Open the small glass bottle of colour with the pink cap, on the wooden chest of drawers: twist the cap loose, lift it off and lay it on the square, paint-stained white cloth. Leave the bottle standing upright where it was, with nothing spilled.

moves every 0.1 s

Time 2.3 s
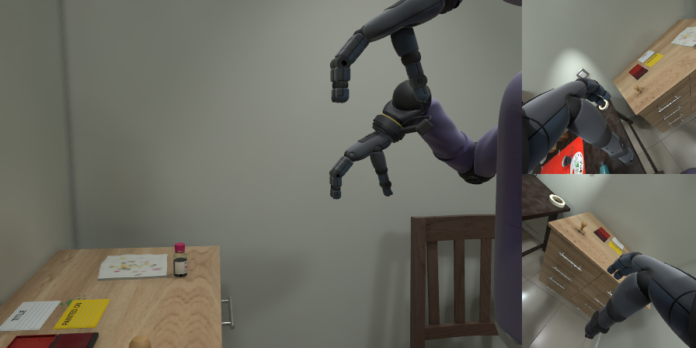C509 R549544473499600496400499492083t517489604i526592607m507592607e624535519 L536499399502600501599498510082t517511604i526408607m507408607e560482329

R501499499t500501500i500499500m500499500 L502499499
R493503503500503501500t500511501i500488500m500488500
R480510510501507501500
R469517515501510502500t500515501i500489500m500489500
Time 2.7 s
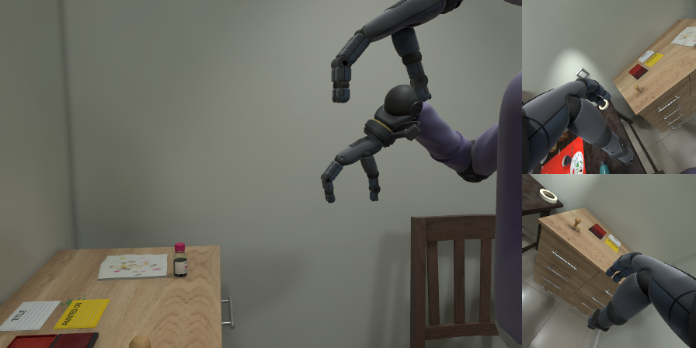C509 R543548476498600497400498499067t517499605i526581607m507581607e623534520 L536499399502600501599498510082t517511604i526408607m507408607e560482329

R463521518501511503500t500503500i500499500m500499500
R461521520501512503500t500510501i500494500m500497500
R460520520501512503500t500504500i500495500m500495500
R458518521501512503500i500496500m500496500 L501498498
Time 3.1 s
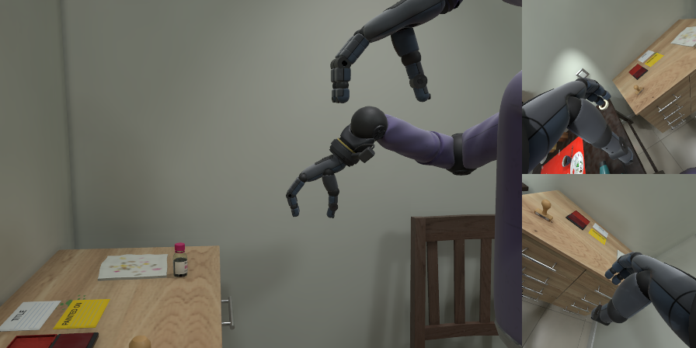C509 R525557485494600499402495516053t517507606i526576607m507576607e616530521 L536499399502600501599498510082t517511604i526408607m507408607e560482329

R457516522501512503500t500498500i500499500m500499500
R457513522501512503500t500511499i500491499m500495499
R457511521500512503500t500499500i500499500m500500499 L502499499
R457509521500512503500t500510499i500492499m500496500
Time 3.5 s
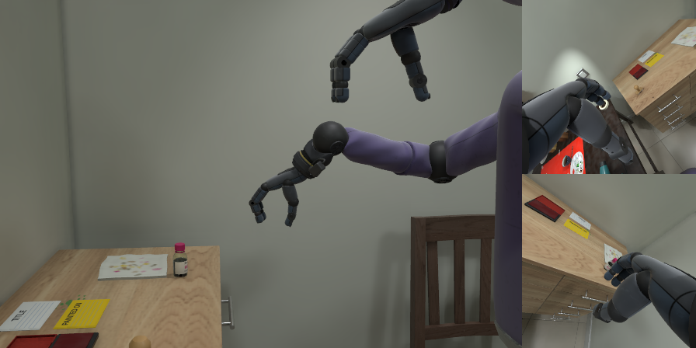C509 R505564495491600500406491534047t517511606i526573606m507573606e603534516 L536499399502600501599498510082t517511604i526408607m507408607e560481329

R456508521501512503500t500496500i500501500m500501500
R456507521501511503500t500496500
R456506521501511503500
R456505521501511503500
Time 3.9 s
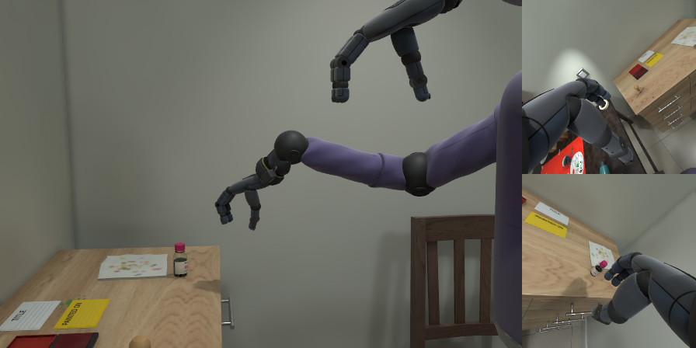C509 R485567506488599503414488549050t517508606i526573606m507573606e587540506 L536499399502600501599498510082t517511604i526408607m507408607e560481329

R456505521501511503500
R459505520501510502500
R463504516501509502500
R475501510501506502500
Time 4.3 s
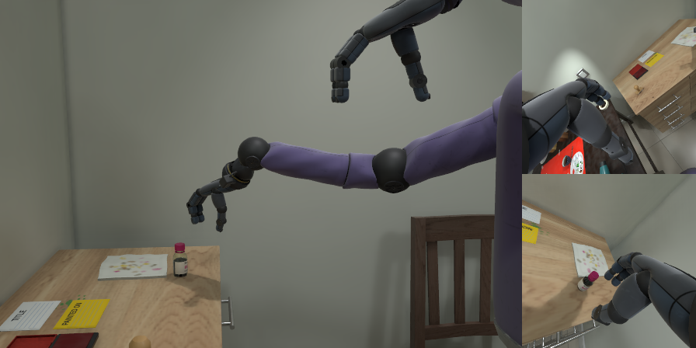C509 R467570515487599506422486561050t517508606i526573606m507573606e570535493 L536499399502600501599498510082t517511604i526408607m507408607e560481329

R490499503
R499498499501501501500
hold
hold
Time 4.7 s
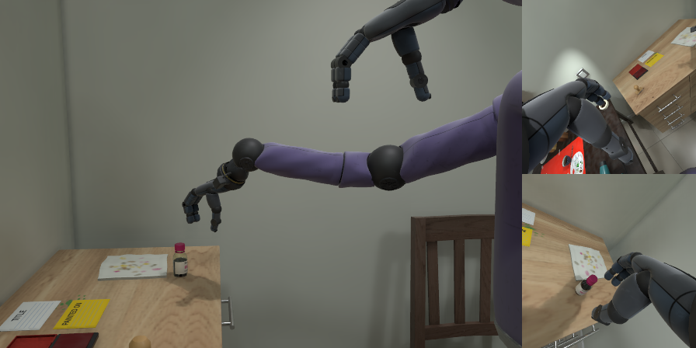C509 R466570515486599507423485562050t517508606i526573606m507573606e567534491 L536499399502600501599498510082t517511604i526408607m507408607e560481329

hold
hold
hold
R503496498
R504496498
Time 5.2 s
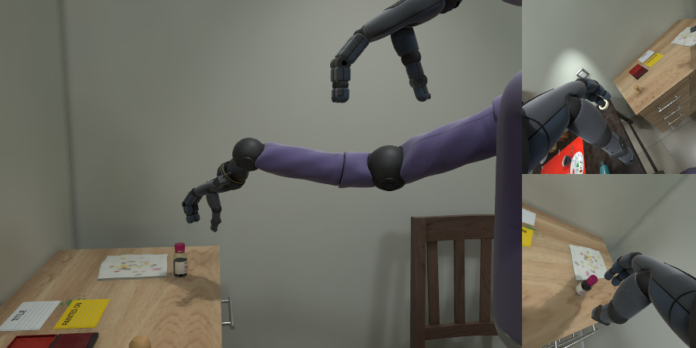C509 R466570515486599507423484562050t517508606i526573606m507573606e567534491 L536499399502600501599498510082t517511604i526408607m507408607e560481329

R503497499
hold
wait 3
R502497499 L501500499
Re498501500 L501502499e499504500
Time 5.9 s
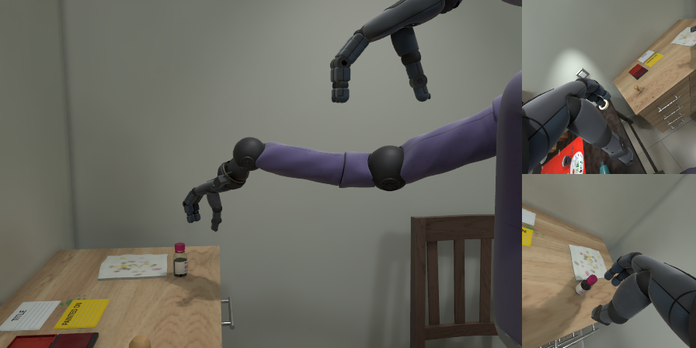C509 R466570515486599507423485562050t517508606i526573606m507573606e567534491 L536499399502600501599498510082t517511604i526408607m507408607e560482329

L501504499
Re498504500 L502505499e499506500
Re498506501 L502506499e499507500
Re497508501 L501507498e498509499
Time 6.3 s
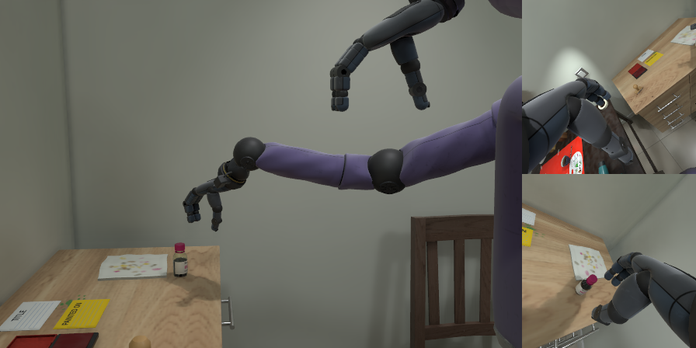C509 R466570515486599507423485562050t517508606i526573606m507573606e567536492 L536502399502600501599498510082t517511604i526408607m507408607e560484329

Re497507501 L501508498e498509499
Re497507502 L502510499e498510499
Re497509502 L502511499e498512500
Re496510502 L501513499e497513500
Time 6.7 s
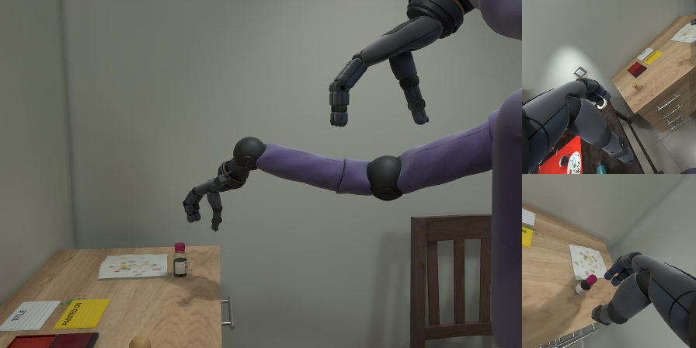C509 R466570515486599507423485562050t517508606i526573606m507573606e567540494 L536507399502600501599498510082t517511604i526408607m507408607e559488328

R501497499e496511502 L501514499e497514500
Re496511502 L501515499e497515499
Re496512502 L502515498e496516499
Re495513503 L502516498e496517499
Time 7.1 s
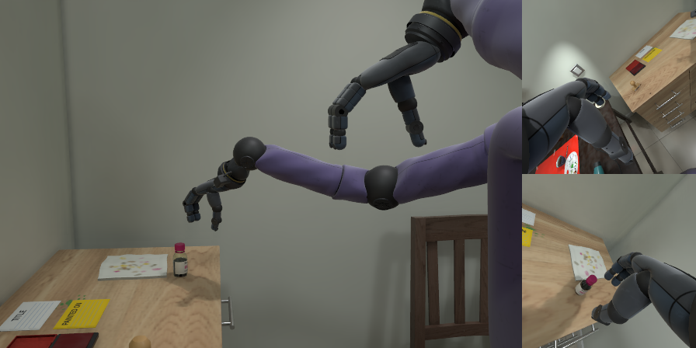C509 R466569515486599507423484562050t517508606i526573606m507573606e566545495 L536514399502600501599498510082t517511604i526408607m507408607e557495328

R502497498e494514503 L501518499e496518499
Re494514502 L501519499e495518500
Re494513502 L502519499e495517499
Re493514502 L502520499e495518499
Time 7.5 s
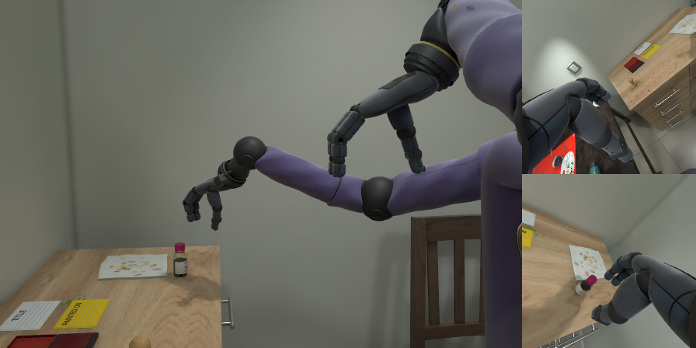C509 R466569515486599507423484562050t517508606i526573606m507573606e564552497 L536523399502600501599498510082t517511604i526408607m507408607e555502328

Re493514502 L501521499e494519499
Re492514502 L501521499e494519499
Re492514502 L501521499e494519499
Re491514501 L501522499e494520499
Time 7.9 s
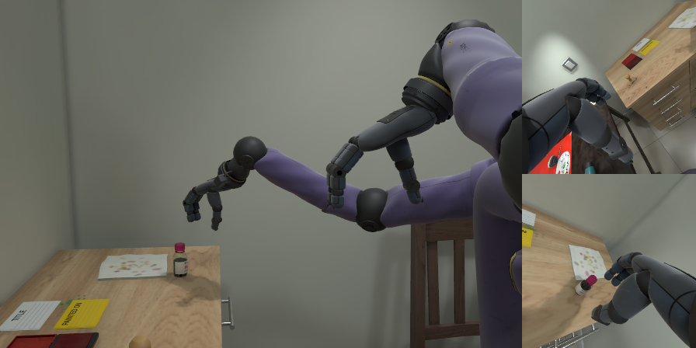C509 R466569515486599507423484562050t517508606i526573606m507573606e562558499 L536533399502600501599498510082t517511604i526408607m507408607e553510328

Re491514501 L501522499e494520499
Re491514501 L501523499e493520499
Re491514501 L502523499e493520499
Re490513500 L502521499e493519499
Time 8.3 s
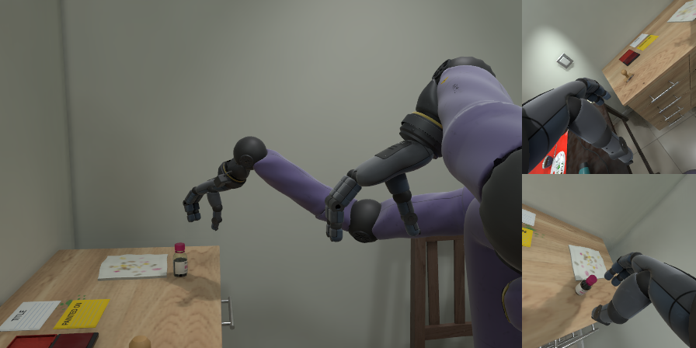C509 R466569515486599507423484562050t517508606i526573606m507573606e558564500 L536543399502600501599498510082t517511604i526408607m507408607e550518327

Re490513500 L501519499e494517499
Re490513500 L501518499e493517499
Re490513500 L501520499e493519499
Re489512500 L502520499e493519500
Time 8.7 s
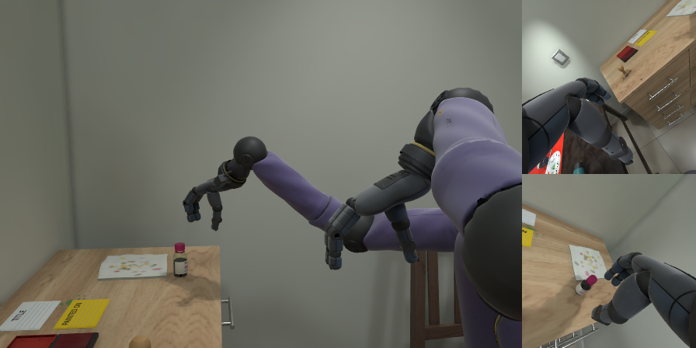C509 R466569515486599507423484562050t517508606i526573606m507573606e555570501 L536552399502600501599498510082t517511604i526408607m507408607e548526327

Re489512500 L502520499e493518500
Re489513499 L502520499e493518500
Re489512499 L501519499e493518500
Re488511499 L501519499e493518500
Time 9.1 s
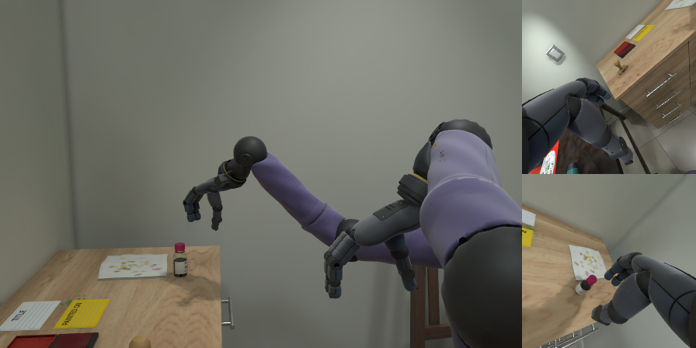C509 R466569515486599507423484562050t517508606i526573606m507573606e550575501 L536561399502600501599498510082t517511604i526408607m507408607e545533328

Re488512499 L502518499e493517500
R501499499e487512498 L502517499e493517501
Re488511498 L502516499e493517501
Re489510498 L502514499e493516501
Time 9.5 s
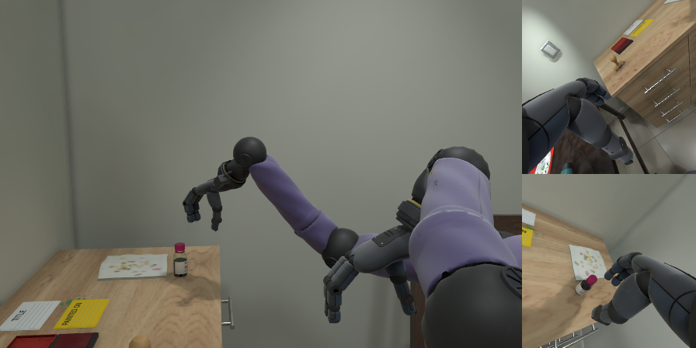C509 R466569515486599507423485562050t517508606i526573606m507573606e546580501 L536569399502600501599498510082t517511604i526408607m507408607e542540328

Re490508498 L501514499e494514500
Re491507498 L501513499e494513500
Re492506498 L502512499e495512500
Re492506498 L502511499e495511500
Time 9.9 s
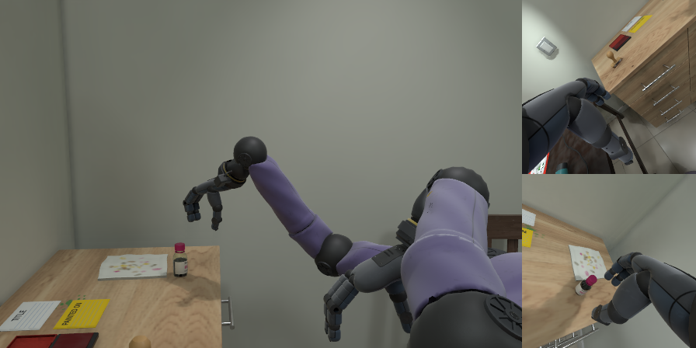C509 R466569515486599507423485562050t517508606i526573606m507573606e542583501 L536575399502600501599498510082t517511604i526408607m507408607e540545329

R501499499e493506498 L501509499e496509500
Re494505498 L501508499e496508500
L502506499e496509500
R501499499 L502505499e497507501
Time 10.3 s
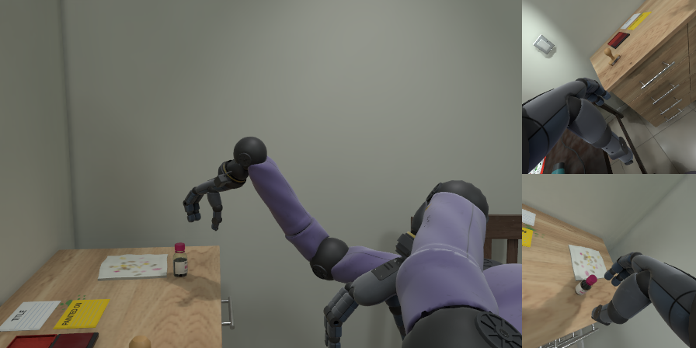C509 R467569515486599507423484562050t517508606i526573606m507573606e540585500 L536579399502600501599498510082t517511604i526408607m507408607e538548329

L501504499
L502502499
hold
hold
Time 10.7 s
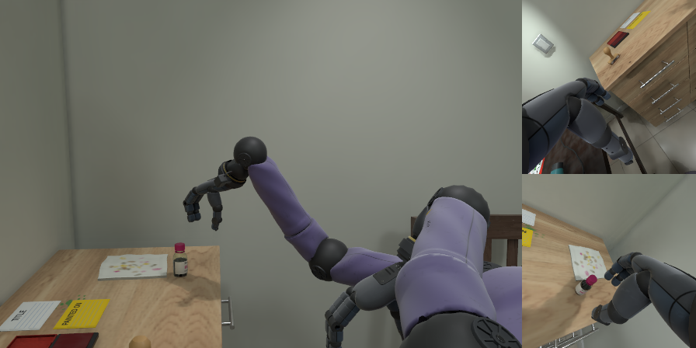C509 R466569515486599507423484562050t517508606i526573606m507573606e540586500 L536581399502600501599498510082t517511604i526408607m507408607e538549329

hold
hold
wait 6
R499499500 L491500506507500501500t500496501i500505500m500505500e501497493
R497500501 L480500513513500501500t500489501i500512500m500512500e502493485
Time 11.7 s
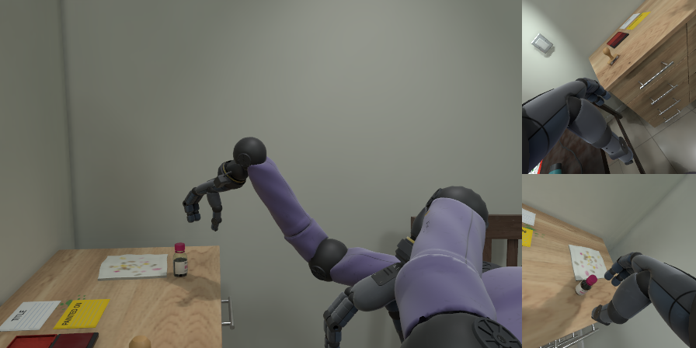C509 R466570515486599507423484562050t517508606i526573606m507573606e539586500 L535581401502600505599498510082t517510605i526409607m507409607e538548328

R496501501499500499500 L473499515516500501500i500512500m500512500e502493482
R496500501 L472498516517500502500t500491500i500506500m500506500e501496483
R495502502 L472499516518500502500t500491501i500505500m500502500e496506487
R493504502500500499500 L471500516518500502500t500496500i500504500m500504500e491516490
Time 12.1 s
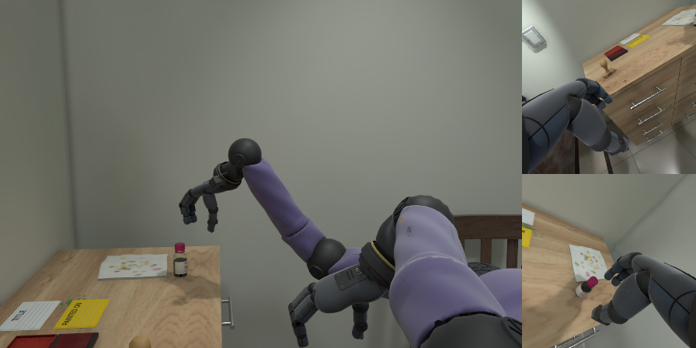C509 R463571516487599506423486562050t517508606i526573606m507573606e538585499 L522580409500596529600497510062t517497606i526420607m507420607e538547322

R494502503 L472500516518500502500t500489500i500508500m500504500e490520493
R493503503499500499500 L471501516517500502500t500500499i500503500
R493502503 L471500516517500502500t500502500
R494501502 L472499517518500502500
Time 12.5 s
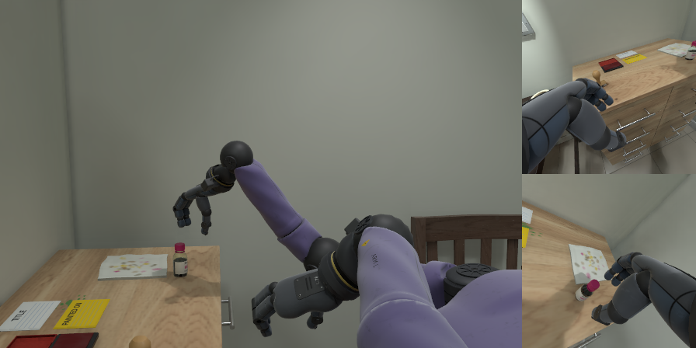C509 R460573518488599505423488562050t517508606i526573606m507573606e537584498 L509580417498585552600497509053t517493605i526424607m507424607e534555319

R494502502500500500500 L472500517518500502500
R492503503499500499500 L471501516517500502500
R493502503499500499500 L472501517517500502500
R494502502 L473500518518500502500e495524506
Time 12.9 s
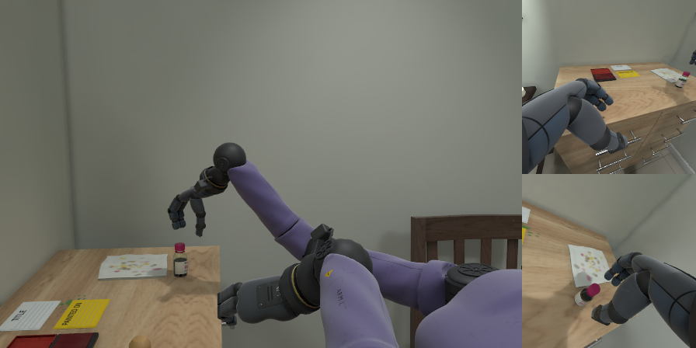C509 R456575519490599504422490562050t517508606i526573606m507573606e535582496 L496580425496569572600498508055t517496606i526424607m507424607e531566320

R494502502500500500500 L473500517518499502500e496520507
R495502502499500499500 L473501516517499502500e498513508
R495502502 L472503517517500501500e499509510
R497500501 L473499517518500502500e500506513
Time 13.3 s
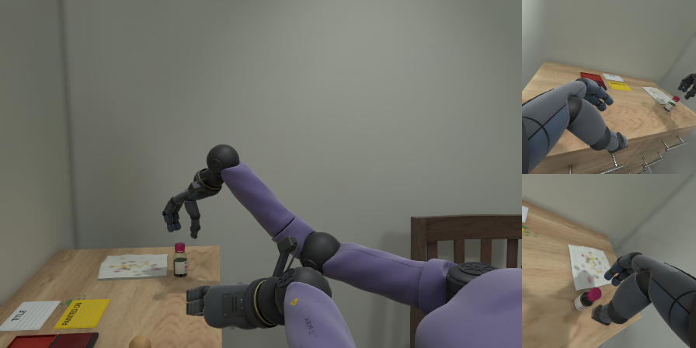C509 R453576521491600502422491562050t517508606i526573606m507573606e534580494 L484579434494548587600498508055t517496606i526424607m507424607e530571324

R497501501 L474500515517500502500e500511516
R497500500 L478500514514500501500e499518517
R500499500 L487500508508500501500e499515512
Le500508506
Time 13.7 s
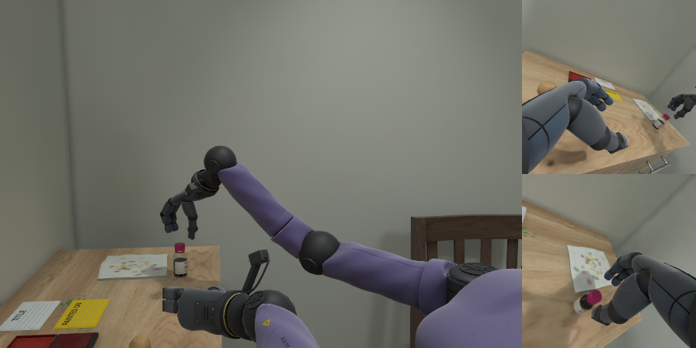C509 R452577521491600503422491562050t517508606i526573606m507573606e533579493 L474580440494531595600498507055t517496606i526424607m507424607e530576329

R502497499500500500500 L502496499501499501500
hold
L501500499
hold
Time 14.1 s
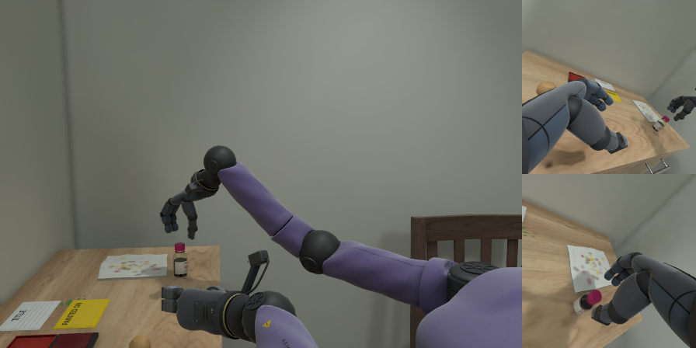C509 R452577521491600502422491562050t517508606i526573606m507573606e533579493 L474579440493530595600499508055t517496606i526424607m507424607e530577329

hold
hold
L503497498
hold
hold
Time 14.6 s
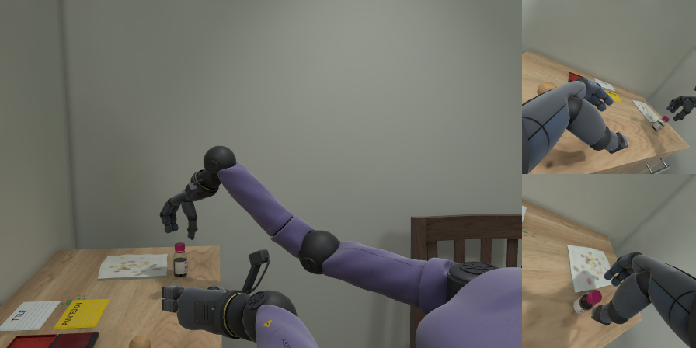C509 R452577521491600502422491562050t517508606i526573606m507573606e533579493 L474579439493530595600499508055t517496606i526424607m507424607e530577329

hold
R500508500498500498500i500499500m500499500
R499517501497500496500t500508500i500495500m500497500
R499520500497500496500t500504500i500496500m500496500
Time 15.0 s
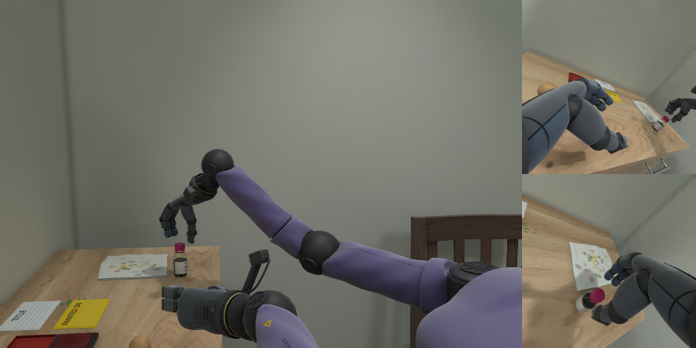C509 R451581522494600500422495562048t517509606i526572606m507572606e533579493 L474579439493530595600499508055t517496606i526424607m507424607e530577329

R501517499498500497500t500510499i500493499m500496500
R502509499t500499500i500499500m500499500 L502498499
Rt500498500
hold
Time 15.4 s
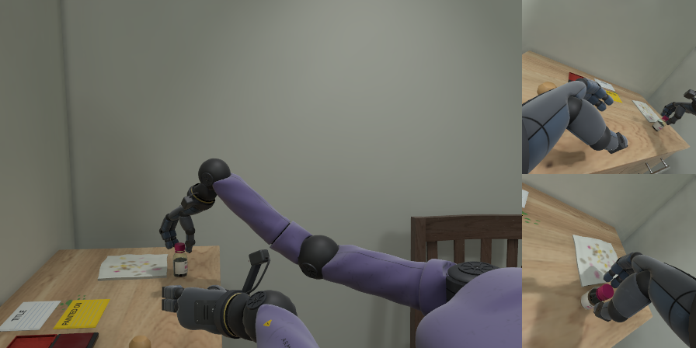C509 R451586522497600498422499562040t517513606i526568606m507568606e533581493 L474579439493530595600499508055t517496606i526424607m507424607e530577329

hold
R501499498t500505500i500495500m500495500
R500499497t500505500
Rt500505500i500495500m500495500
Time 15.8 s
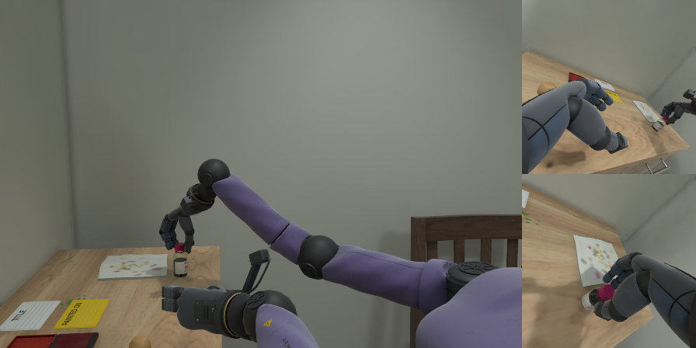C509 R451586521497600498422499562034t517515606i526565606m507565606e533581493 L474579439493530595600499508055t517496606i526424607m507424607e530577329

Rt500504500i500495500m500495500
Rt500504500i500495500m500495500
R502498498t500504500i500496500m500496500
Rt500504500i500496500m500496500
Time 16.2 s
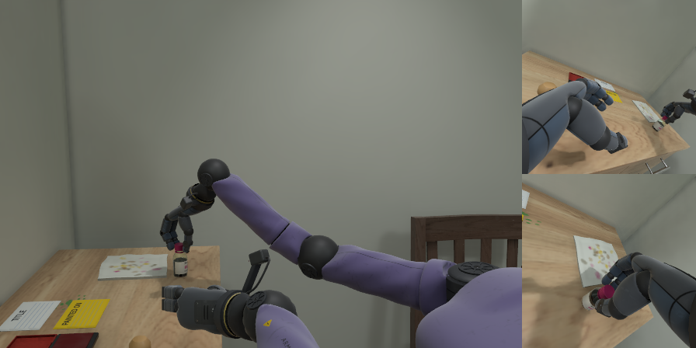C509 R451586521497600498422499562024t517520606i526559606m507559606e533581493 L474579439493530595600499508055t517496606i526424607m507424607e530577329

Rt500505500i500496500m500496500
Rt500505500i500496500m500496500
Rt500505500i500495500m500498500
Rt500499500i500495500m500501500
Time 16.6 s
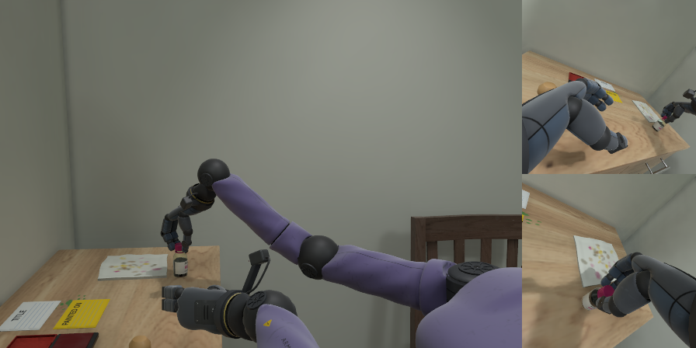C509 R451586521497600498422499562018t517523606i526556607m507556607e533581493 L474579439493530595600499508055t517496606i526424607m507424607e530577329

Ri500495500
hold
Ri500495500
Ri500495500
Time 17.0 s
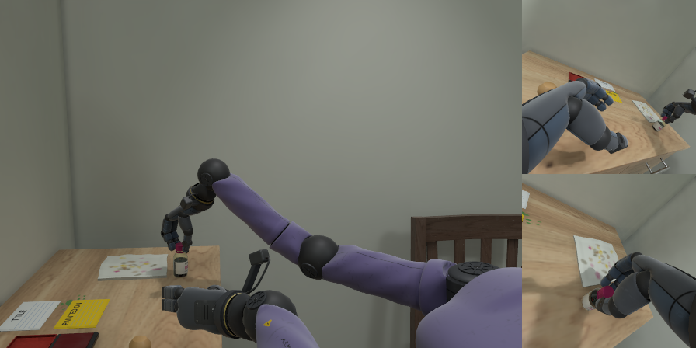C509 R451586521497600498422499562020t517521606i526555607m507555607e533581493 L474579439493530595600499508055t517496606i526424607m507424607e530577329

Rt500503500i500499500m500499500
Rt500512498i500494498m500496499
Rt501517495i500490496m500495498
R502496499m500495498
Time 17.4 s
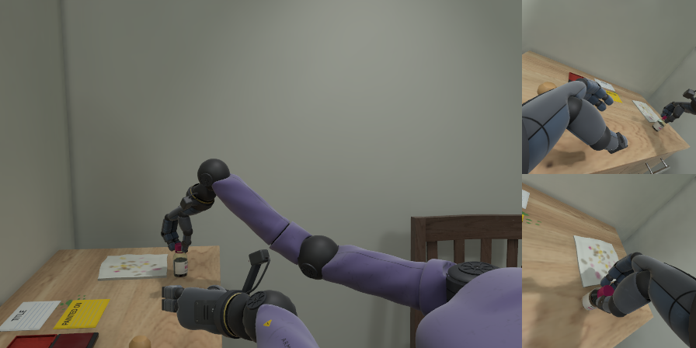C509 R451586521497600498422499562016t518524606i526555607m507555607e533581493 L474579439493530595600499508055t517496606i526424607m507424607e530577329

R503486497t501516495i500488495m500493497
R504476491500501500500t500518494i500486494m500492497
R508478476499503500500t500520494
R513485462498505500500t500521492i500485493m500492496
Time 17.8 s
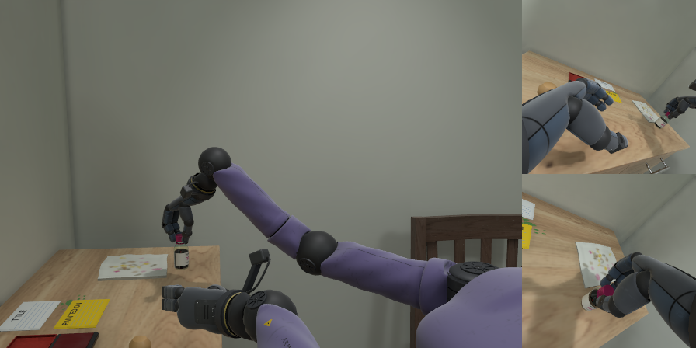C509 R453579514497600497424499565015t518524606i526554606m507554606e532579491 L474578439493530595600499508055t517496606i526424607m507424607e530577329

R515491455497506499500t501524491i500484492m500491496
R514493454497506499500t501527489i500482491m500490496
R512494460498505500500t501528489i500481491m500489496e495507493
R510494468499504500500e502496504
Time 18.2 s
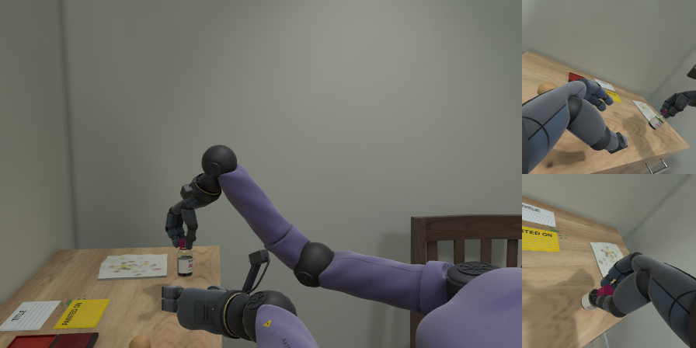C509 R458577497497600495429501571014t518525606i526554606m507554606e530584489 L474579439493530595600499508055t517496606i526424607m507424607e530577329

R509494473499504499500e509485514
R510495472498504499500e512478515
R511495466498504500500e511475511
R513493461497504500500e509472506
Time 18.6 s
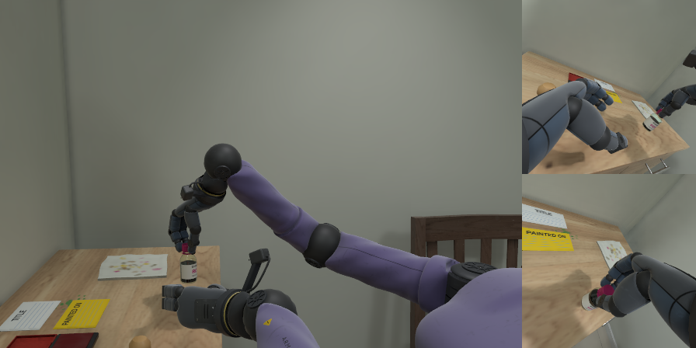C509 R462575484497600493434503575014t518525606i526554606m507554606e535576495 L475578439493530595600499508055t517496606i526424607m507424607e530576329

R513494458497505499500e505471500
R513493455497506499500e503469494
R515493454497506499500e501470490
R515492454498506500500e499471486
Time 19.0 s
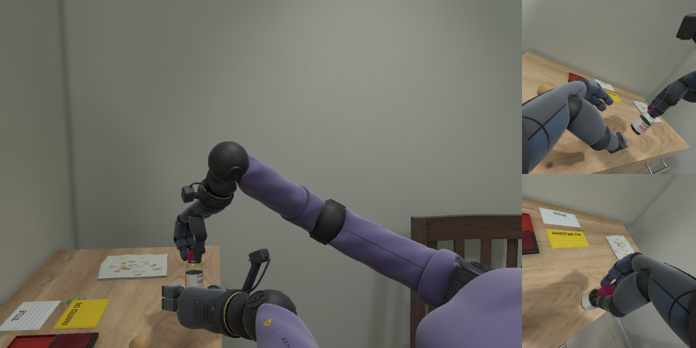C509 R467573465498599490440507580014t518525606i526554606m507554606e537563494 L475578439493530595600499508055t517496606i526424607m507424607e530576329

R513494457498506499500e497475483 L500502506e502501502
R511495461497506499500e495479481 L498504513e502502516
R508497468497506499500e495484482 L498505517
R506496474498505500500e495486483 L499502515500501500500
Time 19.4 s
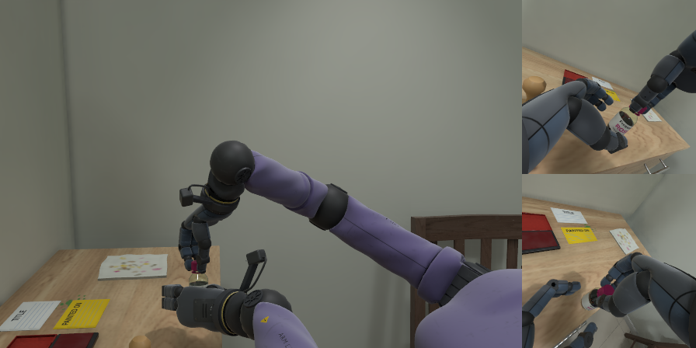C509 R471572450498599486448510585014t518525606i526554606m507554606e537553487 L473581445493530595600499507055t517496606i526424607m507424607e531577335

R503497484499503500500t500527488e496494489 L500502508
Re497498494 L501500502
hold
R501498499
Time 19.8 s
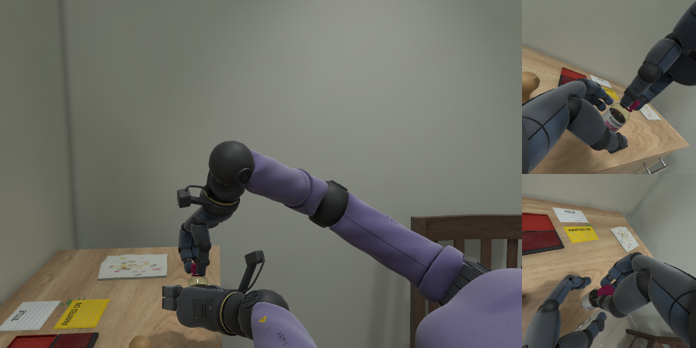C509 R471572447498599486449511586014t518525605i526554606m507554606e536551485 L473581447494530595600498507055t517496606i526424607m507424607e531577337

Lt500496500i500505500m500505500
L501498499
L501498500t500496500i500505500m500505500
L502498501t500496500i500505500m500505500
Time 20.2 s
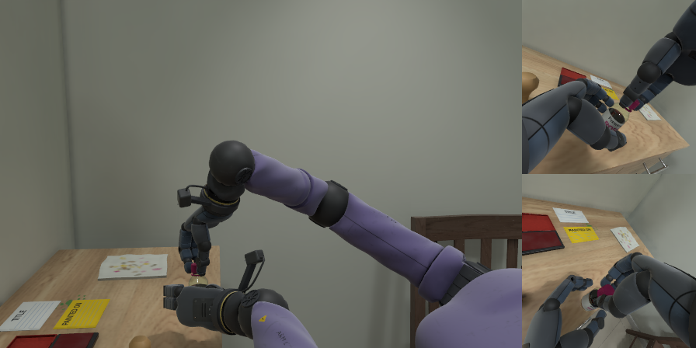C509 R471572447497599486449511585014t518525605i526554606m507554606e536551485 L473581447494530595600498507046t517492606i526429607m507429607e531577338

Lt500496500i500505500m500505500
Lt500496500i500505500m500505500
Lt500496500i500505500m500505500
Lt500496500i500505500m500505500
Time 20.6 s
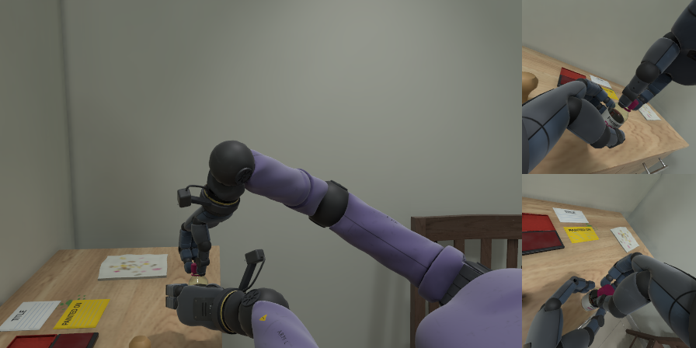C509 R471572447497599486449511585014t518525605i526554606m507554606e536551485 L473581447494530595600498507036t517487606i526436607m507436607e532577338

Lt500496500i500505500m500505500
Lt500496500i500505500m500505500
Lt500496500i500503500m500506500
Lt500495499i500503499m500502499
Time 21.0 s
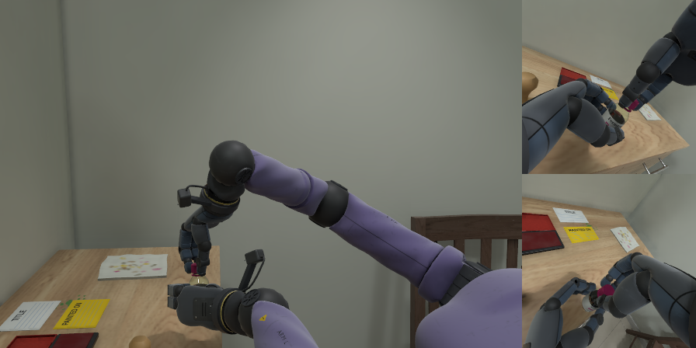C509 R471572447498599486449511585014t518525605i526554606m507554606e536551485 L473581447494530595600498507030t517485606i526440607m507440607e531577338

Rt499527489i500481490m500489495 Lt501484496i500510496m500505498
Lt502473492i500517492m500509496
Lt502471490i500520491m500511496
R502498499500498501500 Lt503470490i500521491m500512496
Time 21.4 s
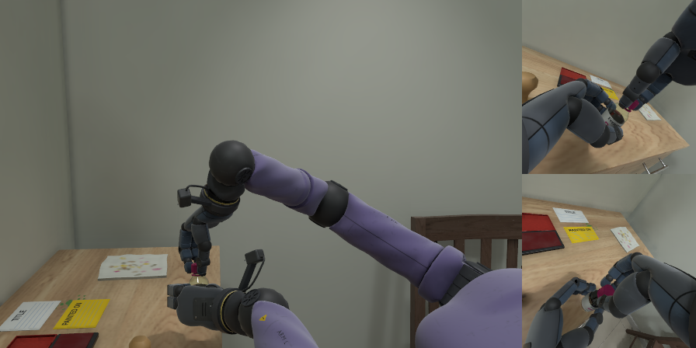C509 R471572447497599486449511585014t517525605i526554606m507554606e536551485 L473581447494530595600498507027t517483605i526440606m507440606e532577338

R501498499500480503500e510499513 Li500520492
R501498499499458506500e518505528
R502498500499447507500e519516534
R502498499499445508500e514524530
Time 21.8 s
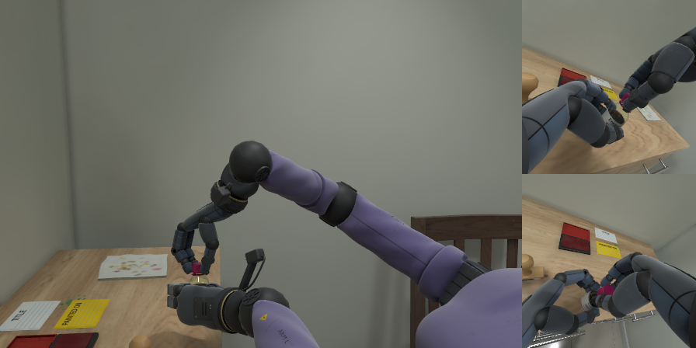C509 R472571446499599483409506541013t521525605i526553606m507553606e543553495 L473581447493530595600499507026t517483606i526441606m507441606e532577338

R501499499499446508500
R501498499499449508500
R501497499500450507500t494527489
R501498499500452507500
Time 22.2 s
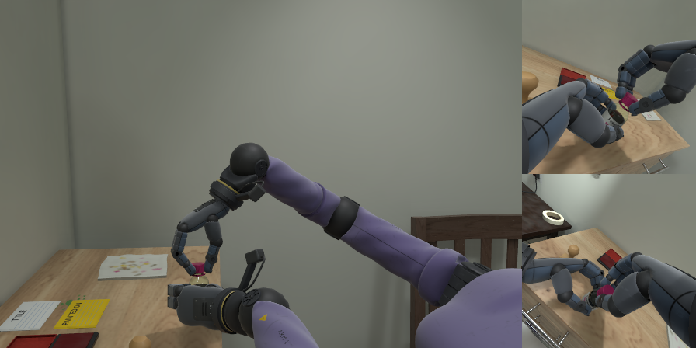C509 R474571445502598483406496467014t520525606i526553606m507553606e546563503 L473581447494530595600498507026t517483606i526441606m507441606e531577338

R501498499499454507500e494509498
R501498500499455507500e489505492
R501498499500455507500e483504485
R501499499500454506500e476503477
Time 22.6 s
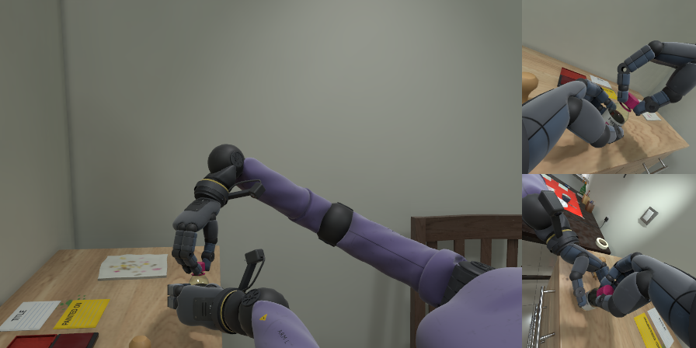C509 R476571446503598483447487416014t519524606i526553606m507553606e543566501 L473581447494530595600498507026t517483606i526441606m507441606e532577338

R501499499500451506500t495527488i500482491e471500467
R501498498499453507500e470496461
R502497498499458506500e473491458
R502499499500462505500e475488453
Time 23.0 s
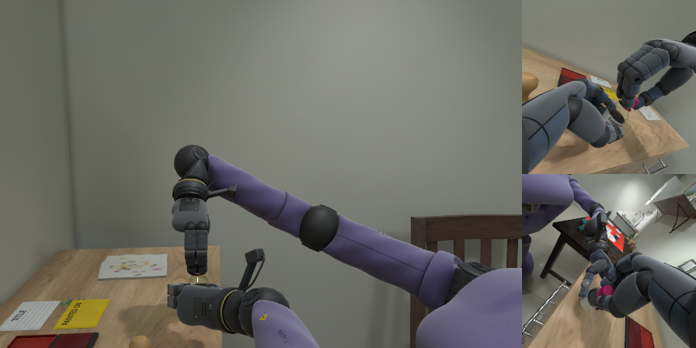C509 R477572448505599484510483402014t518524605i526553606m507554606e532564487 L473581447494530595600498507026t518483606i526440606m507440606e532577338

R501499499501472504500
R504497498501487502500
R504499499 Lt501471490
hold
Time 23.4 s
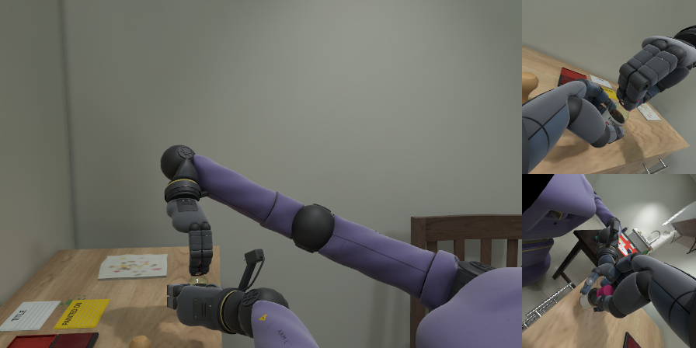C509 R476571448505599484528484405014t518524605i526553606m507554606e528562479 L473581447494530595600498507026t518483605i526440606m507440606e532577338

Rt498526490i500483492m500490496
Rt497513496i500491496m500495498
R503498498501502499500t500499500i500501500m500501500
R503498499501504499500t500498500i500502500m500502500
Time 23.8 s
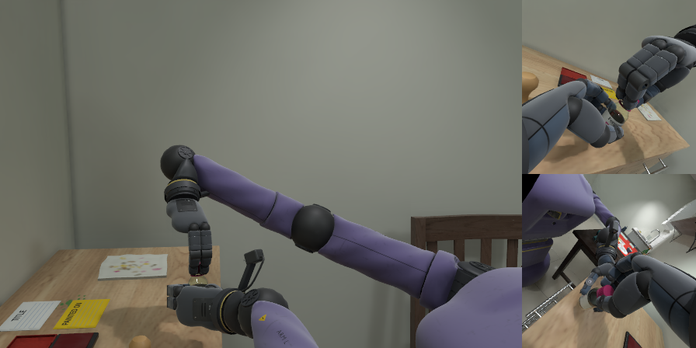C509 R476571448505599484526484405017t519523606i526555606m507555606e528562479 L473581447494530595600498507026t518483605i526440606m507440606e532577338

R503499499501506499500t500496500i500504500m500504500
R503499499501516497500t499490500i500511500m500511500
R502499499501531495500t498490500i500512500
R502498500501541494500t498495500i500507500
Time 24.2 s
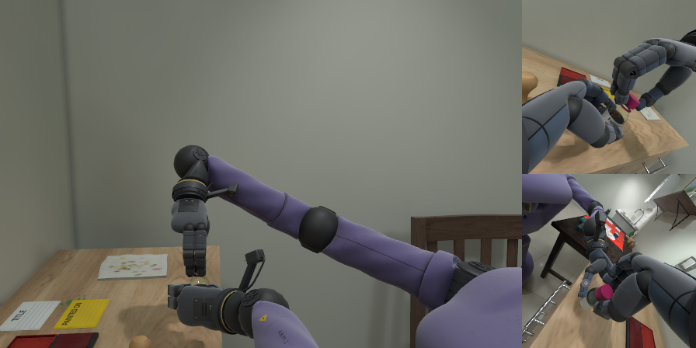C509 R476571447505599484493485401037t518514606i526566606m507566606e532565488 L473581448494530595600498507026t517483605i526440606m507440606e532577338

R502498499501546494500t499499500i500502500m500502500e526505536
R502498498501549493500e527500531
R502498499500549493500t500501500e524494524
R501499499500547494500e519492516
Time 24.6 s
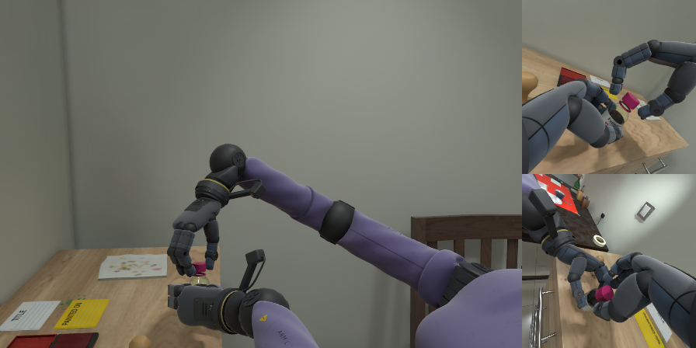C509 R475571446503598483429490430037t517514606i526566606m507566606e544565502 L473581447494530595600498507026t517483605i526440606m507440606e531577338

R501499499501546494500e513490508
R502497498500547494500
R503497498500547494500
R501499499500547493500
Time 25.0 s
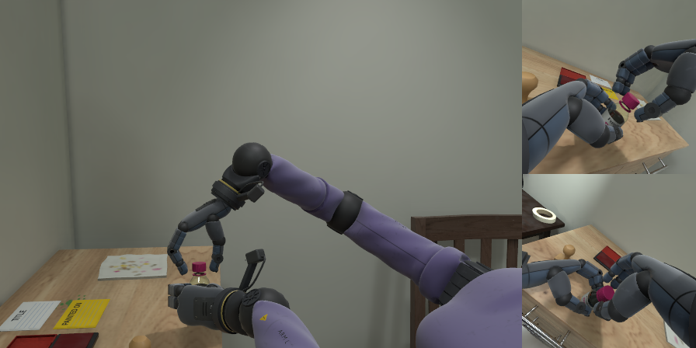C509 R474571445500598483400498492037t517514606i526566606m507566606e548560503 L473581447494530595600498507026t517483605i526440606m507440606e532577338

R500499499500549493500e490479481
R501498498501551493500e487475474
R502497498501553493500e484474468
R502498499501554493500e481478463
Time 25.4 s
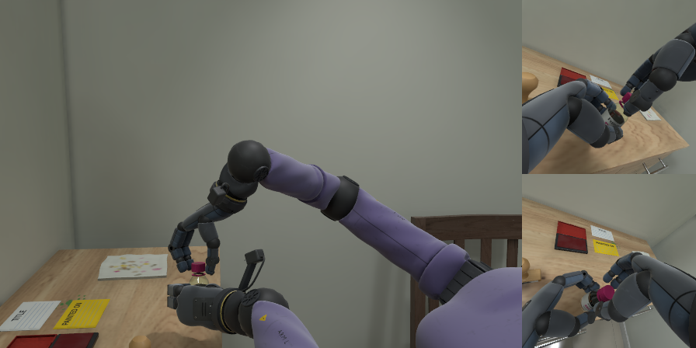C509 R472571446498599484423508564037t517514606i526566606m507566606e543550494 L473581447494530595600498507026t517483605i526440606m507440606e532577338

R501499500501547494500e482485464
R501499499500527496500
hold
hold
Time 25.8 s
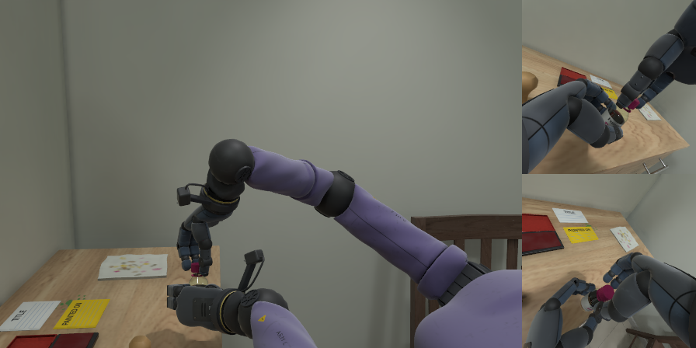C509 R471571447497599486450511586037t517514606i526566606m507566606e539546485 L473581447494530595600498507026t517483605i526440606m507440606e531577338

hold
hold
hold
R500500499
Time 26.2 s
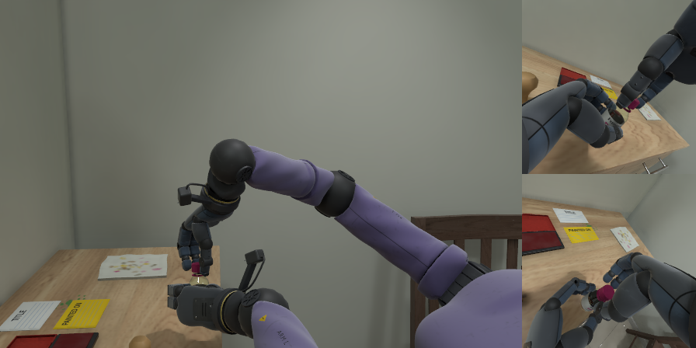C509 R471571447497599486449511585037t517514606i526566606m507566606e539546485 L473581447494530595600498507026t517483605i526440606m507440606e531577338

R500500499
hold
hold
Rt500502500i500498500m500498500
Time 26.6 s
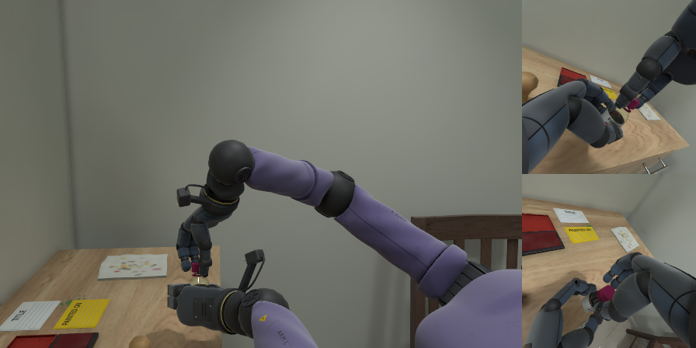C509 R471572447498599485449511585037t517514606i526566606m507566606e539546485 L473581447494530595600498507026t517483605i526440606m507440606e531577338

Rt500505500i500495500m500495500
hold
Rt500505500i500495500m500495500
Rt500504500i500495500m500495500
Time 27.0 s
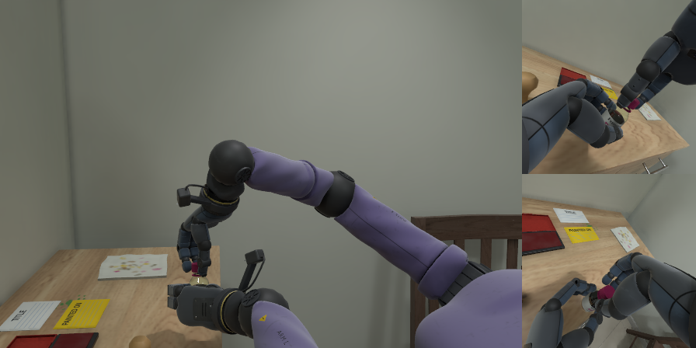C509 R471572447498599485449511585026t517520606i526560606m507560606e539546485 L473581447494530595600498507026t517483605i526440606m507440606e531577338

Rt500504500i500495500m500495500
Rt500504500i500495500m500495500
Rt500504500i500495500m500495500
Rt499499500i500495500m500501500
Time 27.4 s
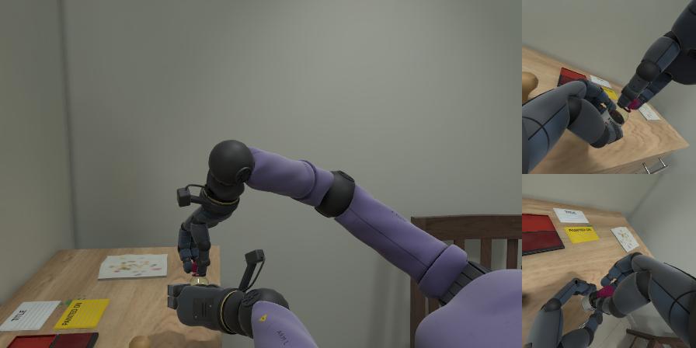C509 R471572447498599485449511585019t517522606i526556607m507556607e539546485 L473581447494530595600498507026t516483605i526440606m507440606e531577338

Ri500495500m500501500
Ri500494500
hold
hold
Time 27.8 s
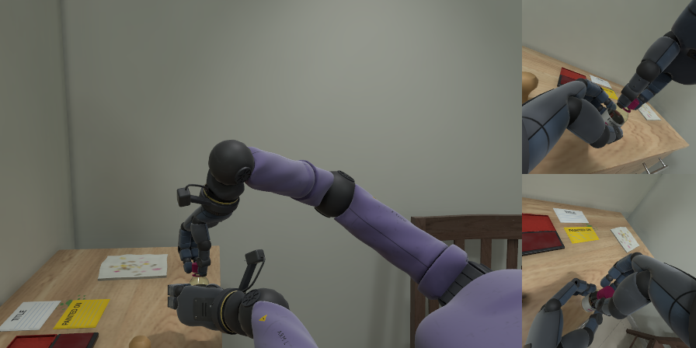C509 R471572447497599486449511585020t517520606i526555607m507555607e539546485 L473581447494530595600498507026t516483605i526440606m507440606e531577338

Ri500494499
hold
hold
R502498499 Lt504470490
hold
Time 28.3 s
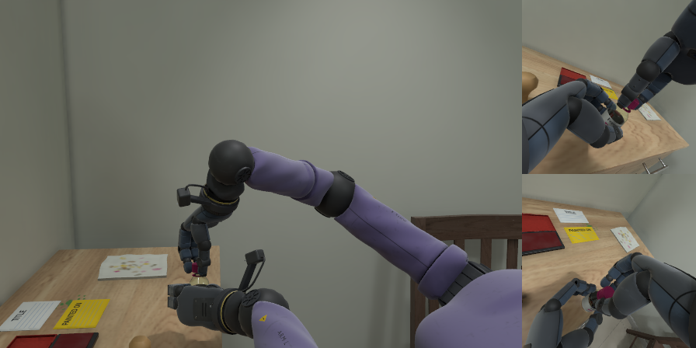C509 R471572447498599486449511585020t517520606i526554607m507555607e539546485 L473581447494530595600498507026t516483605i526440606m507440606e531577338

Rt500504499i500498499m500498499
Rt501516496i500490496m500494498
Rt502526491i500483492m500490496
Rt503530488i500480490m500488495
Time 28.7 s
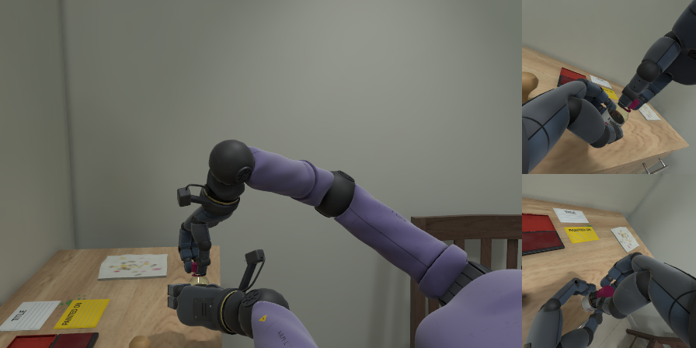C509 R471572447498599486449511585016t518523605i526553607m507554607e539546485 L473581447494530595600498507026t517483605i526440606m507440606e531577338

hold
Ri500480490
Rt500527490
R502498499500493501500t499520493i500485493m500491496
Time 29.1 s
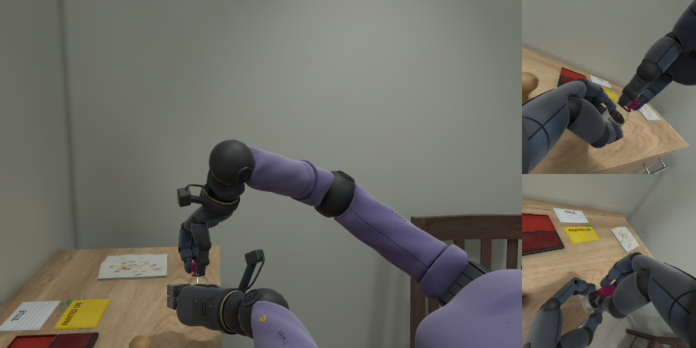C509 R471572447498599486449511585014t519524605i526553606m507553606e539546485 L473581447494530595600498507026t517483605i526440606m507440606e531577338

R502498499500473504500t499519494m500492497
R502498499499454507500
R501498499499446508500e516520533
R501498499500446508500t499523492i500484492m500491496e515520528
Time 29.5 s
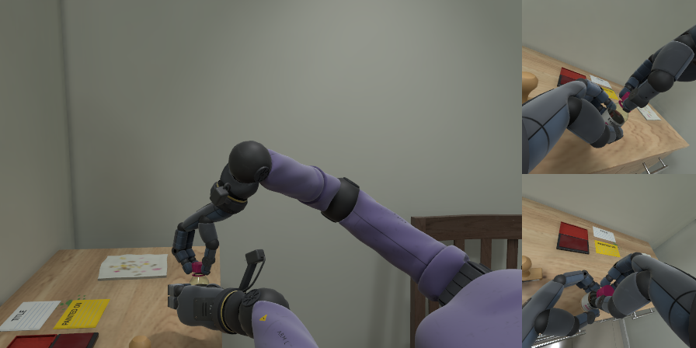C509 R472571446498599483410506544015t519523606i526553606m507553606e545552496 L473581447494530595600498507026t517483605i526440606m507440606e531577338

R502498499500449507500t498521493i500486493m500492497e511521522
R502498499499452507500e505520515
R501498499499453507500t498522493i500485493e501518509
R501498499499453507500t499525491i500483492m500490496e493518502
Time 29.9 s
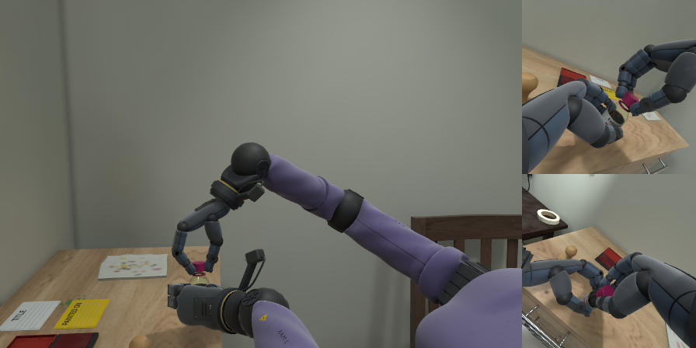C509 R474571445501598482404496472015t518523605i526553606m507553606e548560504 L473581447494530595600499507026t517483605i526440606m507440606e531577338

R501499499500454506500t498520493i500486493m500492497e484521494 Le501502501
R501498499500454507500t499522493i500485493
R501498499500453507500t499525491i500483492m500491496
R501499500500452507500t499522493i500485493m500492497
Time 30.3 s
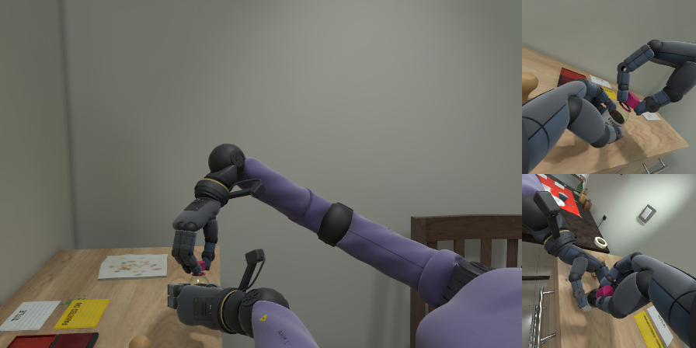C509 R476571446504598483445488418015t518523605i526553606m507553606e541566500 L473581447494530595600498507026t517483605i526440606m507440606e532577338

R501498499500451507500t499526490i500482491m500490496
R502498499499456507500t500529489i500481490m500489496
R502498499500462506500
R502499499501465505500t501528489e479483456
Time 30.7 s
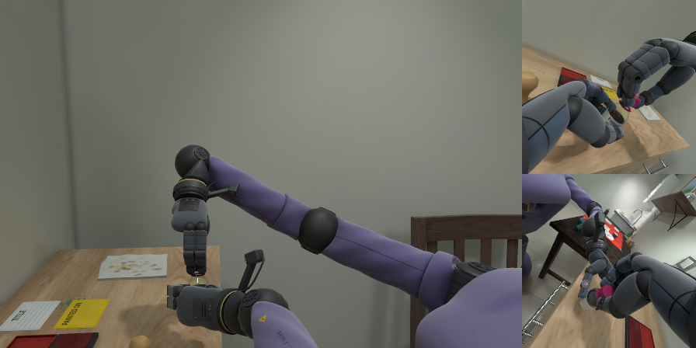C509 R477571448505599484507483402014t517523605i526553606m507553606e531565486 L473581447494530595600498507026t517483605i526440606m507440606e532577338

R502496498501475503500e486480461
R502492500501489502500e494483475
R503492501e498490488
Re499495494
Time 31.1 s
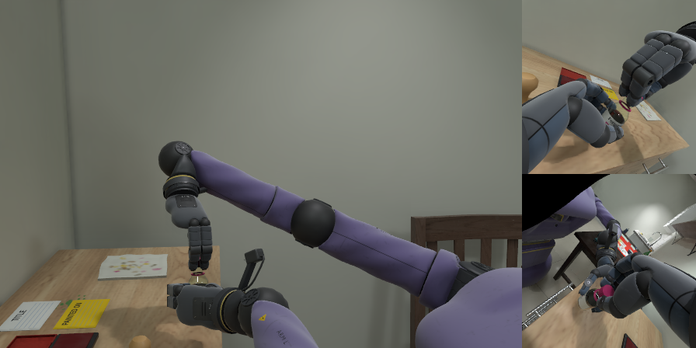C509 R477569449505599485530484406014t517523605i526553606m507553606e528558477 L473581447494530595600498507026t518483605i526440606m507440606e532577338

hold
hold
R503487501500509501500
R502479505499519501500t501525490i500482491m500490496
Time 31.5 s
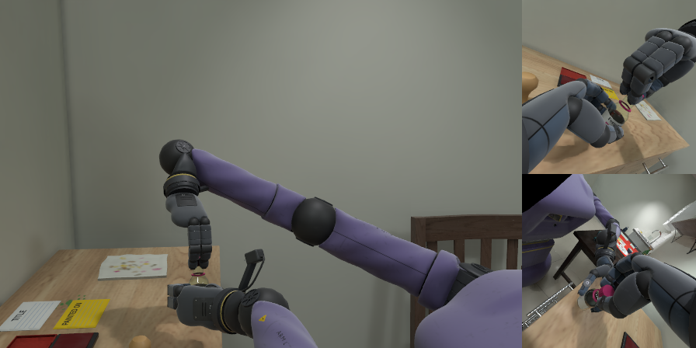C509 R476568449504599485525484404014t517523605i526553606m507553606e529558478 L473581447494530595600498507026t517483605i526440606m507440606e531577338

R498483515499525501500t500523492i500484492m500492497
R493495524498528502500t500522493
R489505530498530502500t500521493i500485493
R487510533498531502500t500520493i500486493
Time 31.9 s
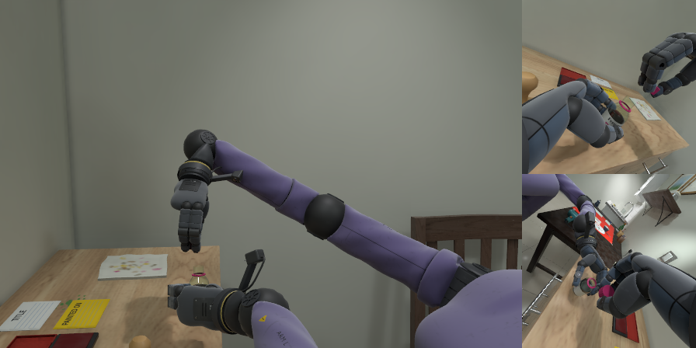C509 R472565457495598483485482403015t516523606i526553606m507553606e537559491 L473581447494530595600498507026t517483605i526440606m507440606e531578338

R486511534498531502500m500493497
R487510534498530502500t500519494i500486494
R487511534498530502500i500487494e518508521
R487511534499530502500
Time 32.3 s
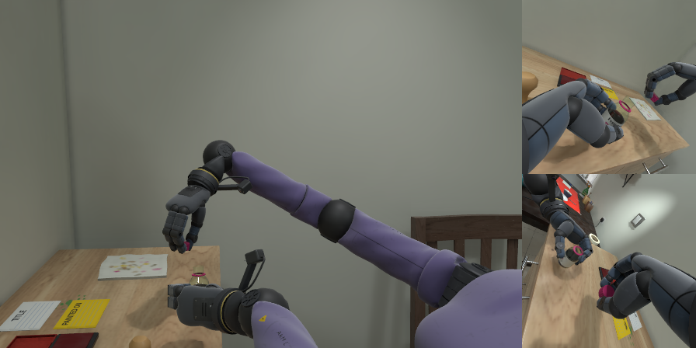C509 R465571471485598484444479420015t516523605i526553606m507553606e545564503 L473581447494530595600498507026t517483605i526440606m507440606e531577338

R487510535499530502500
R486511534498530502500
R486511535498530502500
R486510535498530502500
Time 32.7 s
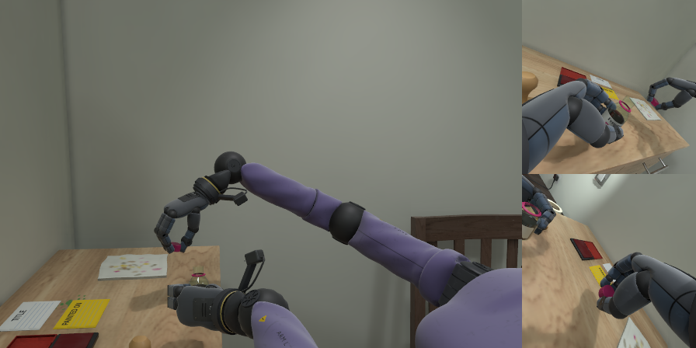C509 R457576487477597490415475453015t516523605i526553606m507553606e552567509 L473581447494530595600498507026t517483605i526440606m507440606e531577338

R486510534499530502500
R486510534499530502500e502499501
R486510534498531502500
R486510534498531502500
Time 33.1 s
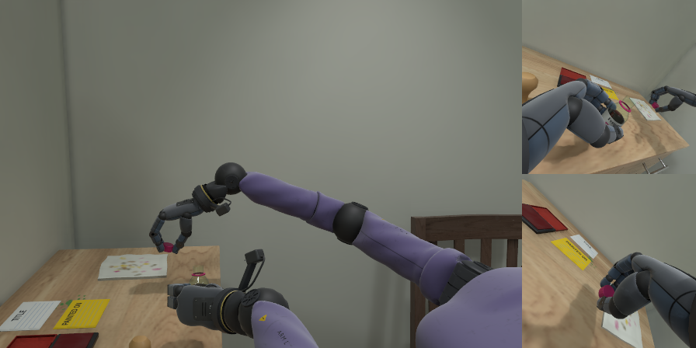C509 R449581502472596499404472496015t516523605i526553606m507553606e554568510 L473581447494530595600498507026t517483605i526440606m507440606e532577338

R486512533499530502500
R486511532499530502500t501518494
R488511528499528502500
R488512522499524502500
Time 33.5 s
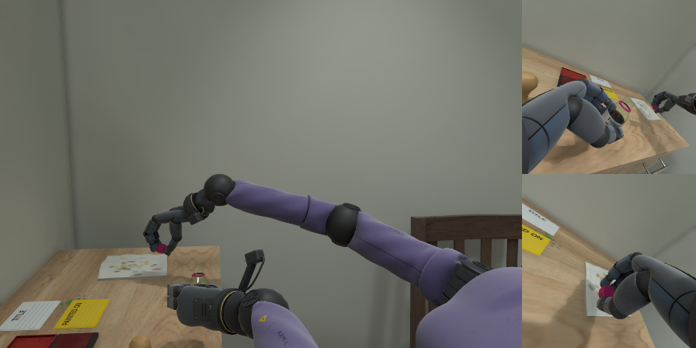C509 R441587517472595510412470537015t516523605i526553606m507553606e549568507 L473581447494530595600498507026t517483605i526440606m507440606e532577338

R489512517499516501500
R490512512500508500500
R490513509500505501500
R490515506500504501500
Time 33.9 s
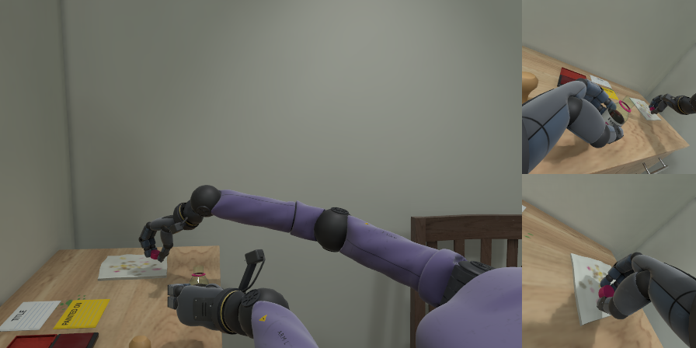C509 R435593524473595513420470552015t516523605i526553606m507553606e542569501 L473581447494530595600498507026t517483605i526440606m507440606e532577338

R490515505500504500500
R491513504500504500500
R496507501
hold
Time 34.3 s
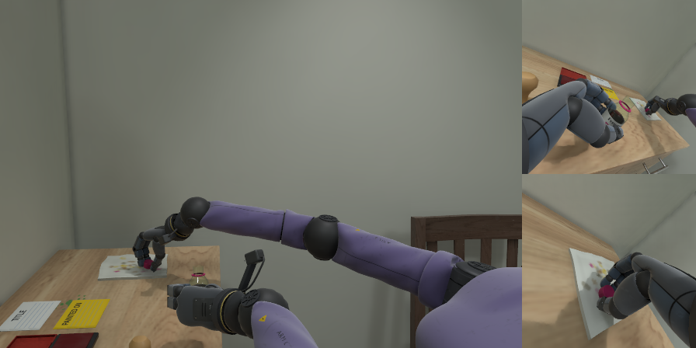C509 R431599526474595514423470556015t516523605i526553606m507553606e537572496 L473581447494530595600498507026t517483605i526440606m507440606e532577338

Rt502519495m500494498
hold
R502498499
hold
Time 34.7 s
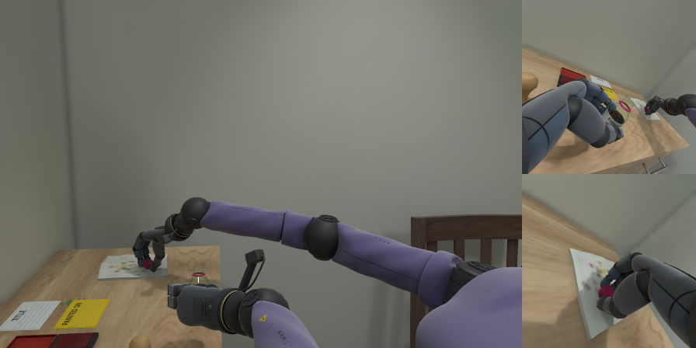C509 R431599526473595514423470556015t516523606i526553606m507553606e537572496 L473581447494530595600498507026t517483605i526440606m507440606e532577338

R502499498t501510498i500493498m500497499
R502500498500498500500t500500499i500499500m500499500
Rt500498500i500502500m500502500
R503498499500499501500t500496500i500504500m500504500
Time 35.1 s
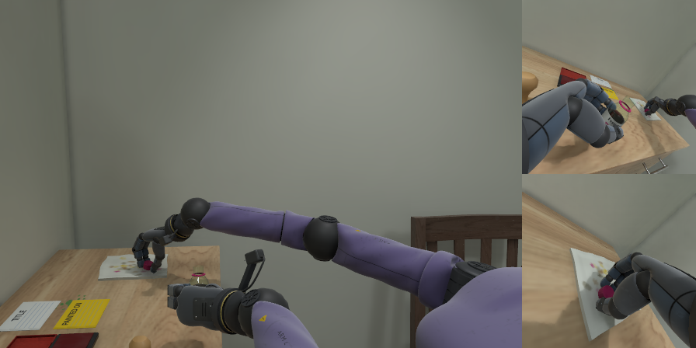C509 R431599526473595514422470555018t517520606i526554607m507554607e536572496 L473581447494530595600498507026t517483605i526440606m507440606e532577338

R505490497t500492500i500511500m500510500
R510479495500500500500i500511499m500512499e504489503
R514471487499501499500t500497500i500507500m500507500
R518471479497503498500t500501500i500502500m500502500
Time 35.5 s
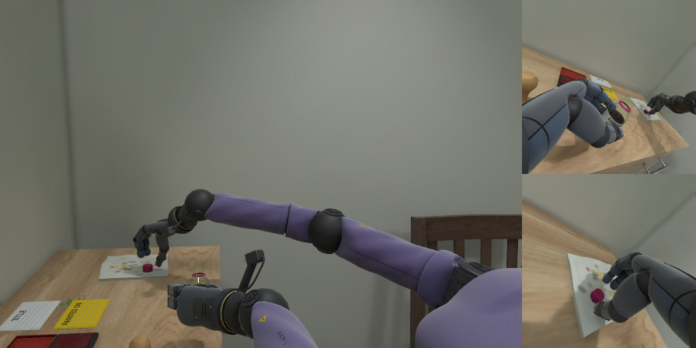C509 R434593524473595513422470555036t516514606i526565606m507565606e540568499 L473581447494530595600498507026t517483605i526440606m507440606e531577338

R520474468496504497500
R522479461495505496500
R523481456495506496500
R523481454495506496500
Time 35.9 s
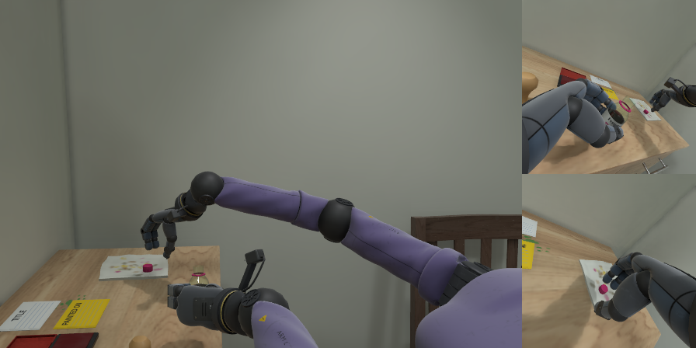C509 R442584509479597509425478562034t517516606i526565607m507565607e545563502 L473581447494530595600498507026t517483605i526440606m507440606e531577338

R522480454494506496500e499486493
R522481454494506495500e498484490
R523481454494506495500
R522482453494505495500
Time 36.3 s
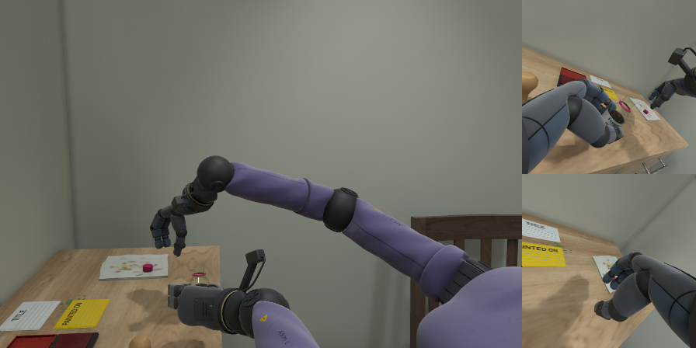C509 R452576489485599502430488570034t517516606i526565607m507565607e545557499 L473581447494530595600498507026t517483605i526440606m507440606e532577338

R522481454494505496500
R523481455494506496500
R522481455494506496500e492484481
R522481455495506496500e492483479
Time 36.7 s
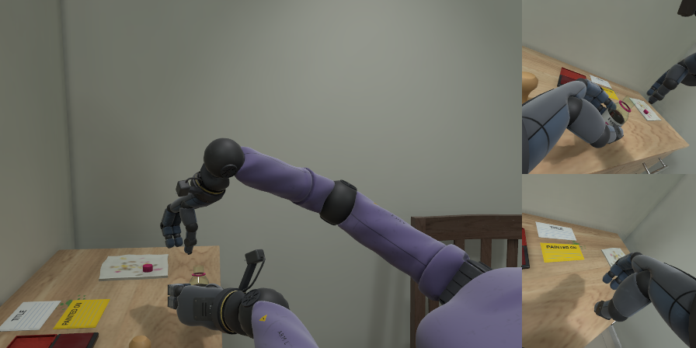C509 R461569470491599494436498577034t517516606i526565607m507565607e543551494 L473581447494530595600498507026t517483605i526440606m507440606e532577338

R523482455495506495500e493485479
R523482455494505495500e492485477
R520490461495504497500e495486481
R513505472497503498500e497493489
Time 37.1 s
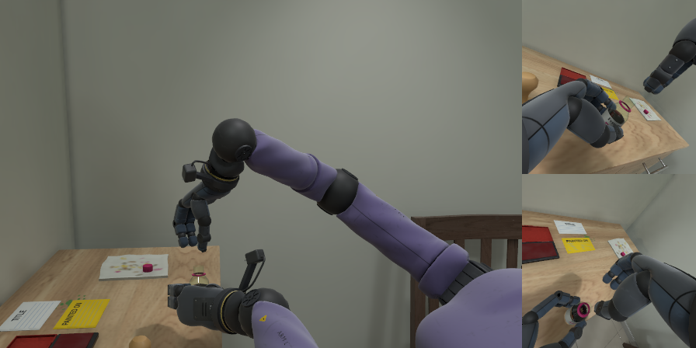C509 R470563451496599487442508581034t517516606i526565607m507565607e541544486 L473581447494530595600498507026t517483605i526440606m507440606e531577338

R508516483498502498500
R504521491499501499500
R502517496
R501507498
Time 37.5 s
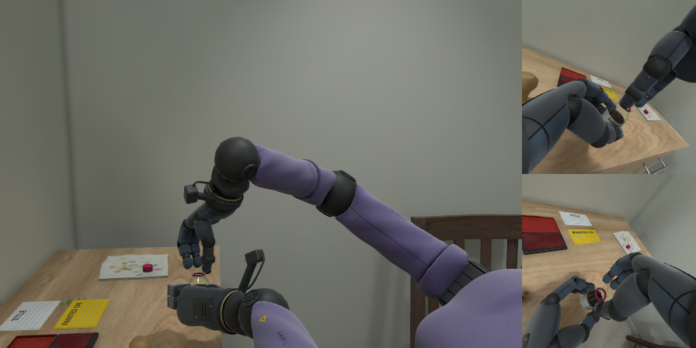C509 R472571447497599486444510582034t517516606i526565607m507565607e540546486 L473581447494530595600498507026t517483605i526440606m507440606e531578338

hold
hold
hold
hold
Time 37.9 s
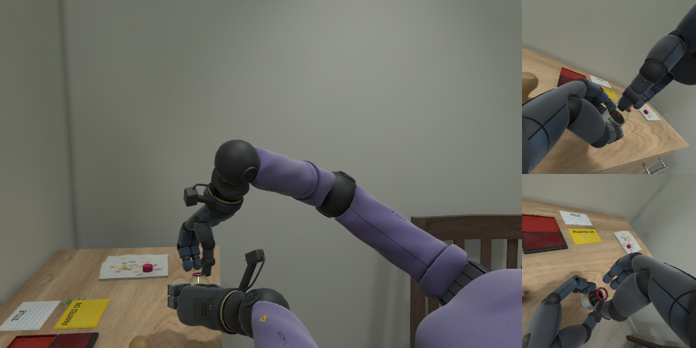C509 R472571447497599486444510582034t517516606i526565607m507565607e540546486 L473581447494530595600498507026t517483605i526440606m507440606e531577338

R502499500t500506500i500495500m500495500
R502500501
R502500500t500506500i500495500m500495500
Rt500505500i500495500m500495500
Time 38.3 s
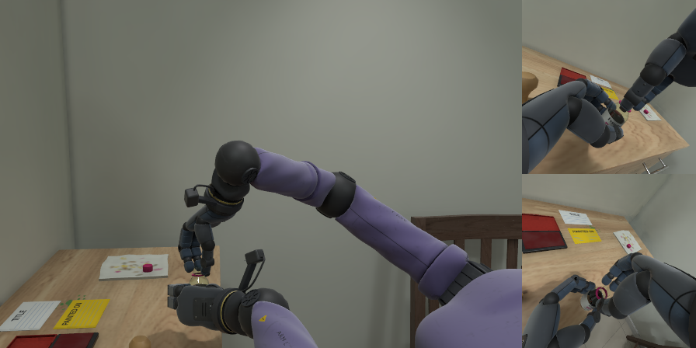C509 R472572447497599486444510582024t517521606i526560607m507560607e540547487 L473581447494530595600498507026t517483605i526440606m507440606e531578338

Rt500504500i500495500m500495500
Rt500504500i500495500m500495500
Rt500504500i500495500m500495500
Rt500505500i500495500m500495500
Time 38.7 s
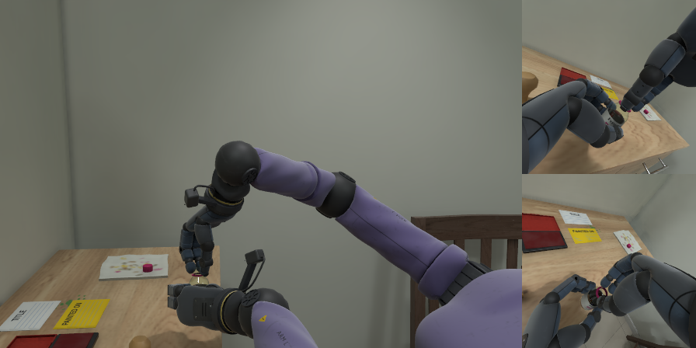C509 R472572447497599486444510582014t517525606i526554607m507554607e540547487 L473581447494530595600498507026t517483605i526440606m507440606e531578338

Rt500500499i500500499m500494500
Rt500500499i500501499m500494499
Rm500493499
Rt500501500
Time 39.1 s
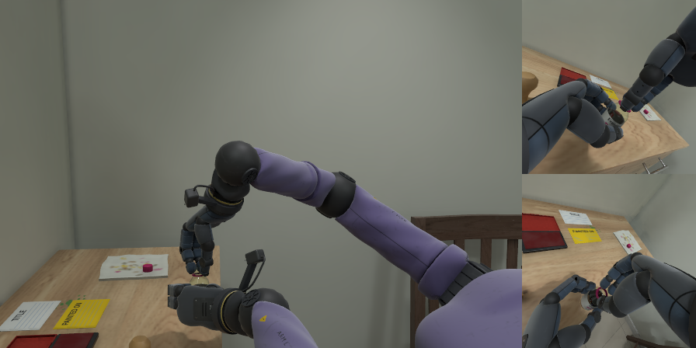C509 R472572447497599486444510582013t517524606i526553607m507553607e540547487 L473581447494530595600498507026t517483605i526440606m507440606e531578338

Rt500501500m500494500
hold
hold
Ri500498499m500499499
Rt501510497i500493497m500496498
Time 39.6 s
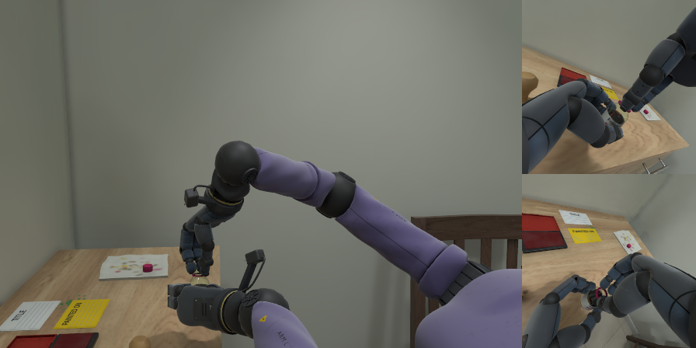C509 R472572447497599486444510582013t517524606i526552607m507552607e540547487 L473581447494530595600499507026t517483605i526440606m507440606e531578338

Rt502518494i500488494m500493497
Rt502523492i500485493m500491497
Ri500485493
Ri500485493m500492497
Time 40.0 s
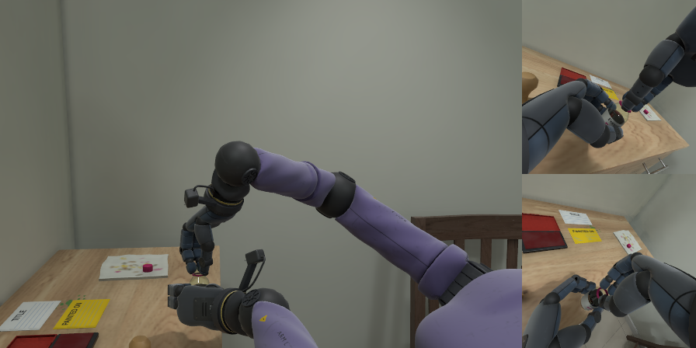C509 R472572447497599486444510582009t516527605i526551606m507551606e540547487 L473581447494530595600499507026t517483605i526441606m507441606e531578338

Lt502477494i500515495m500508498
Lt500492499i500505499m500503500
Lt500501500i500499500m500499500
Lt500502500i500497500m500496500
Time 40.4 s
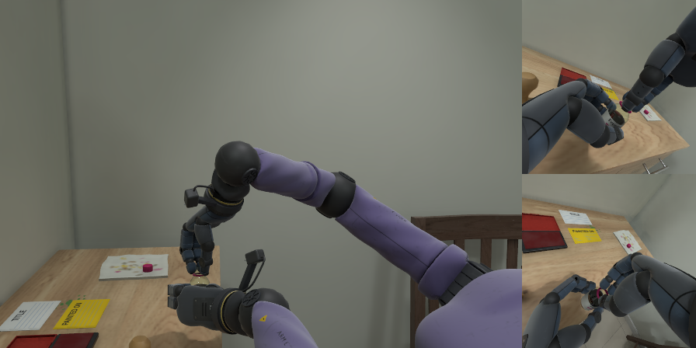C509 R472572447497599486444510582009t515527605i526551606m507551606e540547487 L473581447494530595600498507029t517485606i526440607m507440607e531578338

Lt500504499i500494500m500494500
Rt506518494i500488494m500493497 Lt500510499i500489500m500487500
Rt506514496i500490496m500495498 Lm500490500
Rt507514496 Lt500504500m500494500
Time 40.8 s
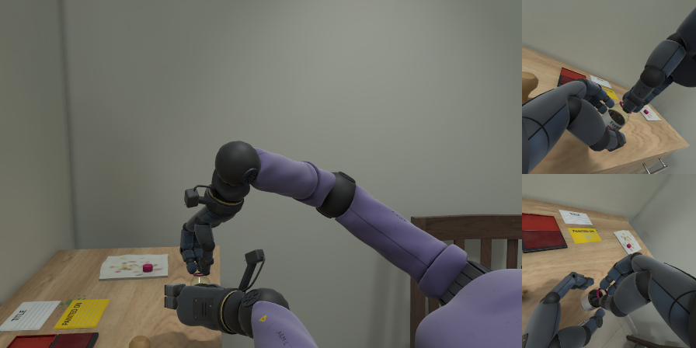C509 R472572447497599486444510582008t514527605i526550606m507550606e540547487 L473581447494530595600498507047t517493605i526430607m507430607e531578338

R501498501 L501498498t500499501
R500498511501497500500 L502498493
R499499521502495501500 L503497488t500498500
R497500530502495501500 L503496484
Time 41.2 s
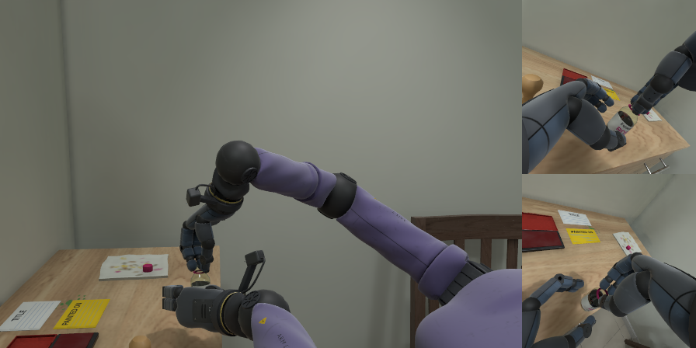C509 R471572452497599487441509580009t515526605i526551606m507550606e542548490 L473581445494530595600498507048t516492606i526428607m507428607e531578335

R493501535502495501500e508507515 L503495482e497498482
R490502539502494500500e508508514 L503495481e498498481
R489502541502494500500e507509513 L504495480e498498481
R488502542502494501500 L506494481e499498481
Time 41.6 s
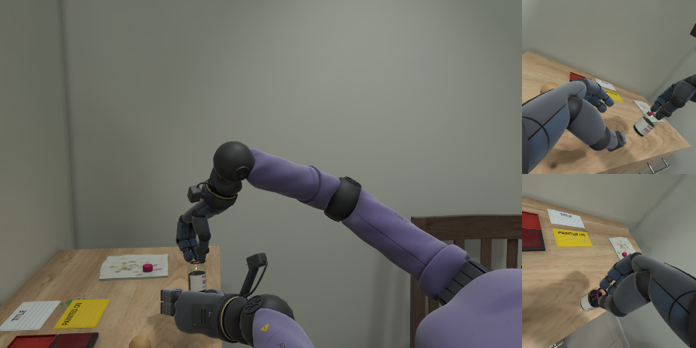C509 R467574468498599489434507575009t515526605i526550606m507550606e546551497 L474579437494530595600498507048t517491605i526428607m507428607e530577327

R488502542503494501500 L508492483e499497482
R488502542503495501500 L510489485e500496484
R488503541502495501500 L511488486e500495486
R488503542502494501500 L513486488e501494488
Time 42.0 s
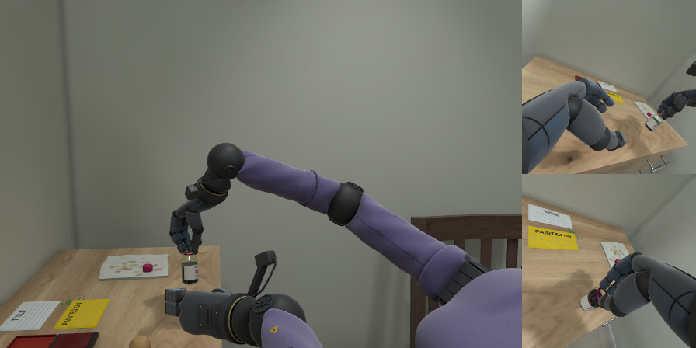C509 R461575487498600492428504569009t515526605i526550606m507550606e548555501 L477576431494530595600498507048t517491605i526428607m507428607e530575319

R488504543502494501500 L513487490e501494490
R488503543502495501500 L513485492e501493491
R488503543503495501500t506516495i500490495m500494497 L514485493e501493492
R488503542503494501500t507518494i500488495m500493497 L514485493e502492493
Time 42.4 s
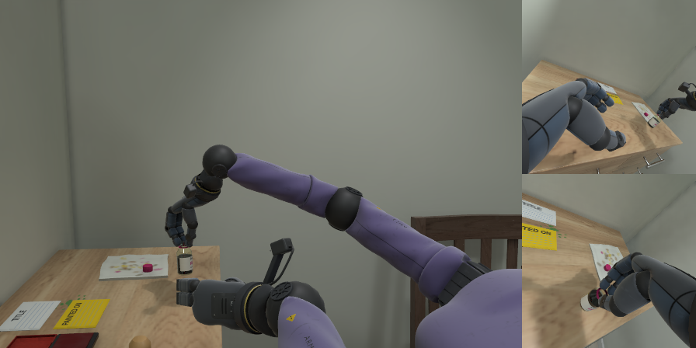C509 R455578506498600495422501563009t515526605i526550606m507550606e548558502 L483570427494530595600498507048t516491605i526428607m507428607e530571315

R490503540503494501500t507520492i500487493m500492496 L515485493e502492493
R492506531502495501500t507522492i500486493 L514485494e502493494
R494511520501497501500 L512487493e502494494
R498513509501498501500t507521492 L511488494e502494495
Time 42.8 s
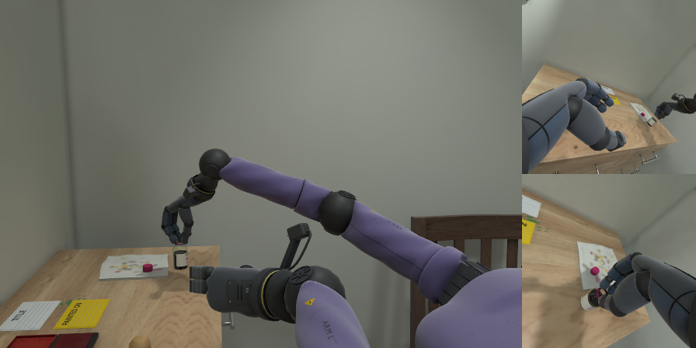C509 R451582520497600497418499557008t516527605i526550606m507550606e544560500 L488565425494530595600498507048t517491605i526428607m507428607e531568311

R502514503t506515495i500491496m500494497 L510491495e501496496
R502508499 Le500498498
L502497498
hold
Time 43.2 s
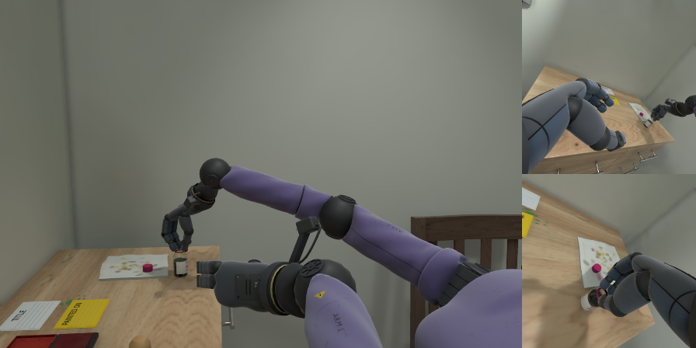C509 R451586521497600498418499557009t516526605i526550606m507550606e545562502 L490563424494530595600498507048t516491605i526428607m507428607e532566310

R502497499
hold
hold
hold
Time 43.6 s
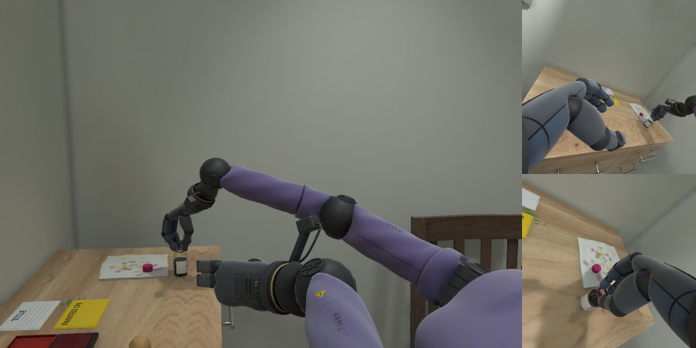C509 R451586521497600498418499557009t516526605i526550606m507550606e545562502 L490562424494530595600498507048t516491605i526428607m507428607e532566310

L501499500
hold
hold
hold
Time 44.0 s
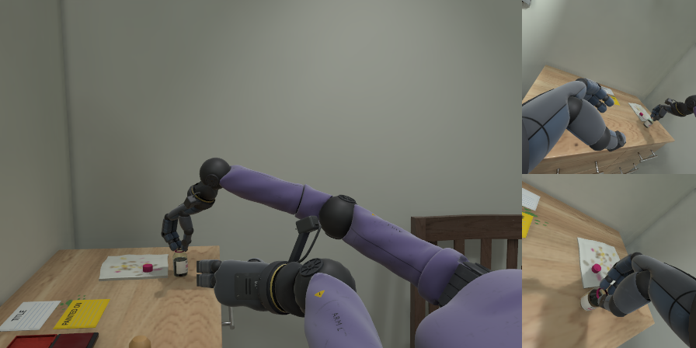C509 R451586521497600498418499557009t516526605i526550606m507550606e545562502 L490562424494530595600498507048t516491605i526428607m507428607e532566310

hold
R502499498
R502500498
R502501498
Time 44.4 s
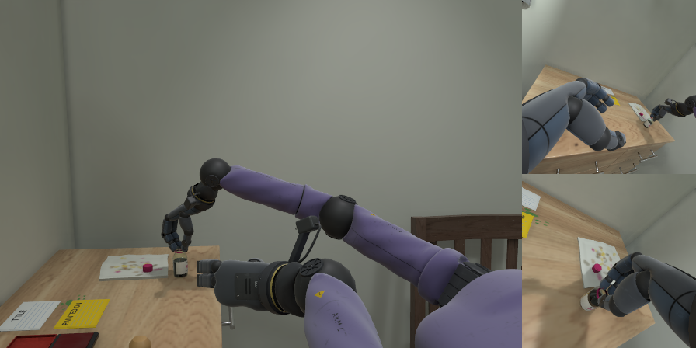C509 R451586521497600498418499557009t516526605i526550606m507550606e545562502 L490563424494530595600498507048t516491605i526428607m507428607e532566310

hold
R502500498
R502501499 L501499499
R502498499t507517494i500490496m500493497
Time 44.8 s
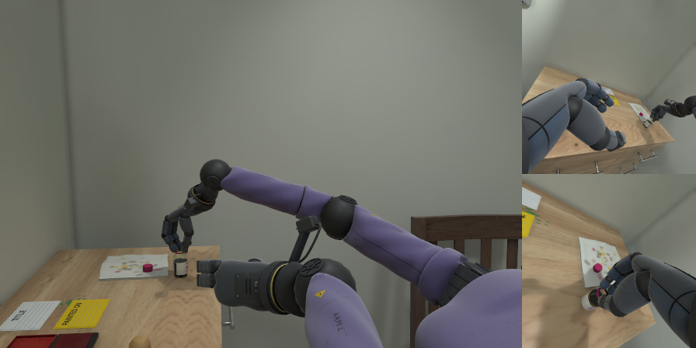C509 R451587520497600498418498557009t516526605i526550606m507550606e546563503 L490562424494530595600498507048t516491605i526428607m507428607e532566310

R501498499t507519494i500489496
hold
Ri500489495
Rt506518494m500492496
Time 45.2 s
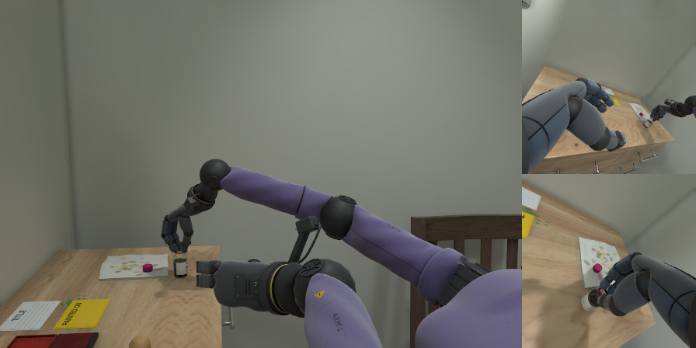C509 R451587520497600498418499557009t517527605i526551606m507551606e546562502 L490563424494530595600498507048t516491605i526428607m507428607e532566310

hold
Rt505516495i500490496m500493497
Rt502507499i500496499m500497499
Rt500499500i500501500m500501500
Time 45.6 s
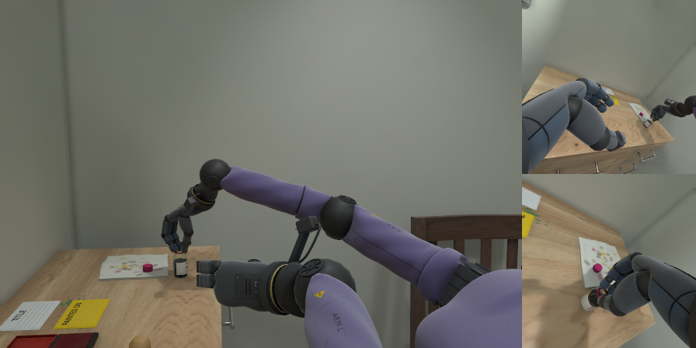C509 R451587520497600498418499557009t517526606i526550606m507550606e546562502 L490563424494530595600498507048t516491605i526428607m507428607e532566310

Rt500498500i500503500m500503500
Rt501496500i500505500m500505500
Rt501487500i500515500m500515500
Rm500513500
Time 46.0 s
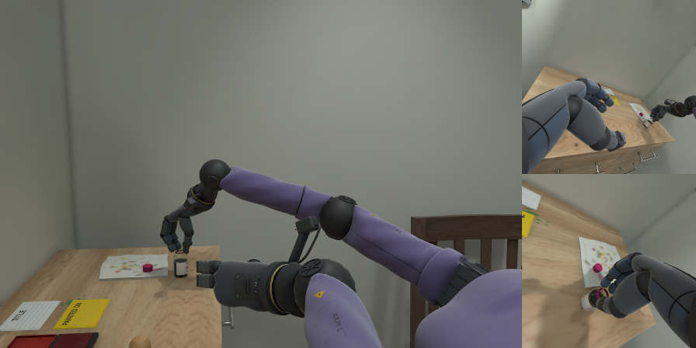C509 R451587520497600498418499557022t517520606i526557607m507557607e545563502 L490563424494530595600498507048t516491605i526428607m507428607e532566310

Rt500494500i500509500
hold
hold
R502497499
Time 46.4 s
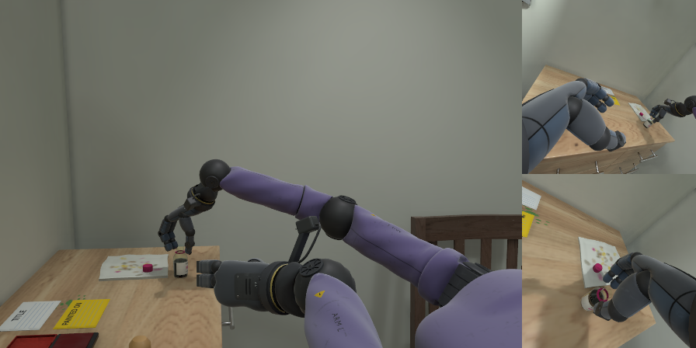C509 R451587520497600498418499557037t517514606i526566607m507566607e546563502 L490563424494530595600498507048t516491605i526428607m507428607e532566310

R502486499
R504473498
R515468491
R529470484
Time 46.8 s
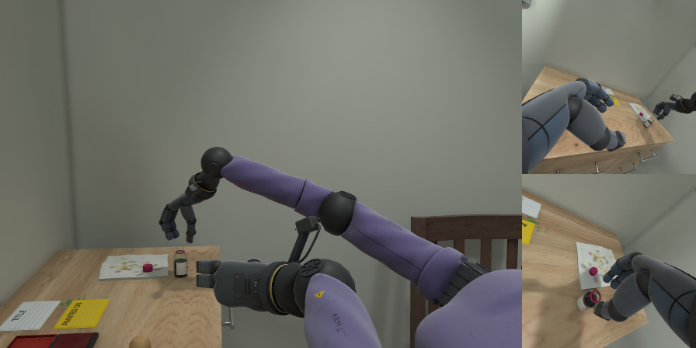C509 R453578519497600498418499557037t517514606i526566607m507566607e546559502 L490563424494530595600498507048t517491605i526428607m507428607e532566310

R539473480
R543475477
R540477478
R534480481e517497509
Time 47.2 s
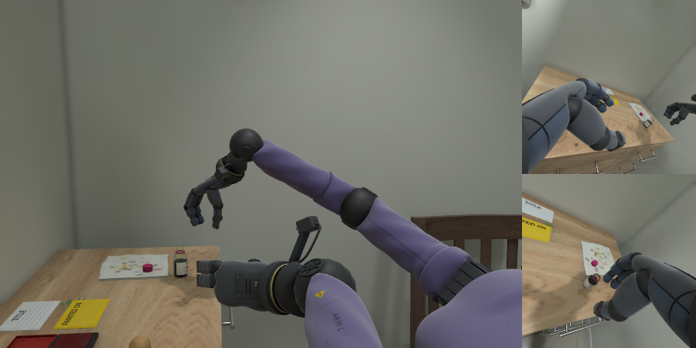C509 R470568511496600498418498557037t517514606i526566607m507566607e558559510 L490562424494530595600498507048t517491605i526428607m507428607e532566310

R522487488
R510494494
hold
hold
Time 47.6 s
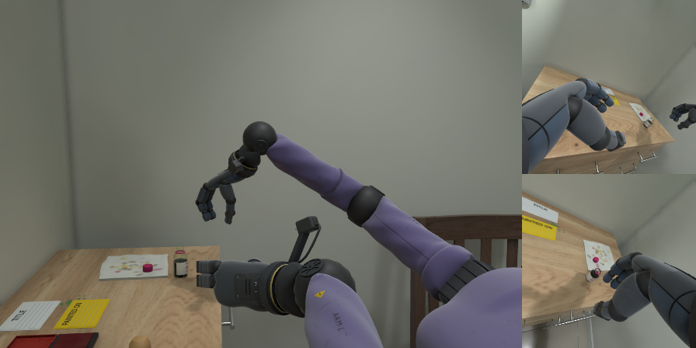C509 R475565508497600498418498557037t517514606i526566607m507566607e561558512 L490563424494530595600498507048t516491605i526428607m507428607e532566310

hold
R502497499
hold
R501497499
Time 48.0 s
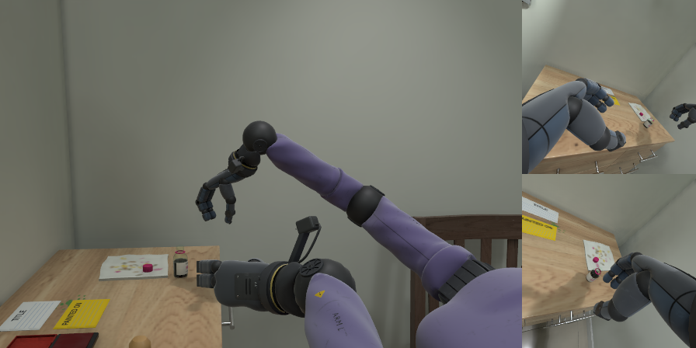C509 R475565508497600498418499557037t517514606i526566607m507566607e561558512 L490563424494530595600498507048t516491605i526428607m507428607e532566310

hold
hold
R502498499
hold
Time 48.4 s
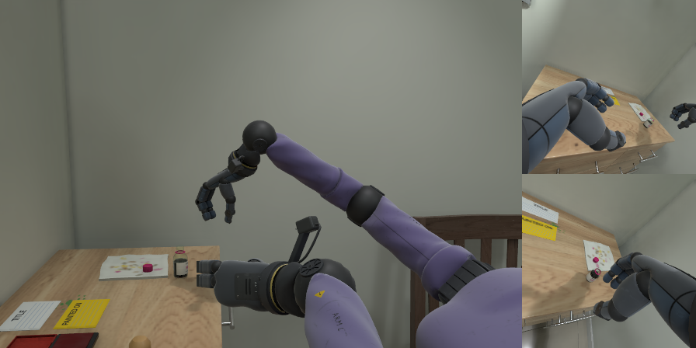C509 R475565508497600498418499557037t517514606i526566607m507566607e561558512 L490563424494530595600498507048t517491605i526428607m507428607e532566310

hold
hold
hold
hold
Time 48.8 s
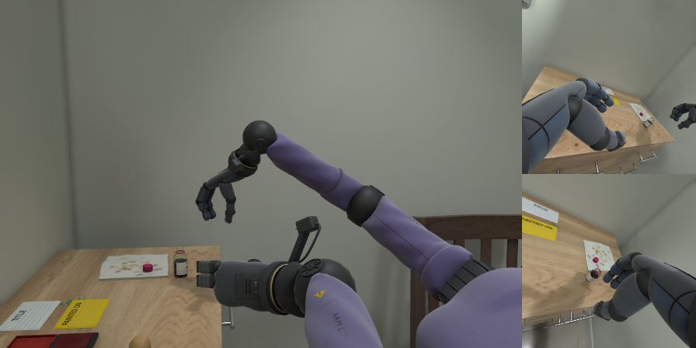C509 R476565508497600498418499557037t517514606i526566607m507566607e561558512 L490563424494530595600498507048t517491605i526428607m507428607e532566310

done
